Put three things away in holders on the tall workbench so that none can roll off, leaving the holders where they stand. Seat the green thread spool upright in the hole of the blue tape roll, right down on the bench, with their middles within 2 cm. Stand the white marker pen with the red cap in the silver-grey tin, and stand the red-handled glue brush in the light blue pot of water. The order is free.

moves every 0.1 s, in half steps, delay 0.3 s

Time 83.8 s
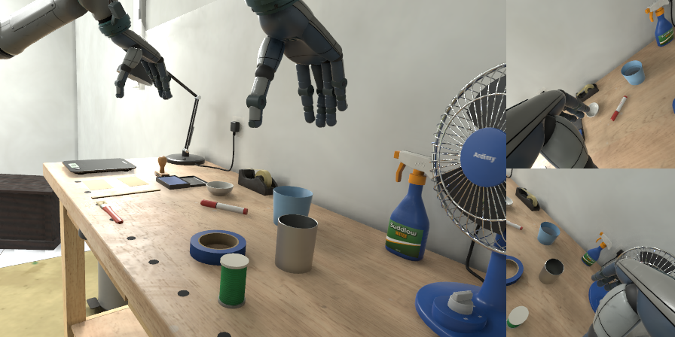C512 R509507361500600500571500570093t515490622i521603619m504605623r487605619l472601598e449446269 L438506449500600500429500430093t515510622i521397619m504395623r487394619l472398598e343500438

hold
Lm500501500
Li498500500m500515501r500508502l500502501
Li496500500m500539494r500536501l501519507
Li495500500m501557477r501558485l504543503
Lm502551466r503560464l508560482
Lm502529471r504538462l509548467
Lr503516473l506525471
Lm501503493r501504488l503506487
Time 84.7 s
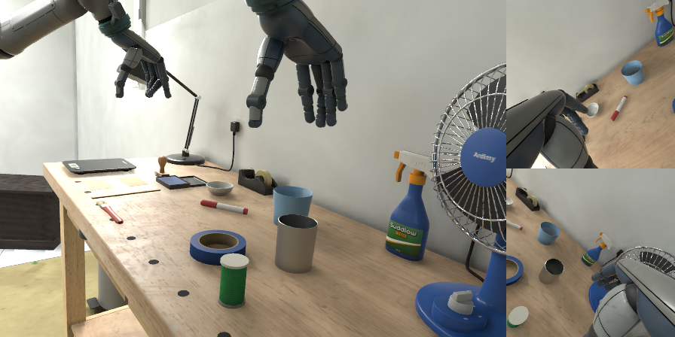C512 R509507361500600500571500570093t515490622i521603619m504605623r487605619l472601598e449446269 L438506449500600500429500430075t515510622i517397619m505445611r487442615l474430605e343500438

Lr500501495
Ll501501498
Ri501500500r500493502l500498501 Lr500501498
Ri502500500m501500500r500464501l501481507 Ll501501497
Rm502500500r501442485l504457503 Lr500500498
Rr503439464l509440482
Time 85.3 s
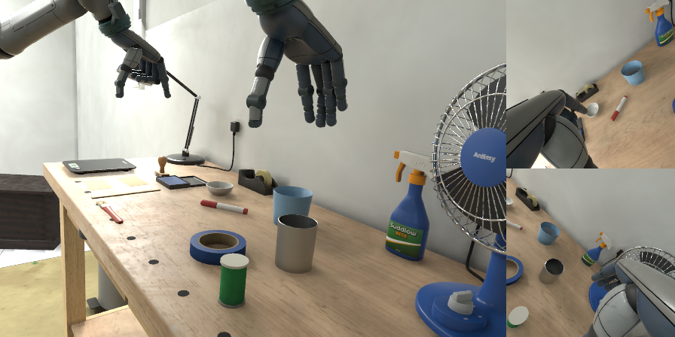C512 R509507361500600500571500570093t515490622i521603619m504605623r487605619l472601598e449446269 L438506449500600500429500430065t515510622i516397619m507464587r491468580l481467574e343500438

Ri501500500r504462462l509452467
Rr503484472
Rr501497491l502495487
Rt500501500i500499500m500499500r500499494l502498494
R496510505500492500500t500505500i500496501m500495500
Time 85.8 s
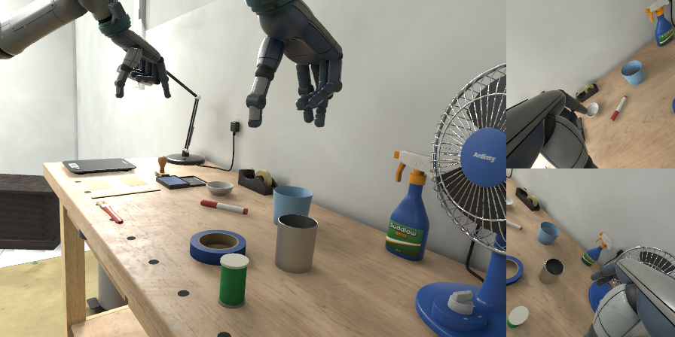C512 R509507361500600500571500570093t515490622i523603619m506605623r490535592l479540588e449446269 L438506449500600500429500430065t515510622i516397619m507464586r491469578l481468571e343500438

R487524512500482500500
R481542519500474500500t500505500m500495500
R478556524500468500500t500505500i500495502m500495500r500500499
R479564525500466500500t500505500m500495500
R478572524500464500500
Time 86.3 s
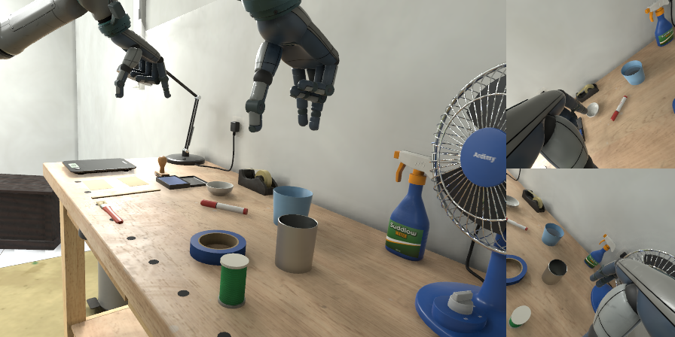C512 R508509363500600500567500575092t515494622i524600620m506601623r491532579l482532571e450447269 L438506449500600500429500430065t515510622i516397619m507464586r491468578l481468570e343500438

R477582522501464502500
R477586519501464502500i500499500e546562501
R479592518500466500500e545568504
R483594520500468500500
R486590518501470502500
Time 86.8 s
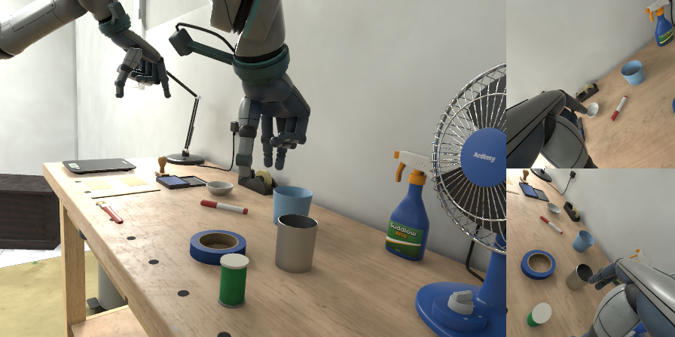C512 R502527369500600500540500592081t515500622i524595622m506595623r491532578l482532571e460458269 L438506449500600500429500430065t515510622i516397619m507464586r491468578l481468570e343500438

R489576513501476502500
R492548506502486499500
R497520502502494499500
hold
hold
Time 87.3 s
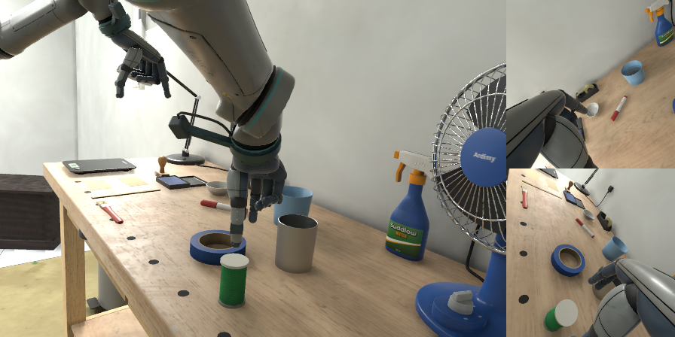C512 R498551374499600499512501599080t515500622i524594622m506595623r491532578l482532571e470476272 L438506450500600500429500430065t515510622i516397619m507464586r491468578l481468570e343500438

R500502500
R497522500
R496544498
R496552498
R499548498
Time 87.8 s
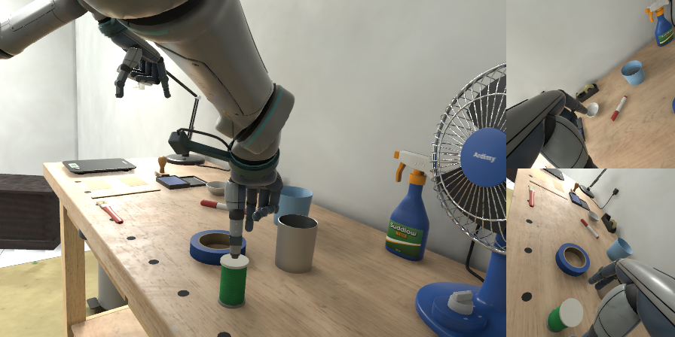C512 R497553374500600500509500600080t515500622i524594622m506595623r491532578l482532571e471477272 L438506449500600500429500430065t515510622i516397619m507464586r491468578l481468570e343500438

R502544499
R503536500
R500522500
hold
hold
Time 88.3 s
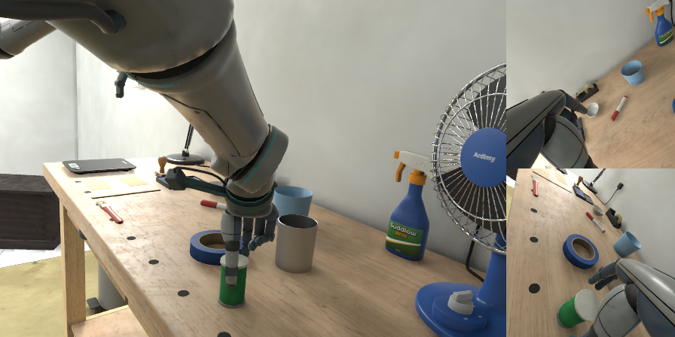C512 R497565374500600500509500600080t515500622i524594622m506595623r491532578l482532571e472482275 L438506449500600500429500430065t515510622i516397619m507464586r491468578l481468570e343500438

hold
Rt500505500i500487501m501495500
hold
Ri500489501m500495500
Rt500503500i500492500m500495500
Rt500503500i500494500m500495500
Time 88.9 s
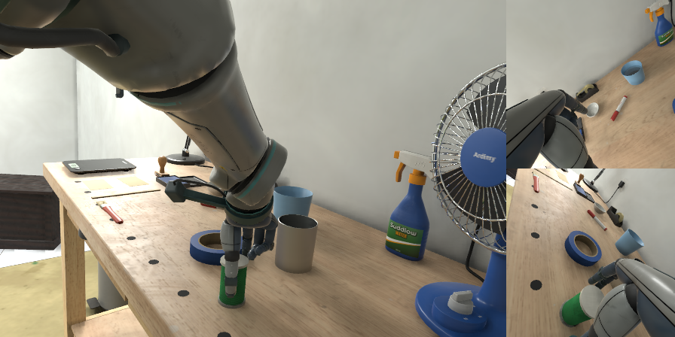C512 R497568374500600500509500600077t515501622i524592622m506594623r491532578l482532571e473483275 L438506449500600500429500430065t515510622i516397619m507464586r491468578l481468570e343500438

Rt500503500i500494500m500495500
Rt500504500i500495500m500495500
Rt500505500i500496500m500495500
Rt500505500i500496500m500495500
Rt500505500i500497500m500495500
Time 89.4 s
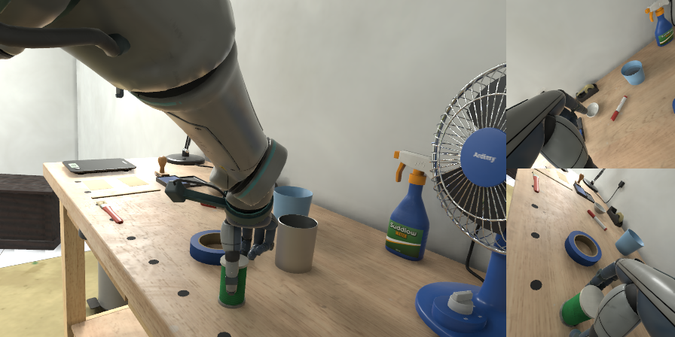C512 R497568374500600500509500600059t515508622i524576623m506586623r491532578l482532571e473483275 L438506449500600500429500430065t515510622i516397619m507464586r491468578l481468570e343500438

Rt500505500i500497500m500495500
Rt500505500i500496500m500495500
Rt500504500m500495500
Rt500504500i500496500m500495500
R500496500t500499500i500501500m500495500
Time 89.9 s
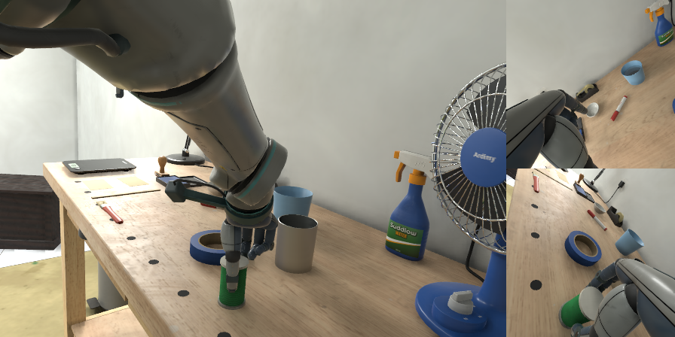C512 R497568374500600500509500600045t515515622i524571623m506578623r491532578l482532571e473483275 L438506449500600500429500430065t515510622i516397619m507464586r491468578l481468570e343500438

R500474500m500495500
R500452500m500495500e496484488
R500442497m500495500
R499448496m500495500
R499468498m500497500
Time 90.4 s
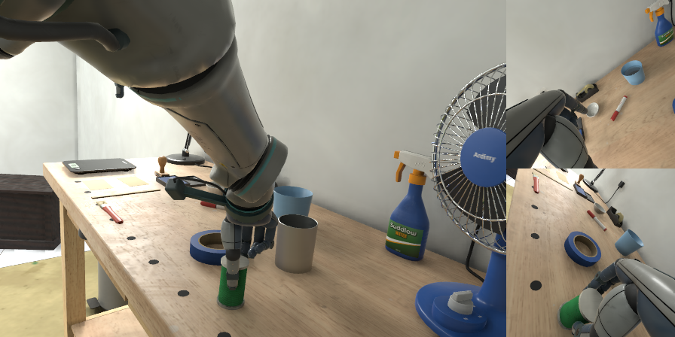C512 R497566374500600500509500600039t515516622i524570623m506570623r491532578l482532571e472482275 L438506450500600500429500430065t515510622i516397619m507464586r491468578l481468570e343500438

Rt500512498i499496499m500497498r500499498l501500499
Rt501520496i499493499m500494497r500499496l501499496
Rt501516497i499494499l502499496
R499500506t501517496i499492499m499492497r500499496l502499496
R492500530m499491497r500499496l502500496
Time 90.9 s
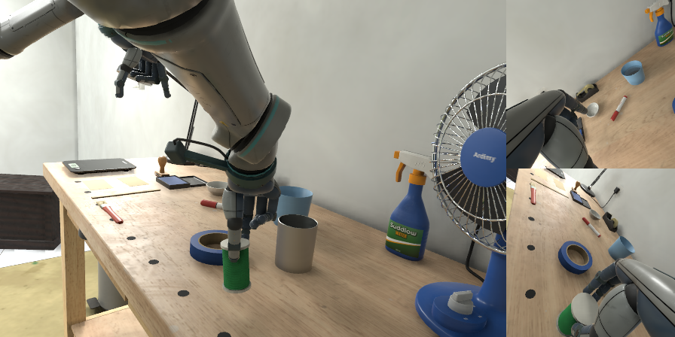C512 R496556373500600500509500600037t515516622i524569623m506566623r491531578l482532570e471478272 L438506449500600500429500430065t515510622i516397619m507464586r491468578l481468570e343500438

R485500561r500499496l501499496
R483500585r500499496l501499496
R481500593t501517496i499491498r500499496l501500496
R475500595t501519496i499490498m500490497r500499496e486516585
R473498595t501522495i499489498m500489496r500499496l500500498e481522586
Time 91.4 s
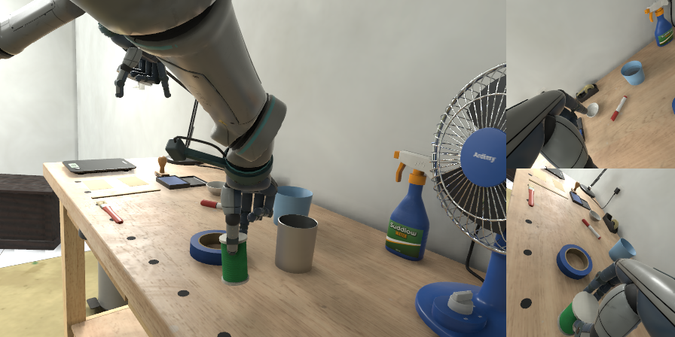C512 R495556380500600500509500600034t515519622i524569623m506566623r491530573l483531563e471478278 L438506449500600500429500430065t515510622i516397619m507464586r491468578l481468570e343500438

R471498593t501523494i499489498r500499496l500500498e476526582
R472502590r500500496
R480514571t502523494r500500496l500501499
R490524544
R499516518
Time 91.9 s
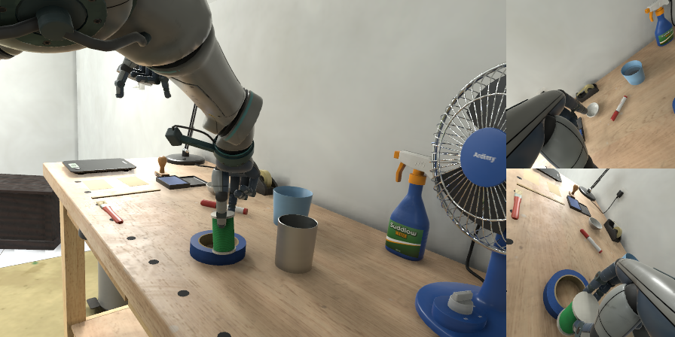C512 R488556405499600500509500600034t515519622i524569623m506566623r492528568l483530558e466484301 L438506449500600500429500430065t515510622i516397619m507464586r491468578l481468570e344500438

R501506504
Rr500501498
hold
R500502500
R503516500
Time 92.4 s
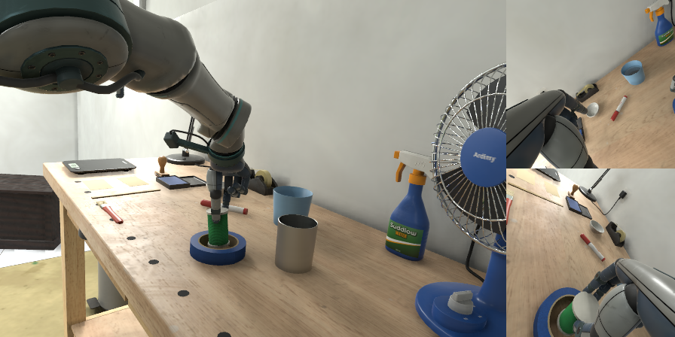C512 R486559416500600500509500600034t515519622i524569623m506566623r492528565l483531556e462489312 L438506449500600500429500430065t515510622i516397619m507464586r491468578l481468570e343500438

R504528499
R503530500
R501522502
hold
hold
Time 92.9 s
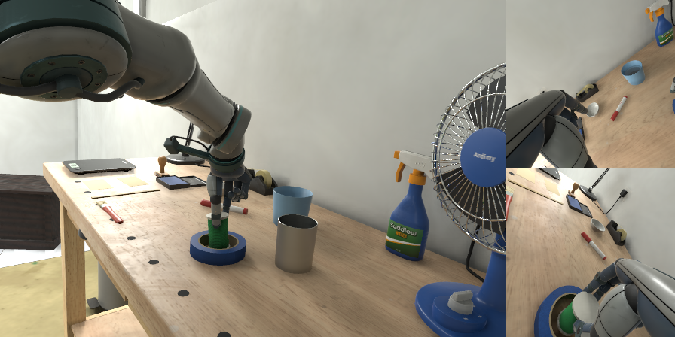C512 R486563416500600500509500600034t515519622i524569623m506566623r492529564l483531556e462491312 L438506449500600500429500430065t515510622i516397619m507464586r491468578l481468570e343500438

R498508501
hold
Rt502518496i499492498m500492497 Lt500494500i499505502
Rt501506499i500498499m500497499r500500499 Lt500488500i499511503
Rt500499500i500501500m500501500r500500501l501500500 Lt500488500i499511503
Rt500497500i500503500m500503500r499500500l499500500 Lt500490498i500510499
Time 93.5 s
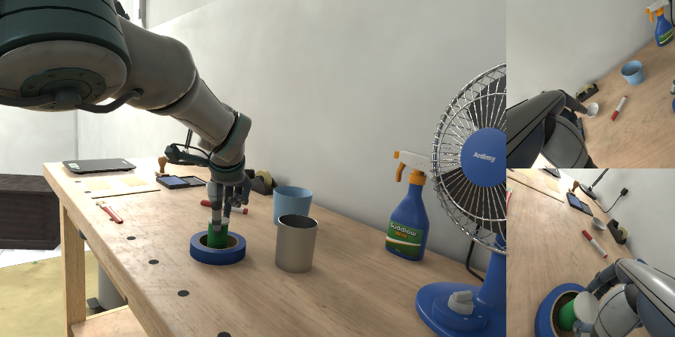C512 R486565416500600501510499600033t515519622i524568623m506565622r492529564l483531556e462493313 L438506449500600500429500430065t515510622i516397619m507464586r491468578l481468570e343500438

Rt500495500i500505500m500505500r500500499l499500500 Lt500490491i500512489
Rt500485500i500518501m500522500r500500504l500500506 Lt500489486i501512483
Rt500489500m500519500r500499506l501499507 Lt501489487i502510486
Rt500496500m500513500r500502509l500500506 Lt501488490i502510493
Rt500503500r500502506l500501508 Lt500497499i500501500
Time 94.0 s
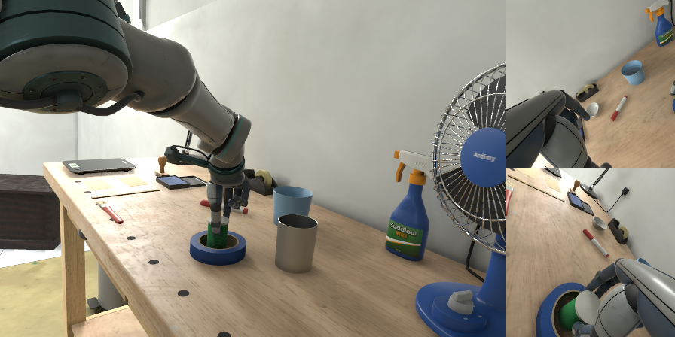C512 R486566416500600500509500600040t515515622i524571623m506569623r492529565l482531556e462493313 L438506450500600500429500430040t515493619i515413619m507464586r491468578l481468570e343500438

Rr500502505 Lt501494498i501506498m500501498r500501498l501500498
Rr499501504l500502506 Lt500499499i500502499m499500500r500501500l501500500
Rl500501502 Lt500493497i501508497m500501498r500501498l501500499
Rl500501502 Lt500498498i500501500m500499501r500500501l501499501
Rl500500502 Lt500497499i500504499m500500501r500500499l501500500
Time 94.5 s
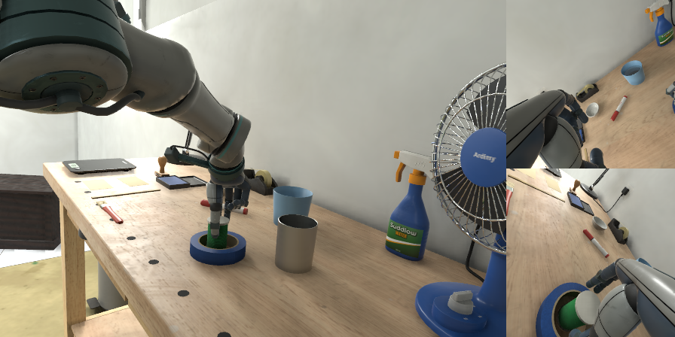C512 R486566416500600500509500600064t515508622i524587623m506587623r492531575l482531567e462493313 L438506449500600500429500430021t516481607i517425606m507464586r491469578l481468570e343500438

R500496500 L497506500t501501500i500498501m500499502r500499501l500500501
R501468502 L484530502504502505500l500500501
R500436500 L468558504507506510500
R491414492 L459580505509506513500
R481408481e503440470 L458592506511506512500
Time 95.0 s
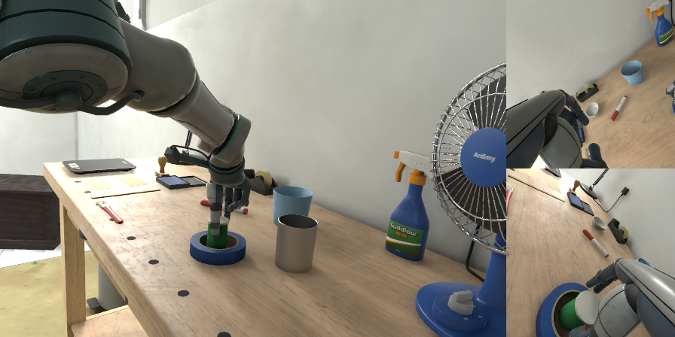C512 R486565416500600500509500600064t515508622i524587623m506587623r491531578l482532570e462493313 L438507449500600500429500430013t517476604i517430604m506464586r491469578l482468570e343500438

R482412461e507434452 L463596507510506510500
R488422439e510432433 L469598505507506510500
R500454413e516444414 L470598500507506510500
R509486394e519462401 L470600492507506510500
R513502386e516474397 L471600494509504508500
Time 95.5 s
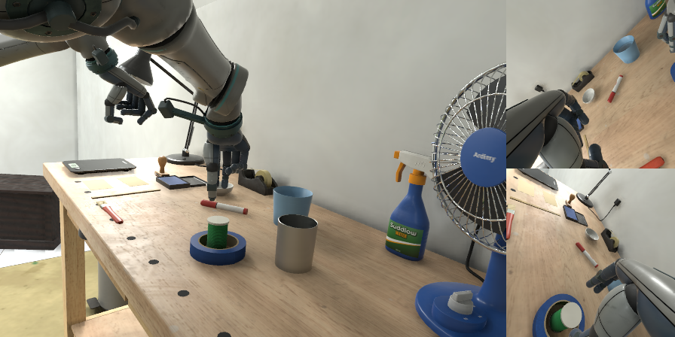C512 R483544412500600500509500600064t515508622i524587623m506587623r491531578l482532570e462479306 L428528451490599508425498434016t517477604i517428605m506464587r491468578l482468570e330503431

R513504386e512482395 L472600499508504507500
R514502391e505490399 L479590498505504506500
R513500393e499496401 L489574498504502505500
R512500395e495502402 L496542498
R510500396e489506404
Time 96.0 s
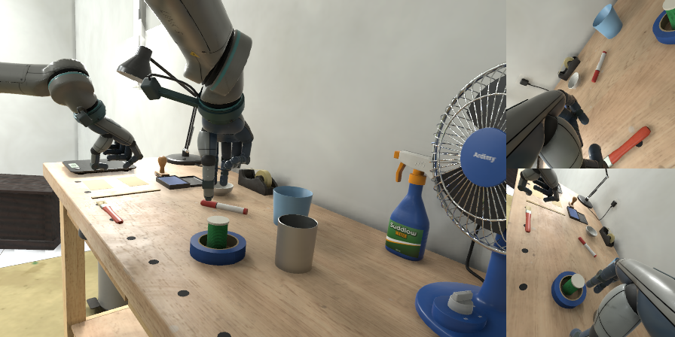C512 R485538385501600501510499600064t515508622i524587623m506587623r491531578l482532570e466468280 L420555451482597516422496437016t517477604i517428605m506464587r491468578l482468570e321504424

R508500392e482512401
R507500388e475518399 L498500501
R512502387e471526400
R515504389e466532406 L500500500
R515504405e468534422
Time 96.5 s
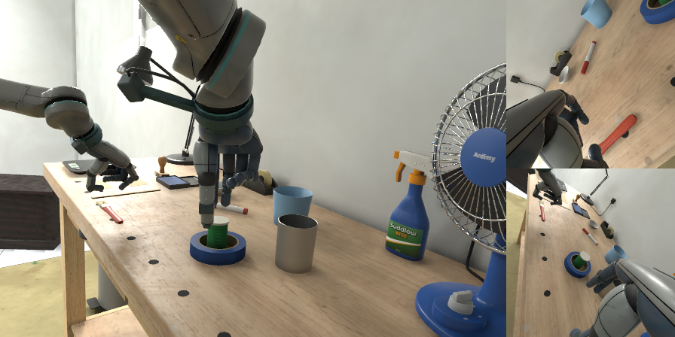C512 R488538357500600501510499600064t515508622i524587623m506587623r491531578l482532570e464468252 L418565451481597517422495438016t517477604i517428605m506464587r491468578l482468570e321504424

R510502423e471530440
R505502456e484518467
R502502486
hold
hold
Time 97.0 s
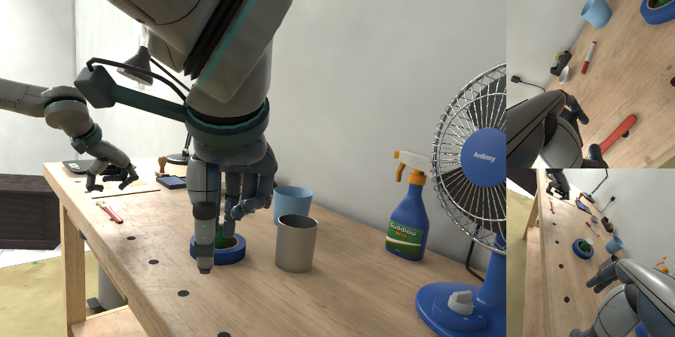C512 R491538331500600501510499600064t515508622i524587623m506587623r491531578l482532570e455476229 L418565451481597517422496438016t517477604i517428605m506464587r491468578l482468570e321503424

hold
hold
hold
R502500499
hold
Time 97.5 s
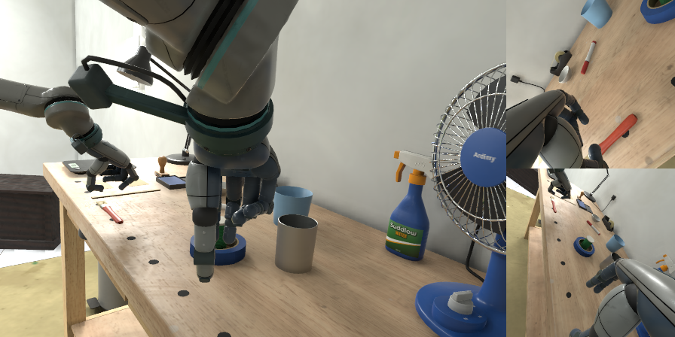C512 R491538329500600500509500600064t515508622i524587623m506587623r491531578l482532570e454477228 L418565451480597517422495438016t517477604i517428605m506464587r491468578l482468570e321503424

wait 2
L503530500
L506560498
L506568498
L504558499
L502548499
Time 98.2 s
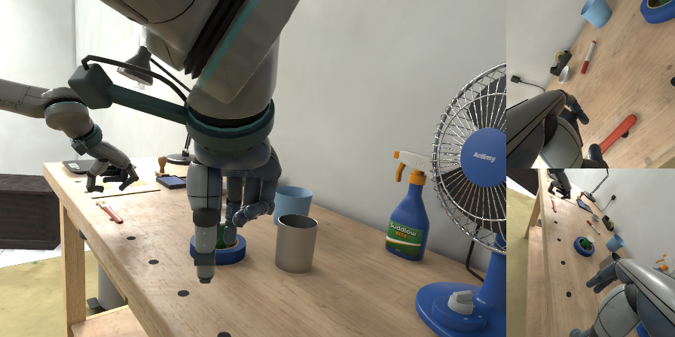C512 R491538328500600500509500600064t515508622i524587623m506587623r491531578l482532570e454477228 L418567451481597517422496438016t517477604i517428605m506464587r491468578l482468570e322503425

L500538500
L500522497
R500500500 L498512497
hold
Li500499503
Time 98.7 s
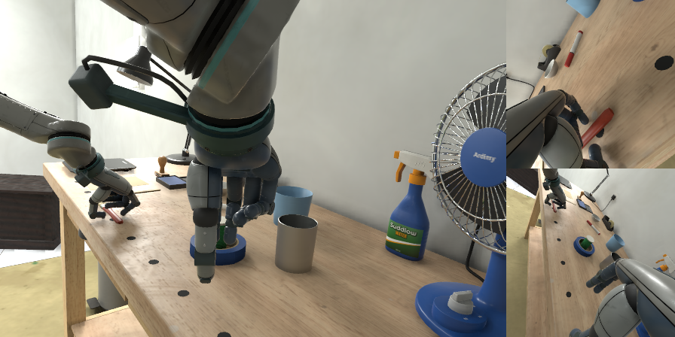C512 R491538328500600500509500600064t515508622i524587623m506587623r491531578l482532570e454477228 L420582451481596518422496438015t517477604i517430604m506464587r491468578l482468570e327504429

L499510498t500495500i500502503
Li500502502
Li500503501
Lt500497500i500503501
Li500503501
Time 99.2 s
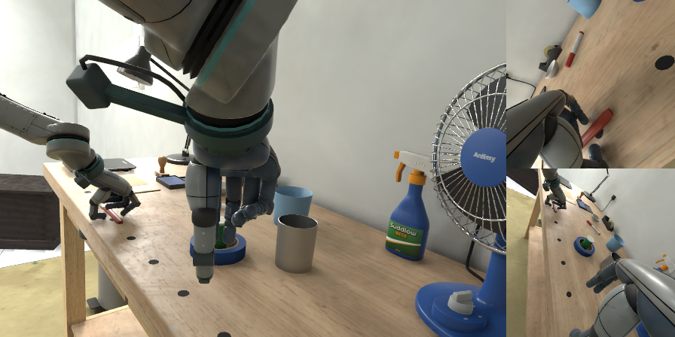C512 R491538328500600500509500600064t515508622i524587623m506587623r491531578l482532570e454477228 L420582451482597518422497437014t517476604i517430604m506464587r491468578l482468570e327504429

Lt500498500i500503501
Lt500498500i500503501
Lt500498500i500503501
Li500501501
Lt500500499m500500499r500501499l501500500
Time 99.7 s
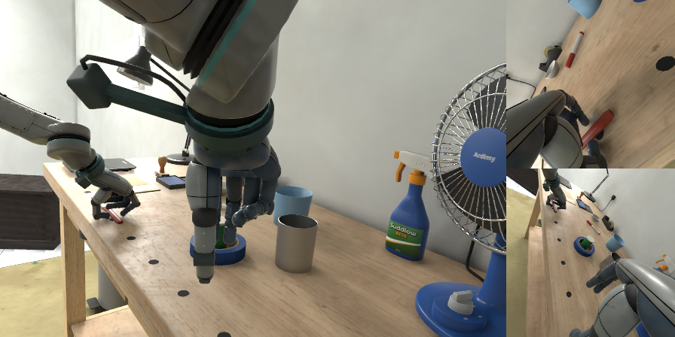C512 R491538328500600500509500600064t515508622i524587623m506587623r491531578l482532570e454477228 L420582451482597518422497438007t517470604i518432604m506464587r491468578l482468570e327504429

Lt501496497i501505499m500502496r500501496l501500497
Lt501493496i501509497l502501496
Lt501493497m500502496r500501496
Lt501494498i501507499m500502496r500501496l502500496
Lt501494498m500502496r500501496l501501496
Lt501493498m500501496r500501496l501501496
Lt500492497i501507498m500501496r500501496l501501496
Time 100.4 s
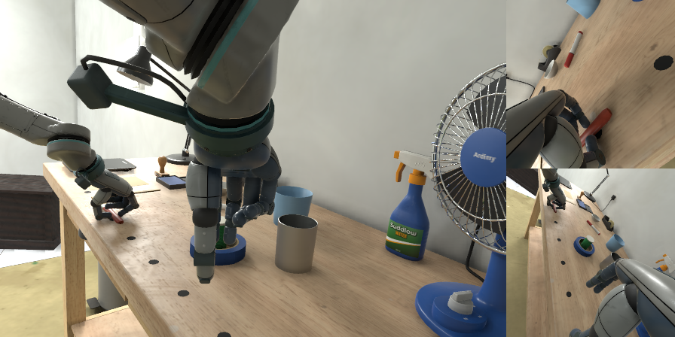C512 R491538328500600500509500600064t515508622i524587623m506587623r491531578l482532570e454477228 L420582451481597518422497438000t518465602i519437602m507466583r491469575l483469567e327504429

Li501508498m500501496r500501496l501500497
Lm500501496r500501496l501500497
Lt501492496m500501496r500501496
L496508501
L496498501m500500497r500500496l500499499
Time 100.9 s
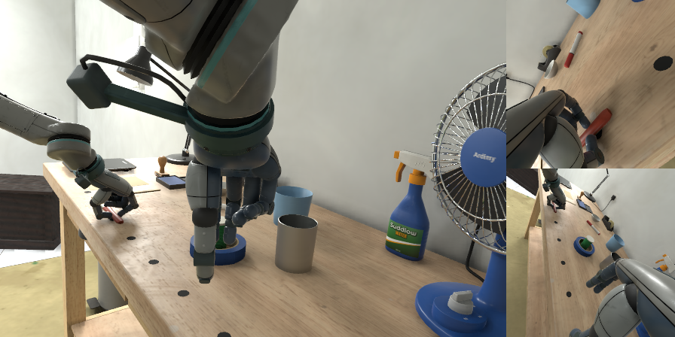C512 R491538328500600500509500600064t515508622i524587623m506587623r491531578l482532570e454477228 L420582451481597518422496438000t518464603i519438603m507468577r492471570l484470560e327504429

L497484500
L498460501t500493496i501506497m500499498l500499499
L500440500t500496497i500502499m500499498r500500497
L499436498t500497498i500501500r500499498
L500442500m500499500l500500501
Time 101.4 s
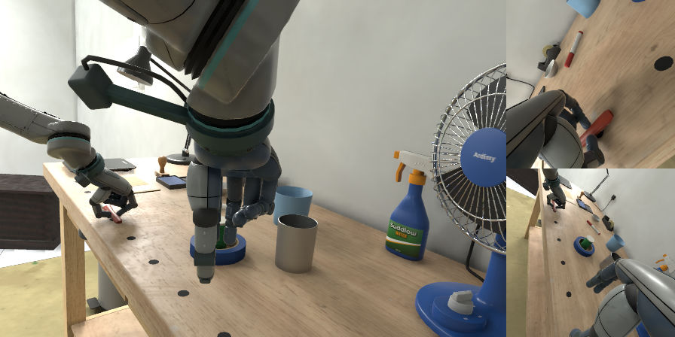C512 R491538329500600500509500600064t515508622i524587623m506587623r491531578l482532570e454477228 L419581451481597517422495438000t518464603i519439603m507468572r492472566l483469557e326504428

L500466500m500500501
Lt501495498i501504499l501500502
L500500500
hold
L504496499499500498500
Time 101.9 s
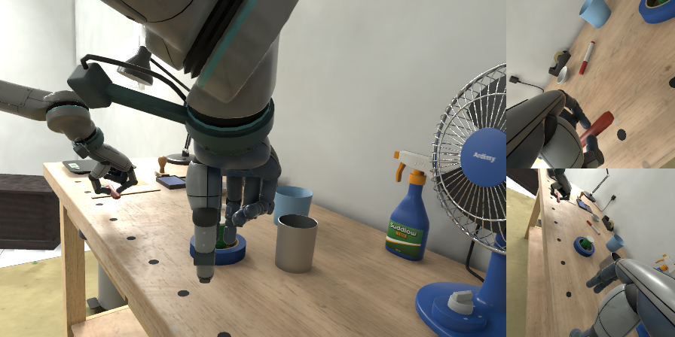C512 R491538328500600500509500600064t515508622i524587623m506587623r491531578l482532570e454477228 L419567451481597518422496438000t518464604i518438604m507467570r492471564l483469556e323503426

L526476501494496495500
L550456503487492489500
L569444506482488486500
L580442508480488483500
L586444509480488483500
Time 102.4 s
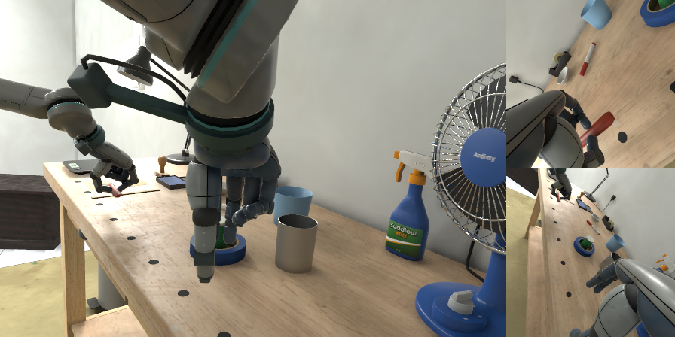C512 R491538328500600500509500600064t515508622i524587623m506587623r491531578l482532570e454477228 L421565450482597515423496437000t518465604i519439604m507467571r492471565l483469557e324504427

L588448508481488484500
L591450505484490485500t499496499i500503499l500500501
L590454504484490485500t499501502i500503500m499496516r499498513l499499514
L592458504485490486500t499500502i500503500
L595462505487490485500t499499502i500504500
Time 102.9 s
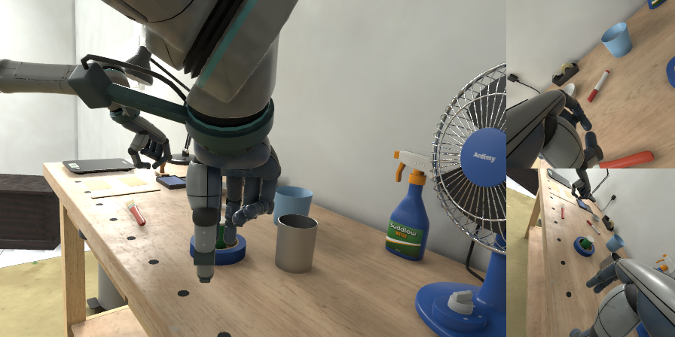C512 R491538328500600500509500600064t515508622i524587623m506587623r491531578l482532570e454477228 L443550452496600496429494429000t519460602i519442603m507467571r492471565l483469557e340504437

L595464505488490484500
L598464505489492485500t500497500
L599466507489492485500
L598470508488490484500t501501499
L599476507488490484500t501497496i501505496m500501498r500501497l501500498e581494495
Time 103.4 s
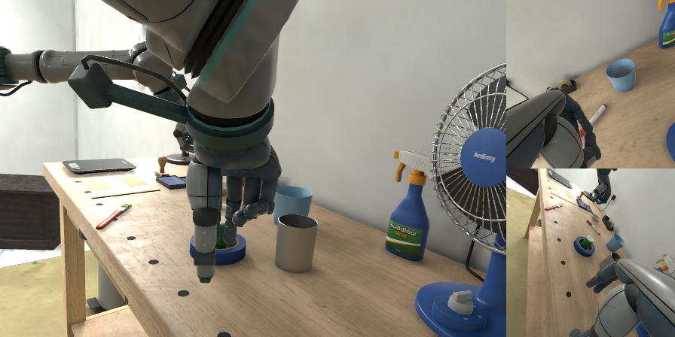C512 R491538328500600500509500600064t515508622i524587623m506587623r491531578l482532570e454477228 L469538452510598483435493424000t517459604i520446603m506464586r491469578l482468570e361499443

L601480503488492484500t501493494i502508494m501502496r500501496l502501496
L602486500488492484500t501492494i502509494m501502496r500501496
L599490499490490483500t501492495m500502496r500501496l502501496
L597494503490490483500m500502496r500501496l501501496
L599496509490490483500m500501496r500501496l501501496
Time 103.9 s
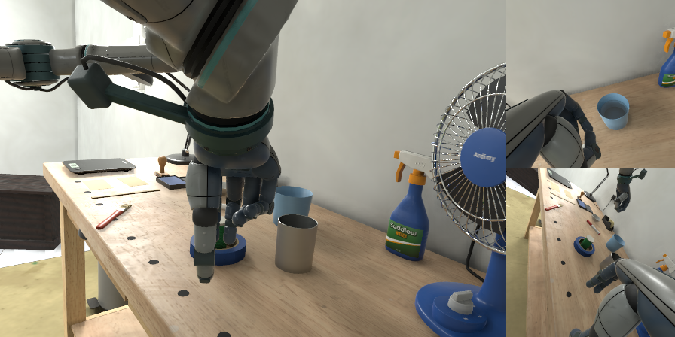C512 R491538328500600500509500600064t515508622i524587623m506587623r491531578l482532570e454477228 L497530453524593473440492420000t518458603i520448602m506465584r492469576l482469568e383496442

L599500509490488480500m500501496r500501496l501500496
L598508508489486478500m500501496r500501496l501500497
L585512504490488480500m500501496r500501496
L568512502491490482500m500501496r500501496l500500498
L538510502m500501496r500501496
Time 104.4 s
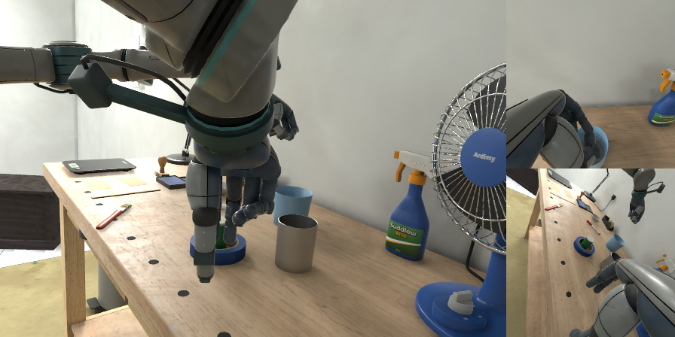C512 R491538328500600500509500600064t515508622i524587623m506587623r491531578l482532570e454477228 L525528454541585466447491416000t517458603i520449601m507467578r492471571l484470562e406496434

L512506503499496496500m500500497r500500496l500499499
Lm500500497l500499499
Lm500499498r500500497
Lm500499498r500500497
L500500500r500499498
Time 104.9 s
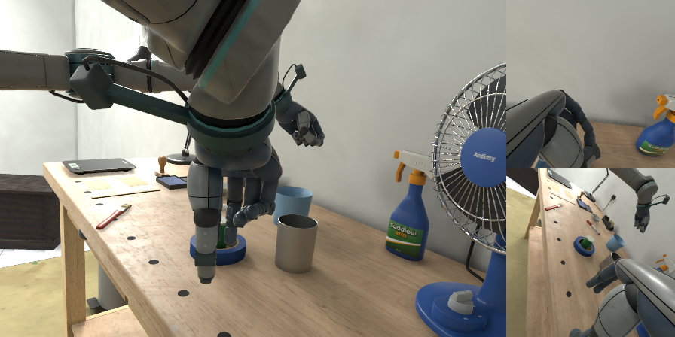C512 R492538328500600500509500600064t515508622i524587623m506587623r491531578l482532570e454477228 L540530454553577463452492413000t517458603i520449601m507468572r492472566l483470558e419499425

L486502498500494503500t501494496i501505496m500500501r500499499l500500501
L458504496502482506500t500503500i499495501m500500503r500500503l500500502e453498537
L434510494503472510500t499513501i498484503m500497511r499499509l500500508
L418514490501468512500t499515501i498480504m499496515r499499508l500498512
L415514486501464512500i497485503m499498511l500498510
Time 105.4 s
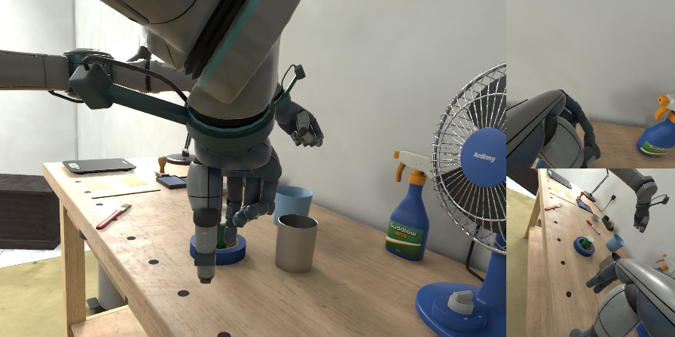C512 R492538328500600500509500600064t515508622i524587623m506587623r491531578l482532570e454477228 L539530454553577464454491412000t517458603i520449601m507467570r492471564l483469557e417499427

L417514484502464513500t500508502i498493501m499498507r500499503
L421512484503464515500t500504501m500499503r500499503l500499504
L421512486502464516500r500499503l500499502
L420512489501464514500l500500502
L414514491499462516500e476488508
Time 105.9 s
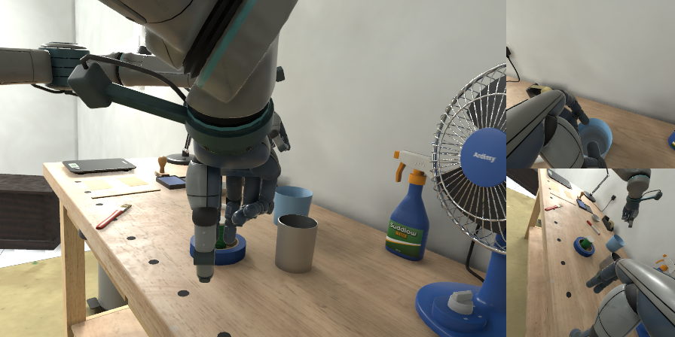C512 R491538328500600500509500600064t515508622i524587623m506587623r491531578l482532570e454477228 L518533452554582482483490402012t516474604i517429606m506464585r492470575l482468568e400495437

L411514491499462516500e476494508
L412514488499464516500t501501500
L415514486496464515500
L416514487495462514500
L419514488495462514500
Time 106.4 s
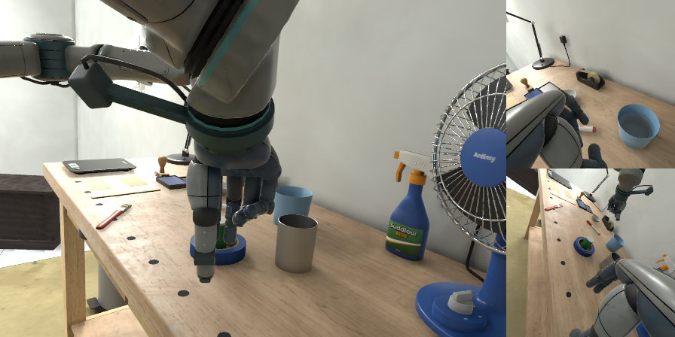C512 R491538328500600500509500600064t515508622i524587623m506587623r491531578l482532570e454477228 L495537450546589501518491402015t516476605i517428606m506464587r492469578l481468570e392492440

L418512490493462515500
L418512490493462515500
L418514490493464515500
L416516490491462514500
L414516491489462513500
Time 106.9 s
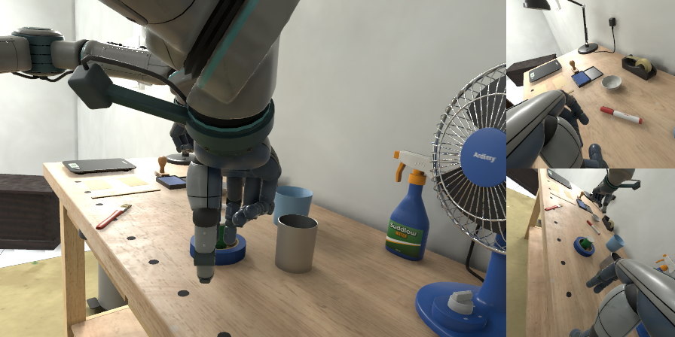C512 R491538328500600500509500600064t515508622i524587623m506587623r491531578l482532570e454477228 L472541447534593511551491414016t517477605i517428606m506464587r492469578l481468570e386489441

L417518492491462512500
L422520492490464510500
L428524493488464511500
L430526497488462511500
L434528499489462508500e468506501
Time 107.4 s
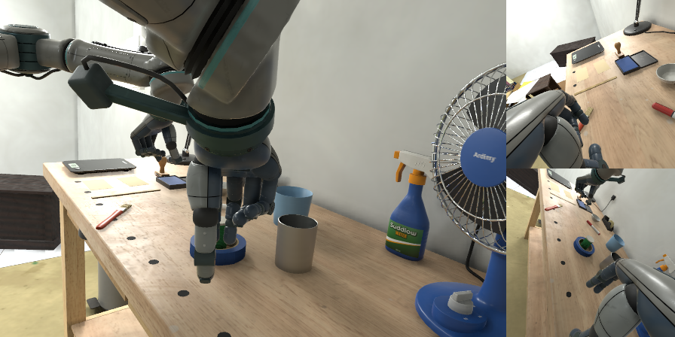C512 R491538328500600500509500600064t515508622i524587623m506587623r491531578l482532570e454477228 L449545444520597513578492437016t517477605i517428606m506464587r492469578l481468570e377489442

L440534497488462507500e468510501
L445544496488462507500e471518501
L449554498488464507500e476524501
L459554498488466504500
L470552497490470503500
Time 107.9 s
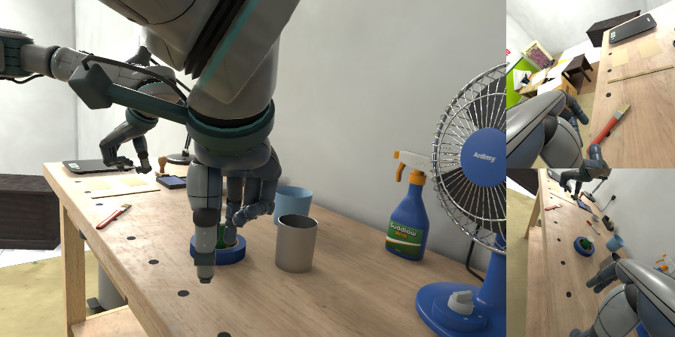C512 R491538328500600500509500600064t515508622i524587623m506587623r491531578l482532570e454477228 L431552443510599508595493468016t517477605i517428606m506464587r492469578l481468570e368492443

L480538497492480503500
L492518499
hold
hold
L502528489500502500500
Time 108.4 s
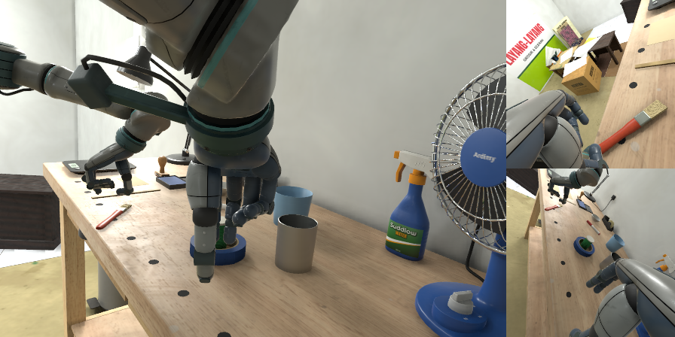C512 R491538329500600500509500600064t515508622i524587623m506587623r491531578l482532570e454477228 L421566442504600500600496497016t517477605i517428606m506464587r492469578l481468570e363498443

L503556480500504500500
L500564483500504500500
L499556488499504498500
L498546494
L497536500
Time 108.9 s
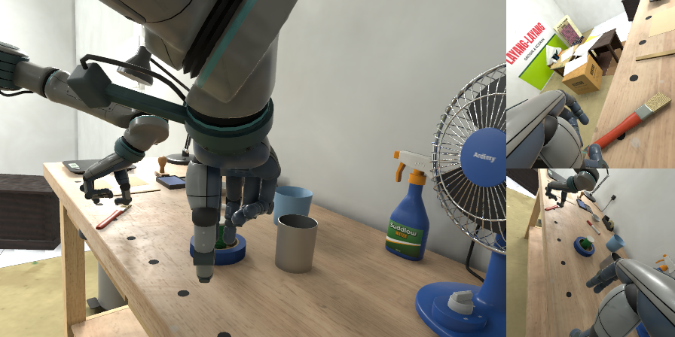C512 R491538328500600500509500600064t515508622i524587623m506587623r491531578l482532570e454477228 L421572439504600500600496496016t517477605i517428606m506464587r492469578l481468570e365498443

L500520503
L501512502
hold
hold
Lt500495500i500502503
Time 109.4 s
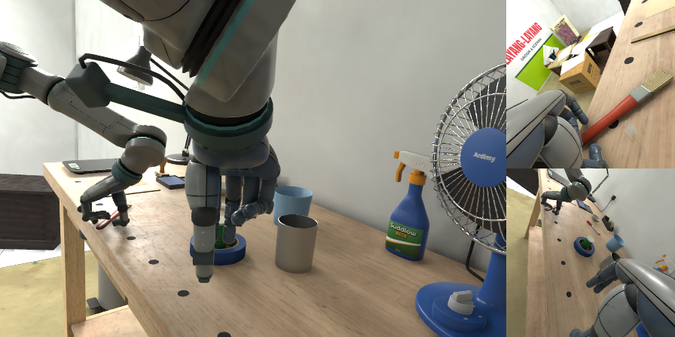C512 R491537328500600500509500600064t515508622i524587623m506587623r491531578l482532570e454477228 L420582438504600500600496494015t517477605i517429603m506464587r492469578l481468570e368499444

Li500502502
hold
Lt500497499i500502502
hold
hold
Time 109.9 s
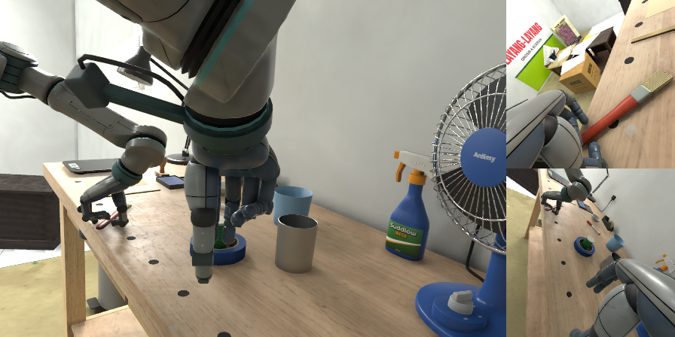C512 R491538328500600500509500600064t515508622i524587623m506587623r491531578l482532570e454477228 L420582438504600500600496494012t517473605i518429603m506464587r492469578l481468570e368499444

Lt500498500i499498502
hold
Lt500503500
Lt500501499i500502501m500501498r500500499l501500499
Lt501497498i501506500m500502496r500501496l502500497
Lt501492497i501509499m500502496l502501496
Lm500502496r500501496l502501496
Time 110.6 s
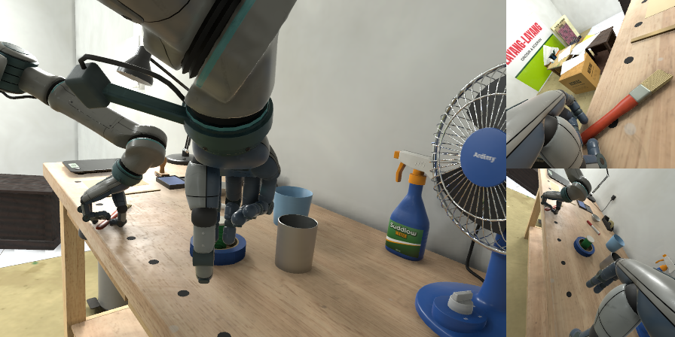C512 R491538328500600500509500600064t515508622i524587623m506587623r491531578l482532570e454477228 L420582438504600500600496494010t517471604i517429603m506464587r492469578l481468570e368499444

Lt501494498i501505500m500502496r500501496l502501496
Lt500495499i500504501m500502496r500501496l501501496
Lm500501496r500501496l501501496
Lt500494498i500505500m500501496r500501496l501500496
Lt501493497i501507499m500501496r500501496
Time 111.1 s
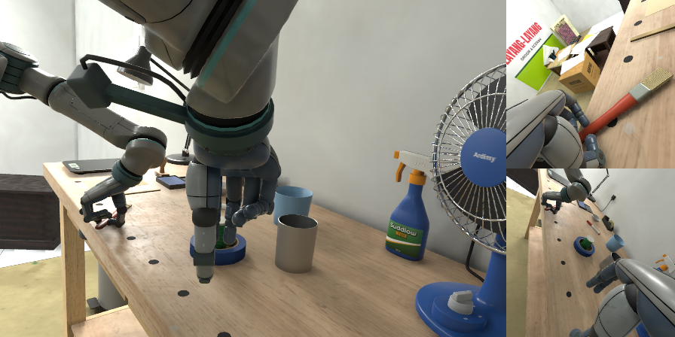C512 R491538328500600500509500600064t515508622i524587623m506587623r491531578l482532570e454477228 L420583438504600500600496494000t518464601i519436601m506467581r492470573l483469564e368499444

Lt501492497m500501496r500501496l500500498
Lm500501496r500501496l500500498
Lr500500496
Lm500500497l500499499
L500506503
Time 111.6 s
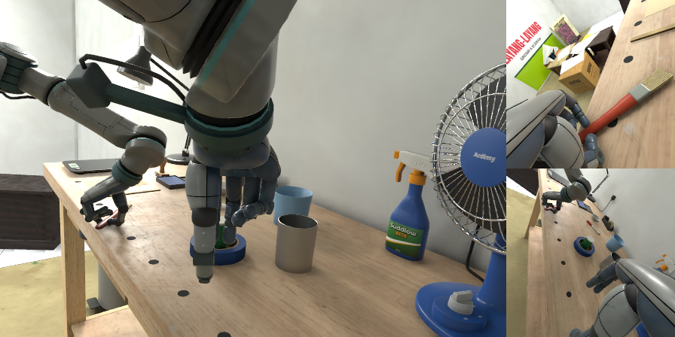C512 R491538328500600500509500600064t515508622i524587623m506587623r491531578l482532570e454477228 L420583438505600500600495494000t518464602i519437602m507468575r492472568l484470559e368499444

L500494503m500499498r500500497
L500480503
L501458502t500491496i501508497
L501440502
L500436500t501490495
L498444501
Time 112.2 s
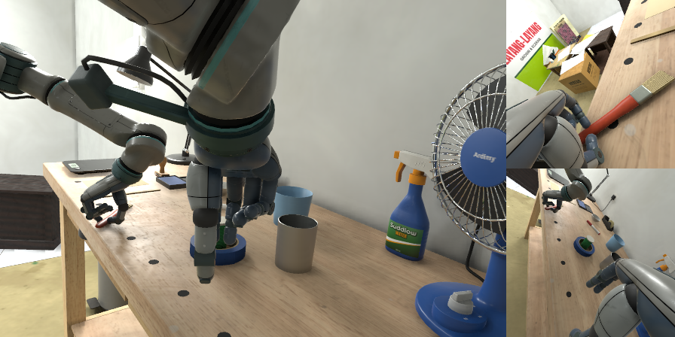C512 R492538329500600500509500600064t515508622i524587623m506587623r491531578l482532570e454477228 L420581438505600500600495494000t518464603i519438603m507468570r492472564l483469557e367499443

L500468503
hold
hold
L500500500
L500496500501502502500
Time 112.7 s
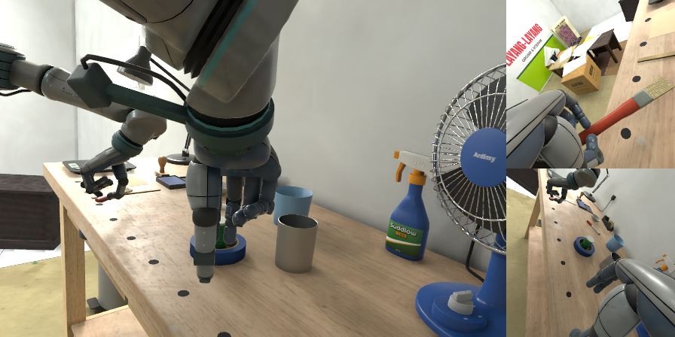C512 R491538328500600500509500600064t515508622i524587623m506587623r491531578l482532570e454477228 L420567438505600499600495494000t518463604i519438603m507468570r492472564l483469557e362498443

L510488503498510504500
L522478506493520508500
L532472509491528512500
L533468511489532513500
L533466511489534513500
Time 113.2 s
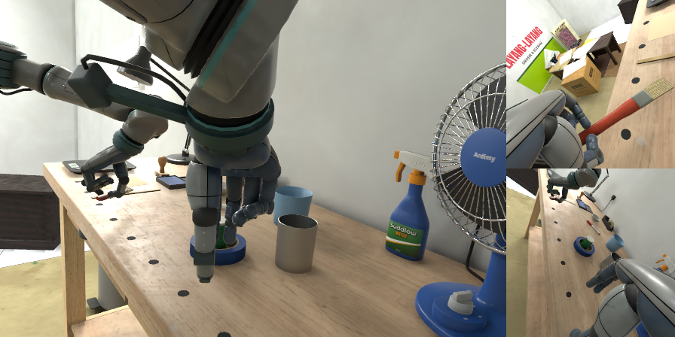C512 R491538328500600500509500600064t515508622i524587623m506587623r491531578l482532570e454477228 L421566439503600499600497491000t518463604i519438603m507468570r492472564l483469557e364497443

L530466510491534512500
L530466510491534512500
L530466510489534513500
L531466512492532513500
L534464512492532513500
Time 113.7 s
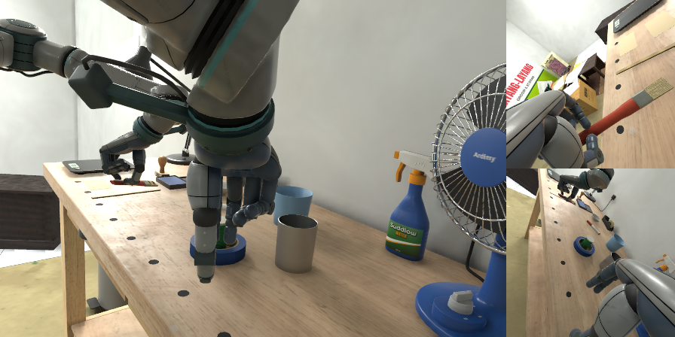C512 R491538328500600500509500600064t515508622i524587623m506587623r491531578l482532570e454477228 L429557441491599490593505462000t518463604i519438603m507468570r492472564l483469557e376486442

L537468510492534513500
L541470512493534515500t501490493
L545472514495534514500
L548470514496534515500
L548468514499532516500
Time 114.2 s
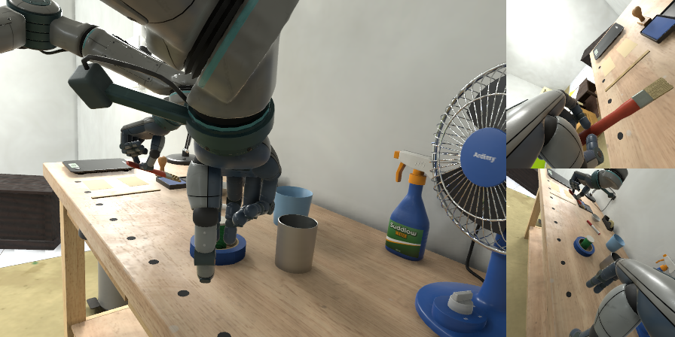C512 R491538328500600500509500600064t515508622i524587623m506587623r491531578l482532570e454477228 L437548444475596487575511435000t518463604i519438603m507468570r492472564l483469557e388475436

L549466513499534516500
L552470514499534516500
L557472513501532514500
L558474515502532513500
L556474516503534515500
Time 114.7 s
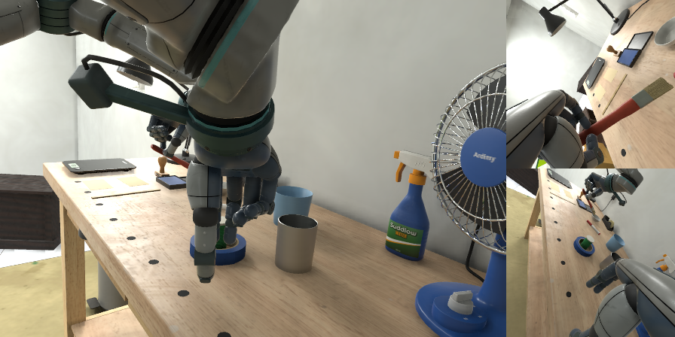C512 R491538328500600500509500600064t515508622i524587623m506587623r491531578l482532570e454477228 L450539448458590495549518415000t518463604i519438603m507468570r492472564l483469557e402467427

L553474515503534515500
L553476515503534515500
L553480515503534515500
L552484514505534514500
L552488514508534514500
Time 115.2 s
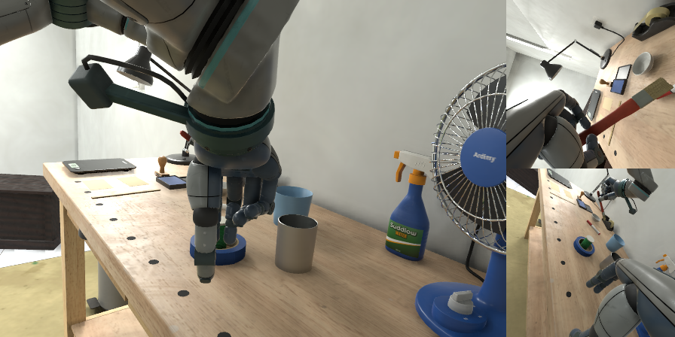C512 R492538328500600500509500600064t515508622i524587623m506587623r491531578l482532570e454477228 L464531453445583511518524404000t518463604i519438603m507468570r492472564l483469557e413465417

L551490515509534513500
L553490515511534512500
L553492515510534510500
L553494515510534510500
L552494517511534512500
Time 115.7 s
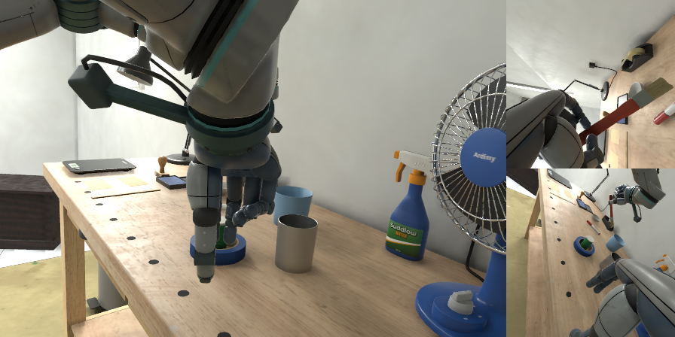C512 R491538328500600500509500600064t515508622i524587623m506587623r491531578l482532570e454477228 L478527458441574533484529406000t518463604i519438603m507468570r492472564l483469557e420468412

L549496513513534511500
L548498512512534509500e502514509
L547502513512536509500
L543506515513534508500
L539506513513534508500
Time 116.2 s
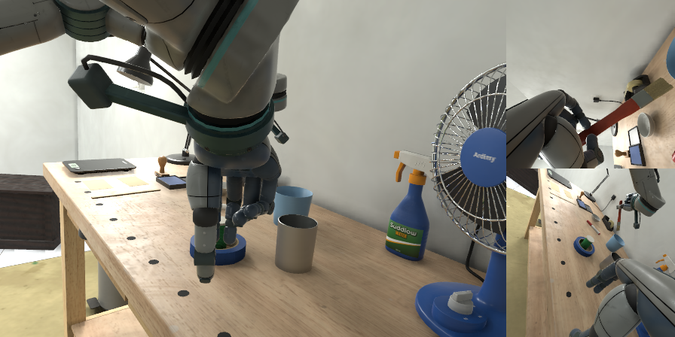C512 R491538328500600500509500600064t515508622i524587623m506587623r491531578l482532570e454477228 L493524463447563557452534419000t518463604i519438603m507468570r492472564l483469557e424471409

L537508513513534508500
L534510512515534507500
L531510512514534505500
L526510508512530503500
L520508507510522503500
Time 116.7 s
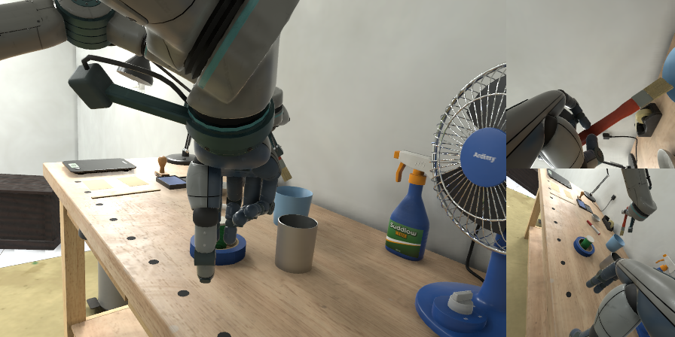C512 R491538328500600500509500600064t515508622i524587623m506587623r491531578l482532570e454477228 L505525467464550578427537443000t518463604i519438603m507468570r492472564l483469557e424474412

L511506505506514501500
hold
hold
hold
hold
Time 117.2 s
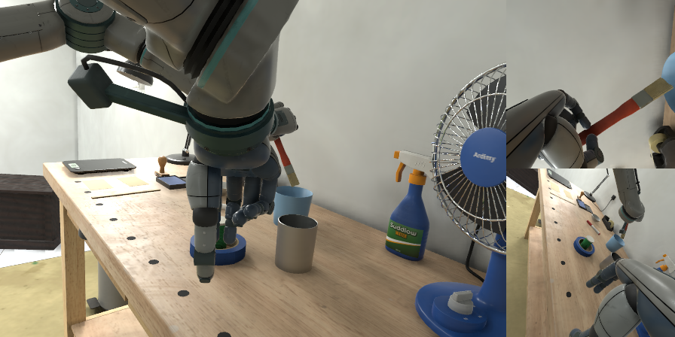C512 R491538328500600500509500600064t515508622i524587623m506587623r491531578l482532570e454477228 L512527469481541589415538465000t518463604i519438603m507468570r492472564l483469557e422475415

L502526499
L503552498503498500500
L502566496504498502500
L501570494t501489492i501507497
L498570497
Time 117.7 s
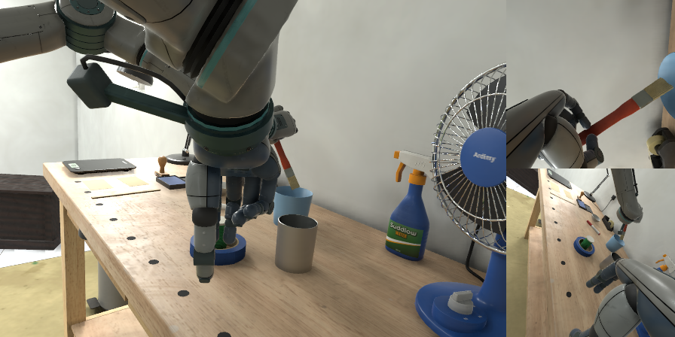C512 R491538328500600500509500600064t515508622i524587623m506587623r491531578l482532570e454477228 L512530469482541589415539465000t518463604i519438603m507468570r492472564l483469557e422476415

L497564500e516546501
L500550503
L498538504
L498520501
L500512497
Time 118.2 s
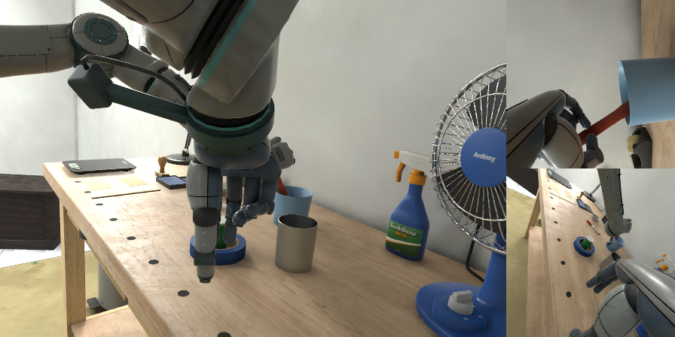C512 R491538328500600500509500600064t515508622i524587623m506587623r491531578l482532570e454477228 L512548469481539590415538465000t518463604i518438603m507468570r492472564l483469557e428487413

L502508499
hold
Lt501492495i501506498
Lt499497498i500502499r500500499
Lt499501500i500499500r500500499l499500500
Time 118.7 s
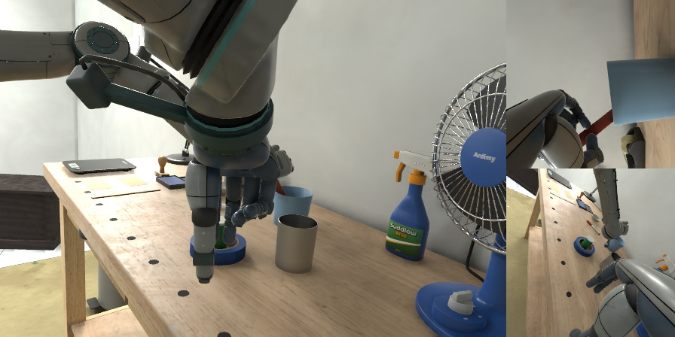C512 R491538328500600500509500600064t515508622i524587623m506587623r491531578l482532570e454477228 L512552469481539590415539465000t518463604i518438603m507468570r492472564l483469557e429490413

Lt499503500i499497501r499500500l499500500
Lt499505500i499495501r499500500l501500500
Lt498514501i498486501m500498505r500499505l501500502
Lt499512502i499490501m500498509r500499506l501500505
Lt499510500m500498509r499497507l500499510
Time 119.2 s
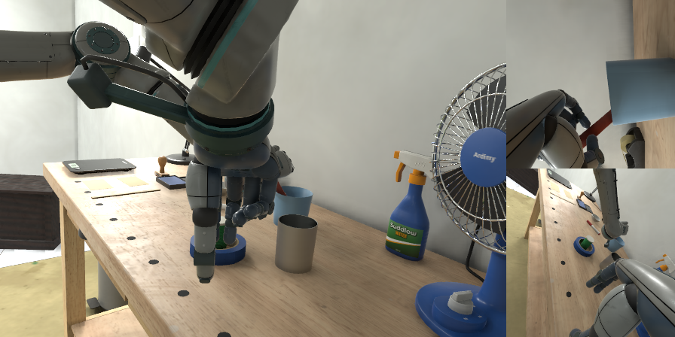C512 R491538328500600500509500600064t515508622i524587623m506587623r491531578l482532570e454477228 L512552469481539590415539465000t518465604i518436604m507468570r492472564l482469557e429490413

Lt500504500i500499500m500498508r500499505l500499507
Lm500498507r500499503
L502498496m500498506r500499503l500500502
L507488472r499499503l500500502
L512470449l500499502
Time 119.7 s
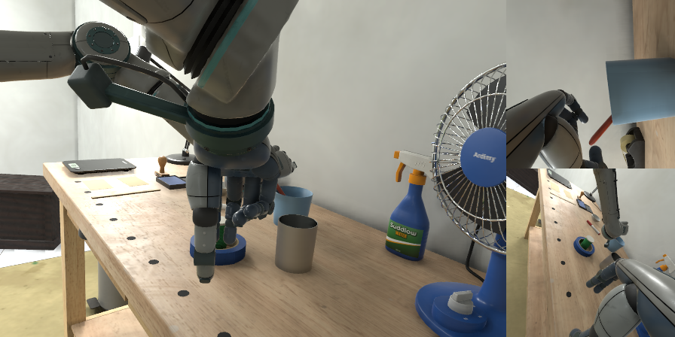C512 R491538328500600500509500600064t515508622i524587623m506587623r491531578l482532570e454477228 L512552469481539590415538465019t517479605i517425605m507465581r492470573l483469565e429490413

L513442441r500500502l500499502
L509418444500498500500m500500501l500499502
L495418459492494499500r500500501l500499502
L482434479482490496500l500500503
L466472508472486493500l500500502
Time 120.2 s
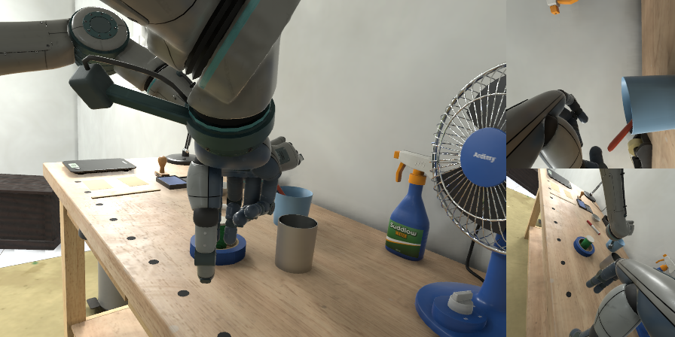C512 R492538328500600500509500600064t515508622i524587623m506587623r491531578l482532570e454477228 L515543459481539590415539465020t517479605i517425605m507464586r491469577l482468567e430485410

L455504530468482491500
L455518540468482491500l500500501e460502550
L458520541467484492500
L455518540467484489500
L451516538469482488500
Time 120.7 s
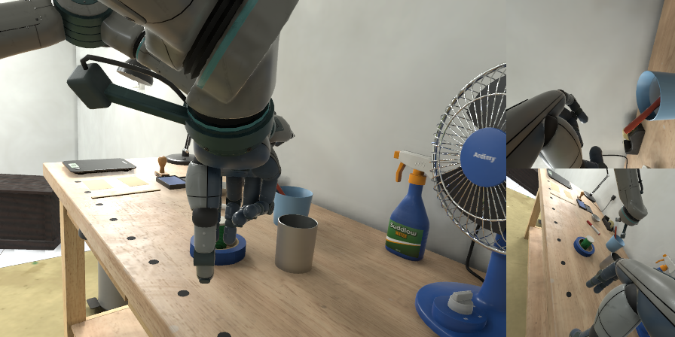C512 R491538328500600500509500600064t515508622i524587623m506587623r491531578l482532570e454477228 L507534458474558577422534448020t517479605i517425605m507464587r491469578l482468570e422474413

L448516538469482488500
L448516538469484485500
L448516541468484484500
L450518540469482485500
L448522538471482484500
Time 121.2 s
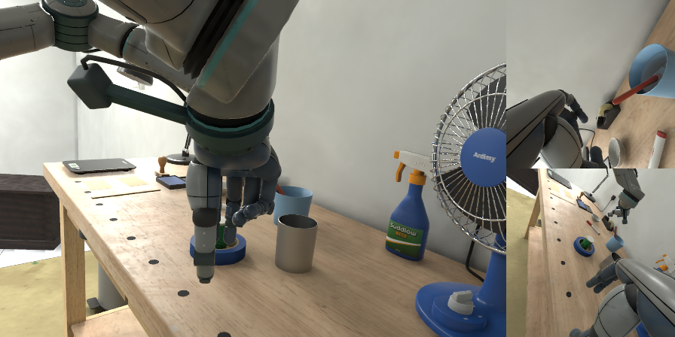C512 R491538328500600500509500600064t515508622i524587623m506587623r491531578l482532570e454477228 L494540467472581552435523428020t517479605i517425605m507464587r491468578l482468570e410475426

L450524537471482481500
L454530536471484481500
L459538535471484481500
L462554533473482480500
L465568530475482479500
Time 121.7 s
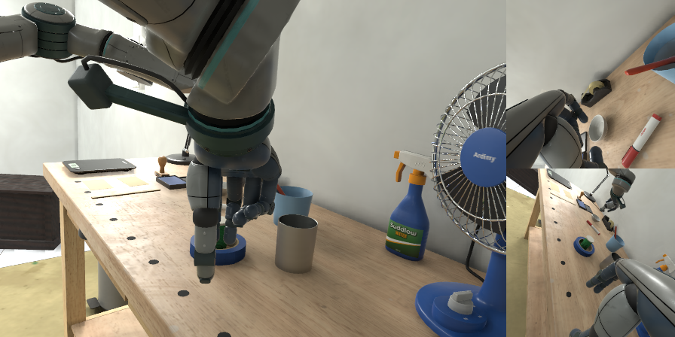C512 R491538328500600500509500600064t515508622i524587623m506587623r491531578l482532570e454477228 L480546477480595523450510414020t517479605i517425605m507464587r491468578l482468570e394480436

L472570523479486481500
L480562517484490485500
L490536510491494492500
L497512502
hold
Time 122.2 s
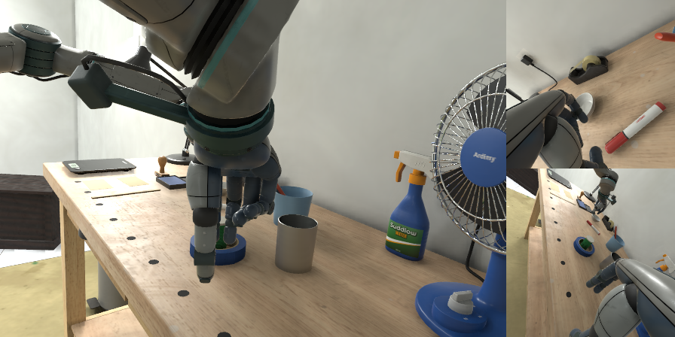C512 R491538329500600500509500600064t515508622i524587623m506587623r491531578l482532570e454477228 L472562483496600498464497407020t517479605i517425605m507464587r491468578l482468570e382489442

hold
L500526497
L502554496500498500500
L501564494
L499558496500498500500
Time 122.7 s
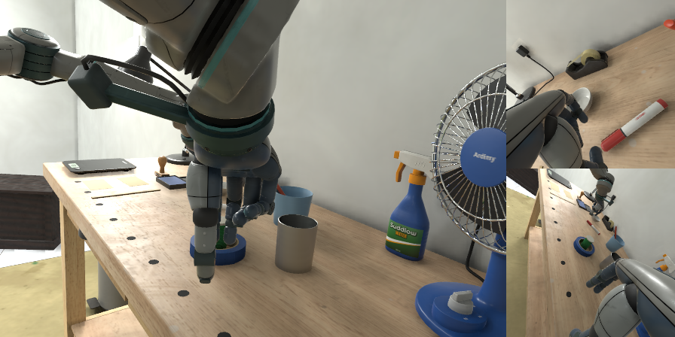C512 R491538328500600500509500600064t515508622i524587623m506587623r491531578l482532570e454477228 L471565484499600496466496406020t517479605i517425605m507464587r491468578l482468570e381491442

L500550497e512520499
L502540499
L500526500
hold
hold
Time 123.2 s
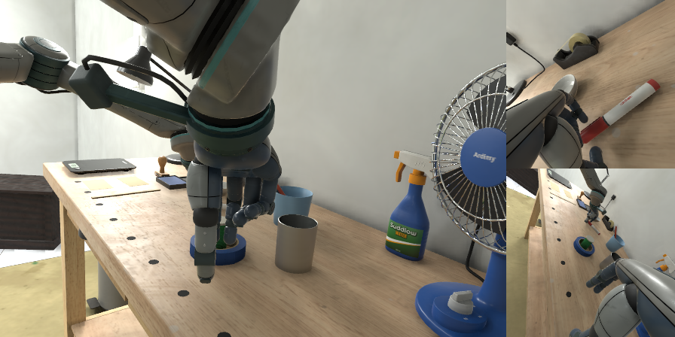C512 R491538328500600500509500600064t515508622i524587623m506587623r491531578l482532570e454477228 L471581483498600496467495406020t517479605i517425605m507464587r491468578l482468570e386495442

Li500499502
Lt500495499i500503502
L499508498i500504501
hold
Lt501498499i501504500
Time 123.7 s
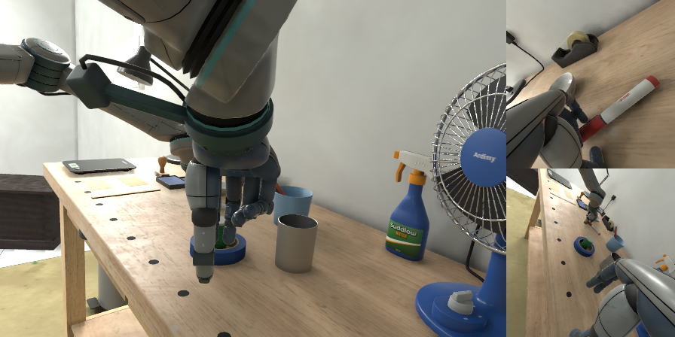C512 R491538328500600500509500600064t515508622i524587623m506587623r491531578l482532570e454477228 L472582483499600496467496406020t517479605i517426604m507464587r491468578l482468570e386497442

Li500504501
Lt500498500
Lt500498500i500504501
Lt500497500i500504501
Lt500497500
Lt500497500i500504500
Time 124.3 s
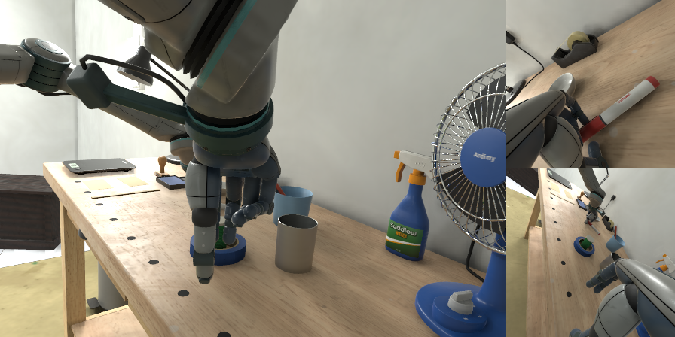C512 R491538328500600500509500600064t515508622i524587623m506587623r491531578l482532570e454477228 L472582483499600497467497406011t517473604i517430605m507464587r491468578l482468570e386497442

Li500504500
Lt500503500i500504500
Li500504501
Li500504501
Li500504500
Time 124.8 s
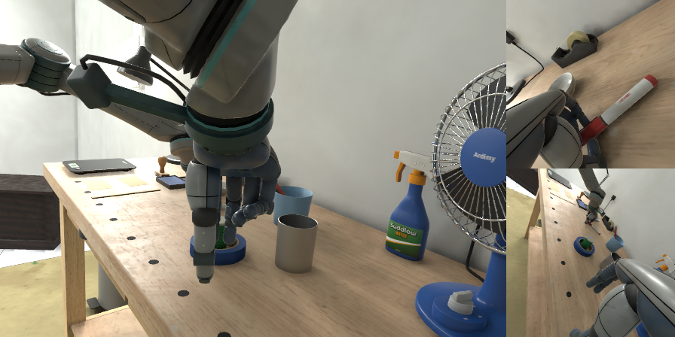C512 R491538328500600500509500600064t515508622i524587623m506587623r491531578l482532570e454477228 L472582483499600496467496406005t517469604i518436604m507464587r491468578l482468570e386497442

Li500504500
Li500504500
Li500499501
Lt501494498i501502499m500500499r500501498l501500499
Lt501490496i501506496m500502496r500501496l501501497
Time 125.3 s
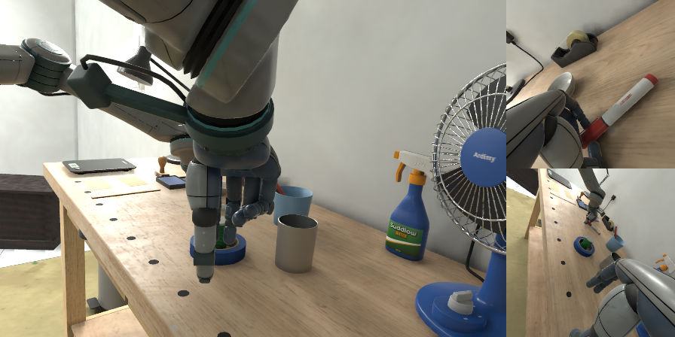C512 R491538328500600500509500600064t515508622i524587623m506587623r491531578l482532570e454477228 L472582483499600496467496406006t517473604i519442603m507464587r491468578l482468570e386497442

Lt501487495i502510494m500502496l502501496
Lt501490496m500502496r500501496l502501496
L500502500t500490495i502512494m500502496r500501496l502500496
L500492500m500502496r500501496l501501496
L500480500m500501496r500501496l501501496
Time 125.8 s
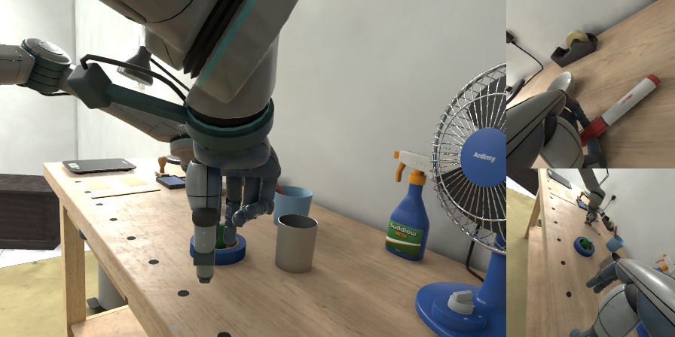C512 R491538328500600500509500600064t515508622i524587623m506587623r491531578l482532570e454477228 L471583483499600496467496406000t518468604i520442603m507465583r491469575l483469566e386497442

L501458502i502513491m500501496r500501496l500501496
L501442502m500501496r500501496
L499436498m500501496r500501496
L496446498m500501496r500500496l500499499
L497468500m500500497r500500496l501499499
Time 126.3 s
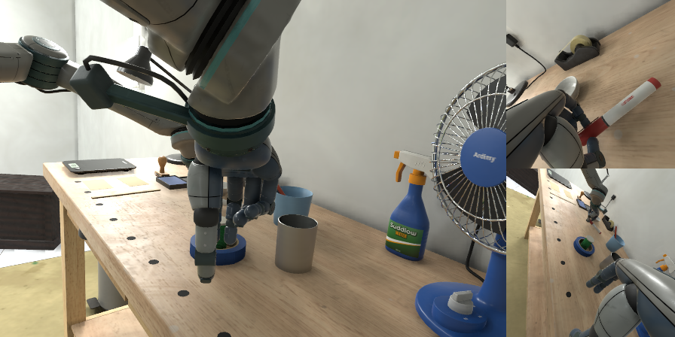C512 R492538329500600500509500600064t515508622i524587623m506587623r491531578l482532570e454477228 L472576483499600496467496406000t518467605i519441605m507468577r492471570l484470560e385495442

L498490501
Lm500499498r500500496l500499499
hold
L502498499500502500500
L510484490505510506500
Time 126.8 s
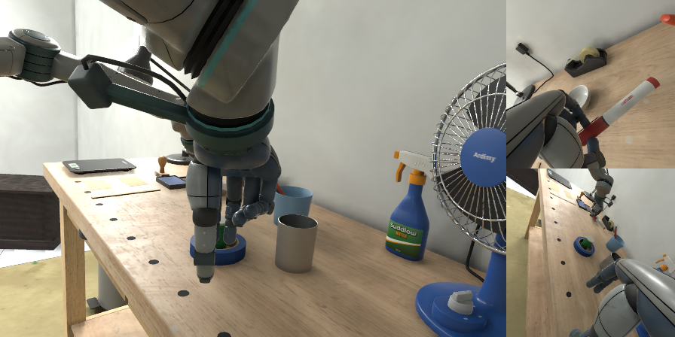C512 R491538328500600500509500600064t515508622i524587623m506587623r491531578l482532570e454477228 L471567483498600496467496406000t518467605i519441604m507468572r492471566l484469557e381492442

L520470480509518513500
L526460471510524517500
L530458466511526519500
L531456465514526519500
L530458466514528519500
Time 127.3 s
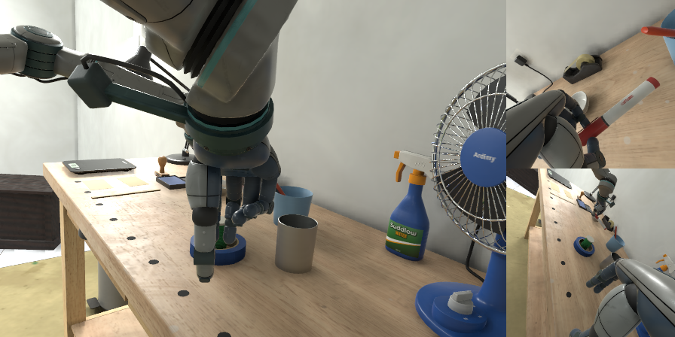C512 R491538329500600500509500600064t515508622i524587623m506587623r491531578l482532570e454477228 L474563480492600501459497409000t518467605i519441604m507468571r492471564l483469556e383490442

L528460464514528519500
L529460461514528519500
L534458458516528518500e530478483
L538458454515528517500
L542458449516528515500
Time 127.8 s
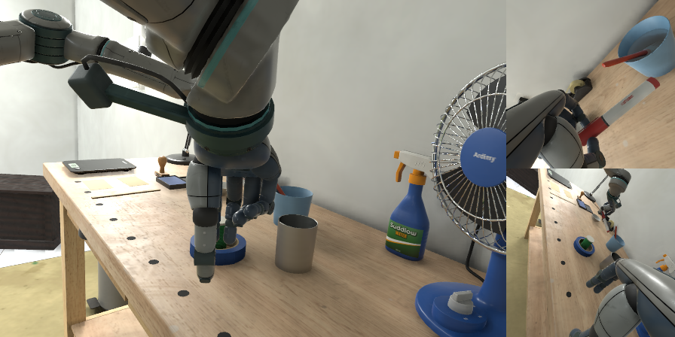C512 R491538329500600500509500600064t515508622i524587623m506587623r491531578l482532570e454477228 L481551471476596518437499422000t518467605i519441604m507468571r492471564l483469556e391482438

L544456448518528514500
L544458445519528513500
L546460444521528512500
L547464443521528512500
L546470444520528510500
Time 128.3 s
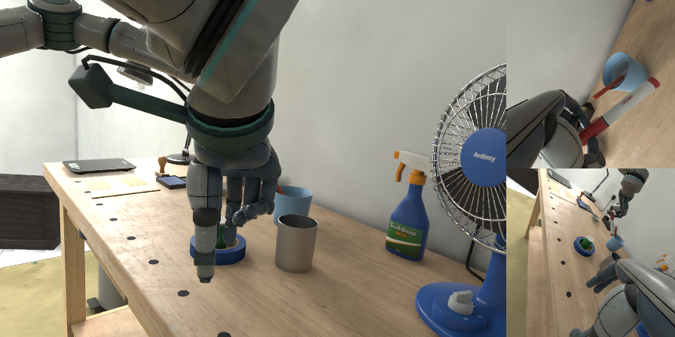C512 R491538328500600500509500600064t515508622i524587623m506587623r491531578l482532570e454477228 L492539459470587539419499441000t518467605i519441604m507468571r492471564l483469556e400475432

L544474445522528509500
L543476446522528506500
L543478444522528506500
L545482442524528505500e527494470
L544488445522528503500
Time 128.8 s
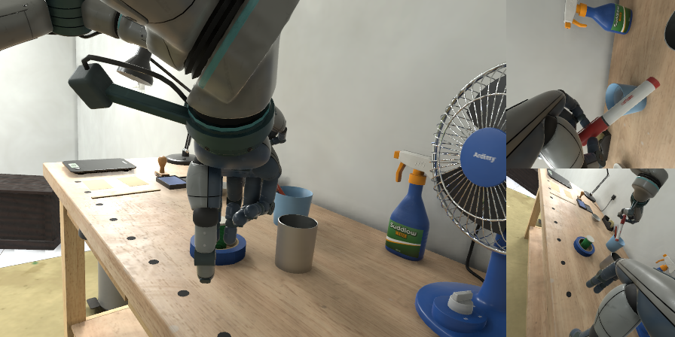C512 R491538328500600500509500600064t515508622i524587623m506587623r491531578l482532570e454477228 L504530445476574563406499465000t518467605i519441604m507468571r492471564l483469556e410469423

R500500500 L542492449522530503500
L537494453524530502500e521484465
L534498452524528499500e520482460
L534502455523528498500e522486462
L533506461522528499500t499492495i503514490m500500499e518490464
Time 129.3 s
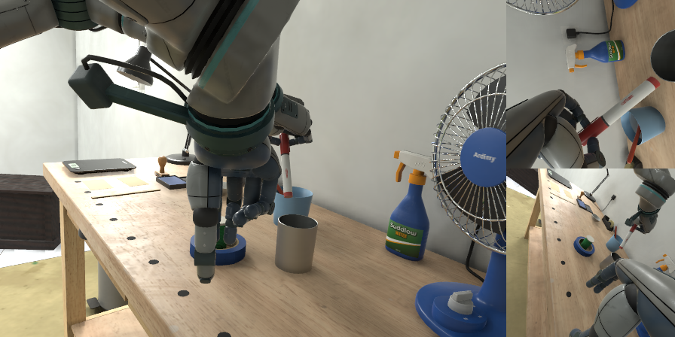C512 R491538328500600500509500600064t515508622i524587623m506587623r491531578l482532570e454477228 L516526431492557582400500491000t518467605i519441604m507468571r492471564l483469556e417467414

L526510471519524499500
L517512480516520498500
L509508488
L502502496503504500500
hold
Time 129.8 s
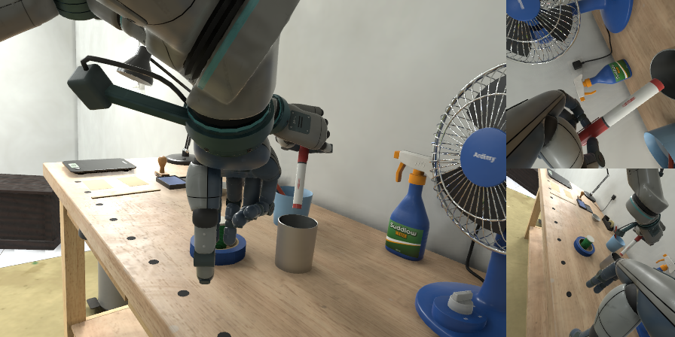C512 R491538328500600500509500600064t515508622i524587623m506587623r491531578l482532570e454477228 L525526421514539591401500515000t517467605i519441604m507468570r492471564l483469556e422463405

hold
L500502500491500502500
L500506497482500503500
L499516496480500503500
L501530492482500503500
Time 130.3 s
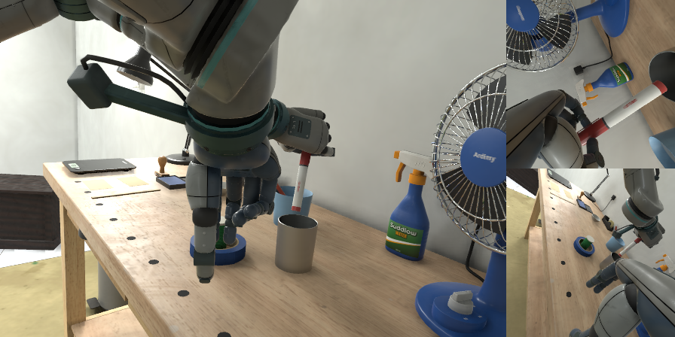C512 R491538328500600500509500600064t515508622i524587623m506587623r491531578l482532570e454477228 L526527420517537591402500518000t517467605i520441604m507468570r492471564l483469556e423464404

L500552493490500503500
L498570491496500501500
L499576496
L500574500e524540499
L498564501e518536501
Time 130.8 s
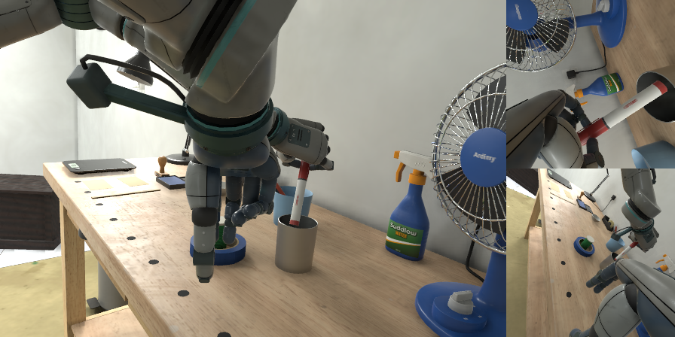C512 R491538328500600500509500600064t515508622i524587623m506587623r491531578l482532570e454477228 L526536418516550585402500518000t517467605i520441604m507468570r492471564l483469556e423467407

L497548500e514528499
L499526498
Lt501492494i502514491
hold
hold
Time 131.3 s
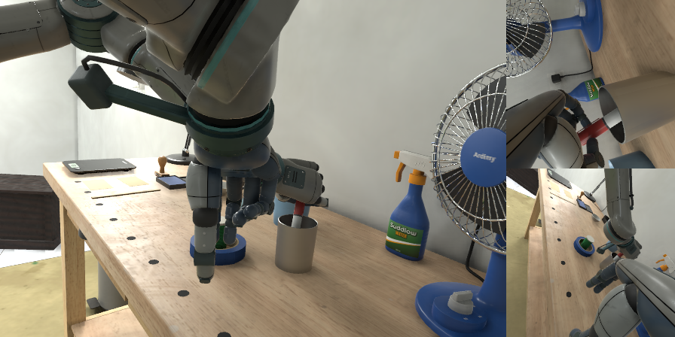C512 R491538329500600500509500600064t515508622i524587623m506587623r491531578l482532570e454477228 L526553418516550585402500518000t517467605i520441604m507468570r492471564l483469556e428475407

Lt501496498i501507496r500500499
Lt499500500i499500500r500500501l500500501
Lt500502500i500498500r499500500l500500499
L500500500t500505501i499497500r500500499l500500499
Lt500510499i499490501m500500504r500500503l500500503
Lt499514501i497484500m500498510r500500505l500500505
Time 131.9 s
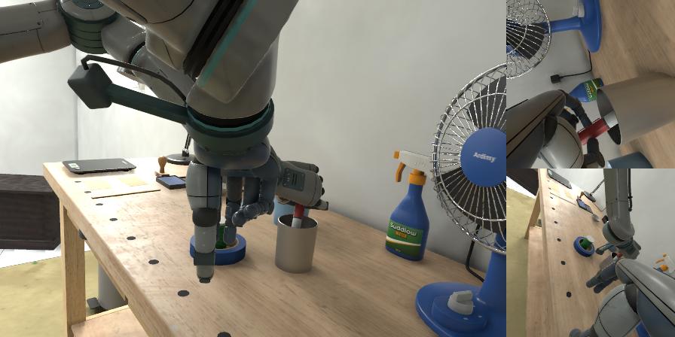C512 R491538328500600500509500600064t515508622i524587623m506587623r491531578l482532570e454477228 L526553418516550585402500518000t517467606i520440605m507468570r492471565l483469556e428476407

Lt500508501i498489500m500498511r500498509l500500507
Lt500502500m499497510l500500507
Lm499498507r500498507l500499507
Lm500498505l500499507
L497496490t500499499m500499503r500499503l500499506
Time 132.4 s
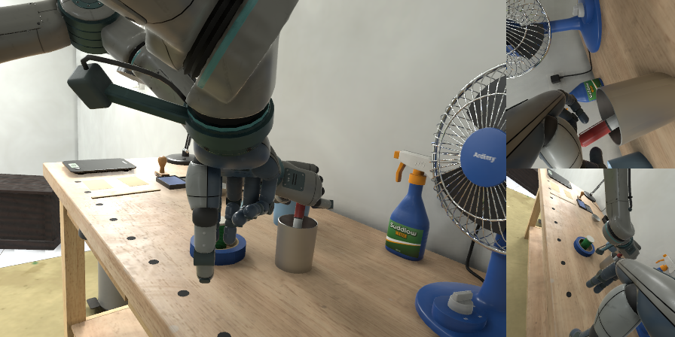C512 R491538328500600500509500600064t515508622i524587623m506587623r491531578l482532570e454477228 L526553418516550585402500518021t516481607i517425605m507466579r492471570l483469560e428476407

L495488469
L493472453
L491458447
L489444448
L491434454
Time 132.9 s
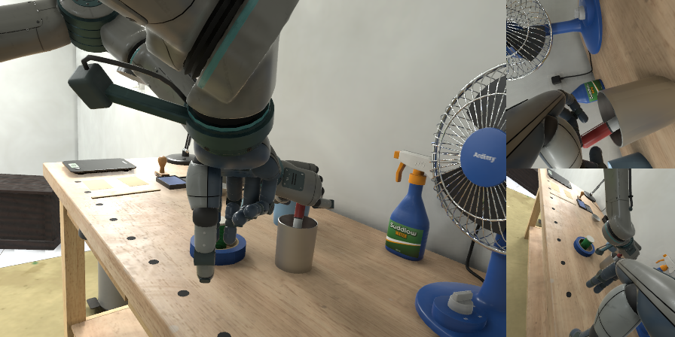C512 R491538329500600500509500600064t515508622i524587623m506587623r491531578l482532570e454477228 L525552415516550585402500518020t517479605i517424605m506464586r492469578l482468570e428475405

L493434463e486466488
L494444472e487474492
L497464485
L498484494
hold
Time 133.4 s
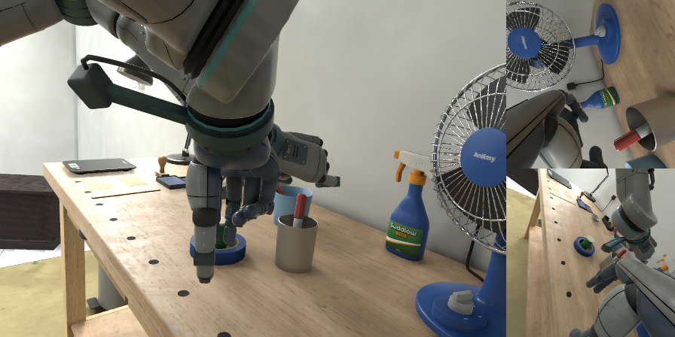C512 R491538328500600500509500600064t515508622i524587623m506587623r491531578l482532570e454477228 L523537402516550585402500518020t517479605i517424605m506464587r492469578l482468570e426465401

hold
hold
hold
hold
hold
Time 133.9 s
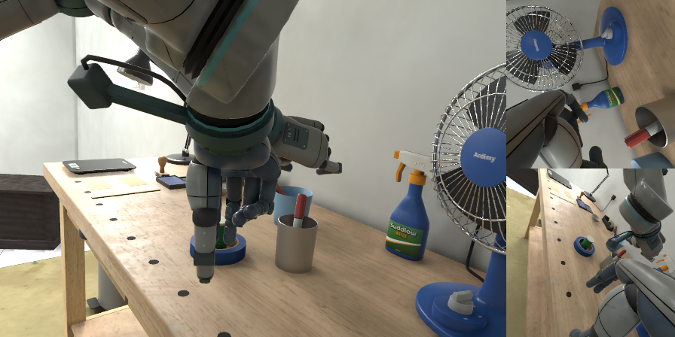C512 R491538328500600500509500600064t515508622i524587623m506587623r491531578l482532570e454477228 L523532400516550585402500518020t517479605i517424605m506464587r492469578l482468570e424463400

hold
hold
hold
hold
hold
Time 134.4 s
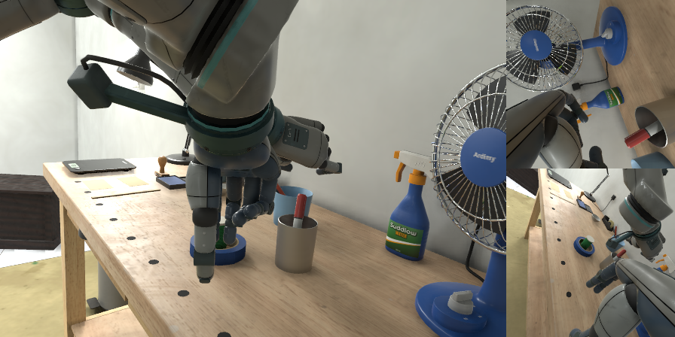C512 R491538328500600500509500600064t515508622i524587623m506587623r491531578l482532570e454477228 L523532400516550585402500518020t517479605i517424605m506464587r492469578l482468570e424463400

done
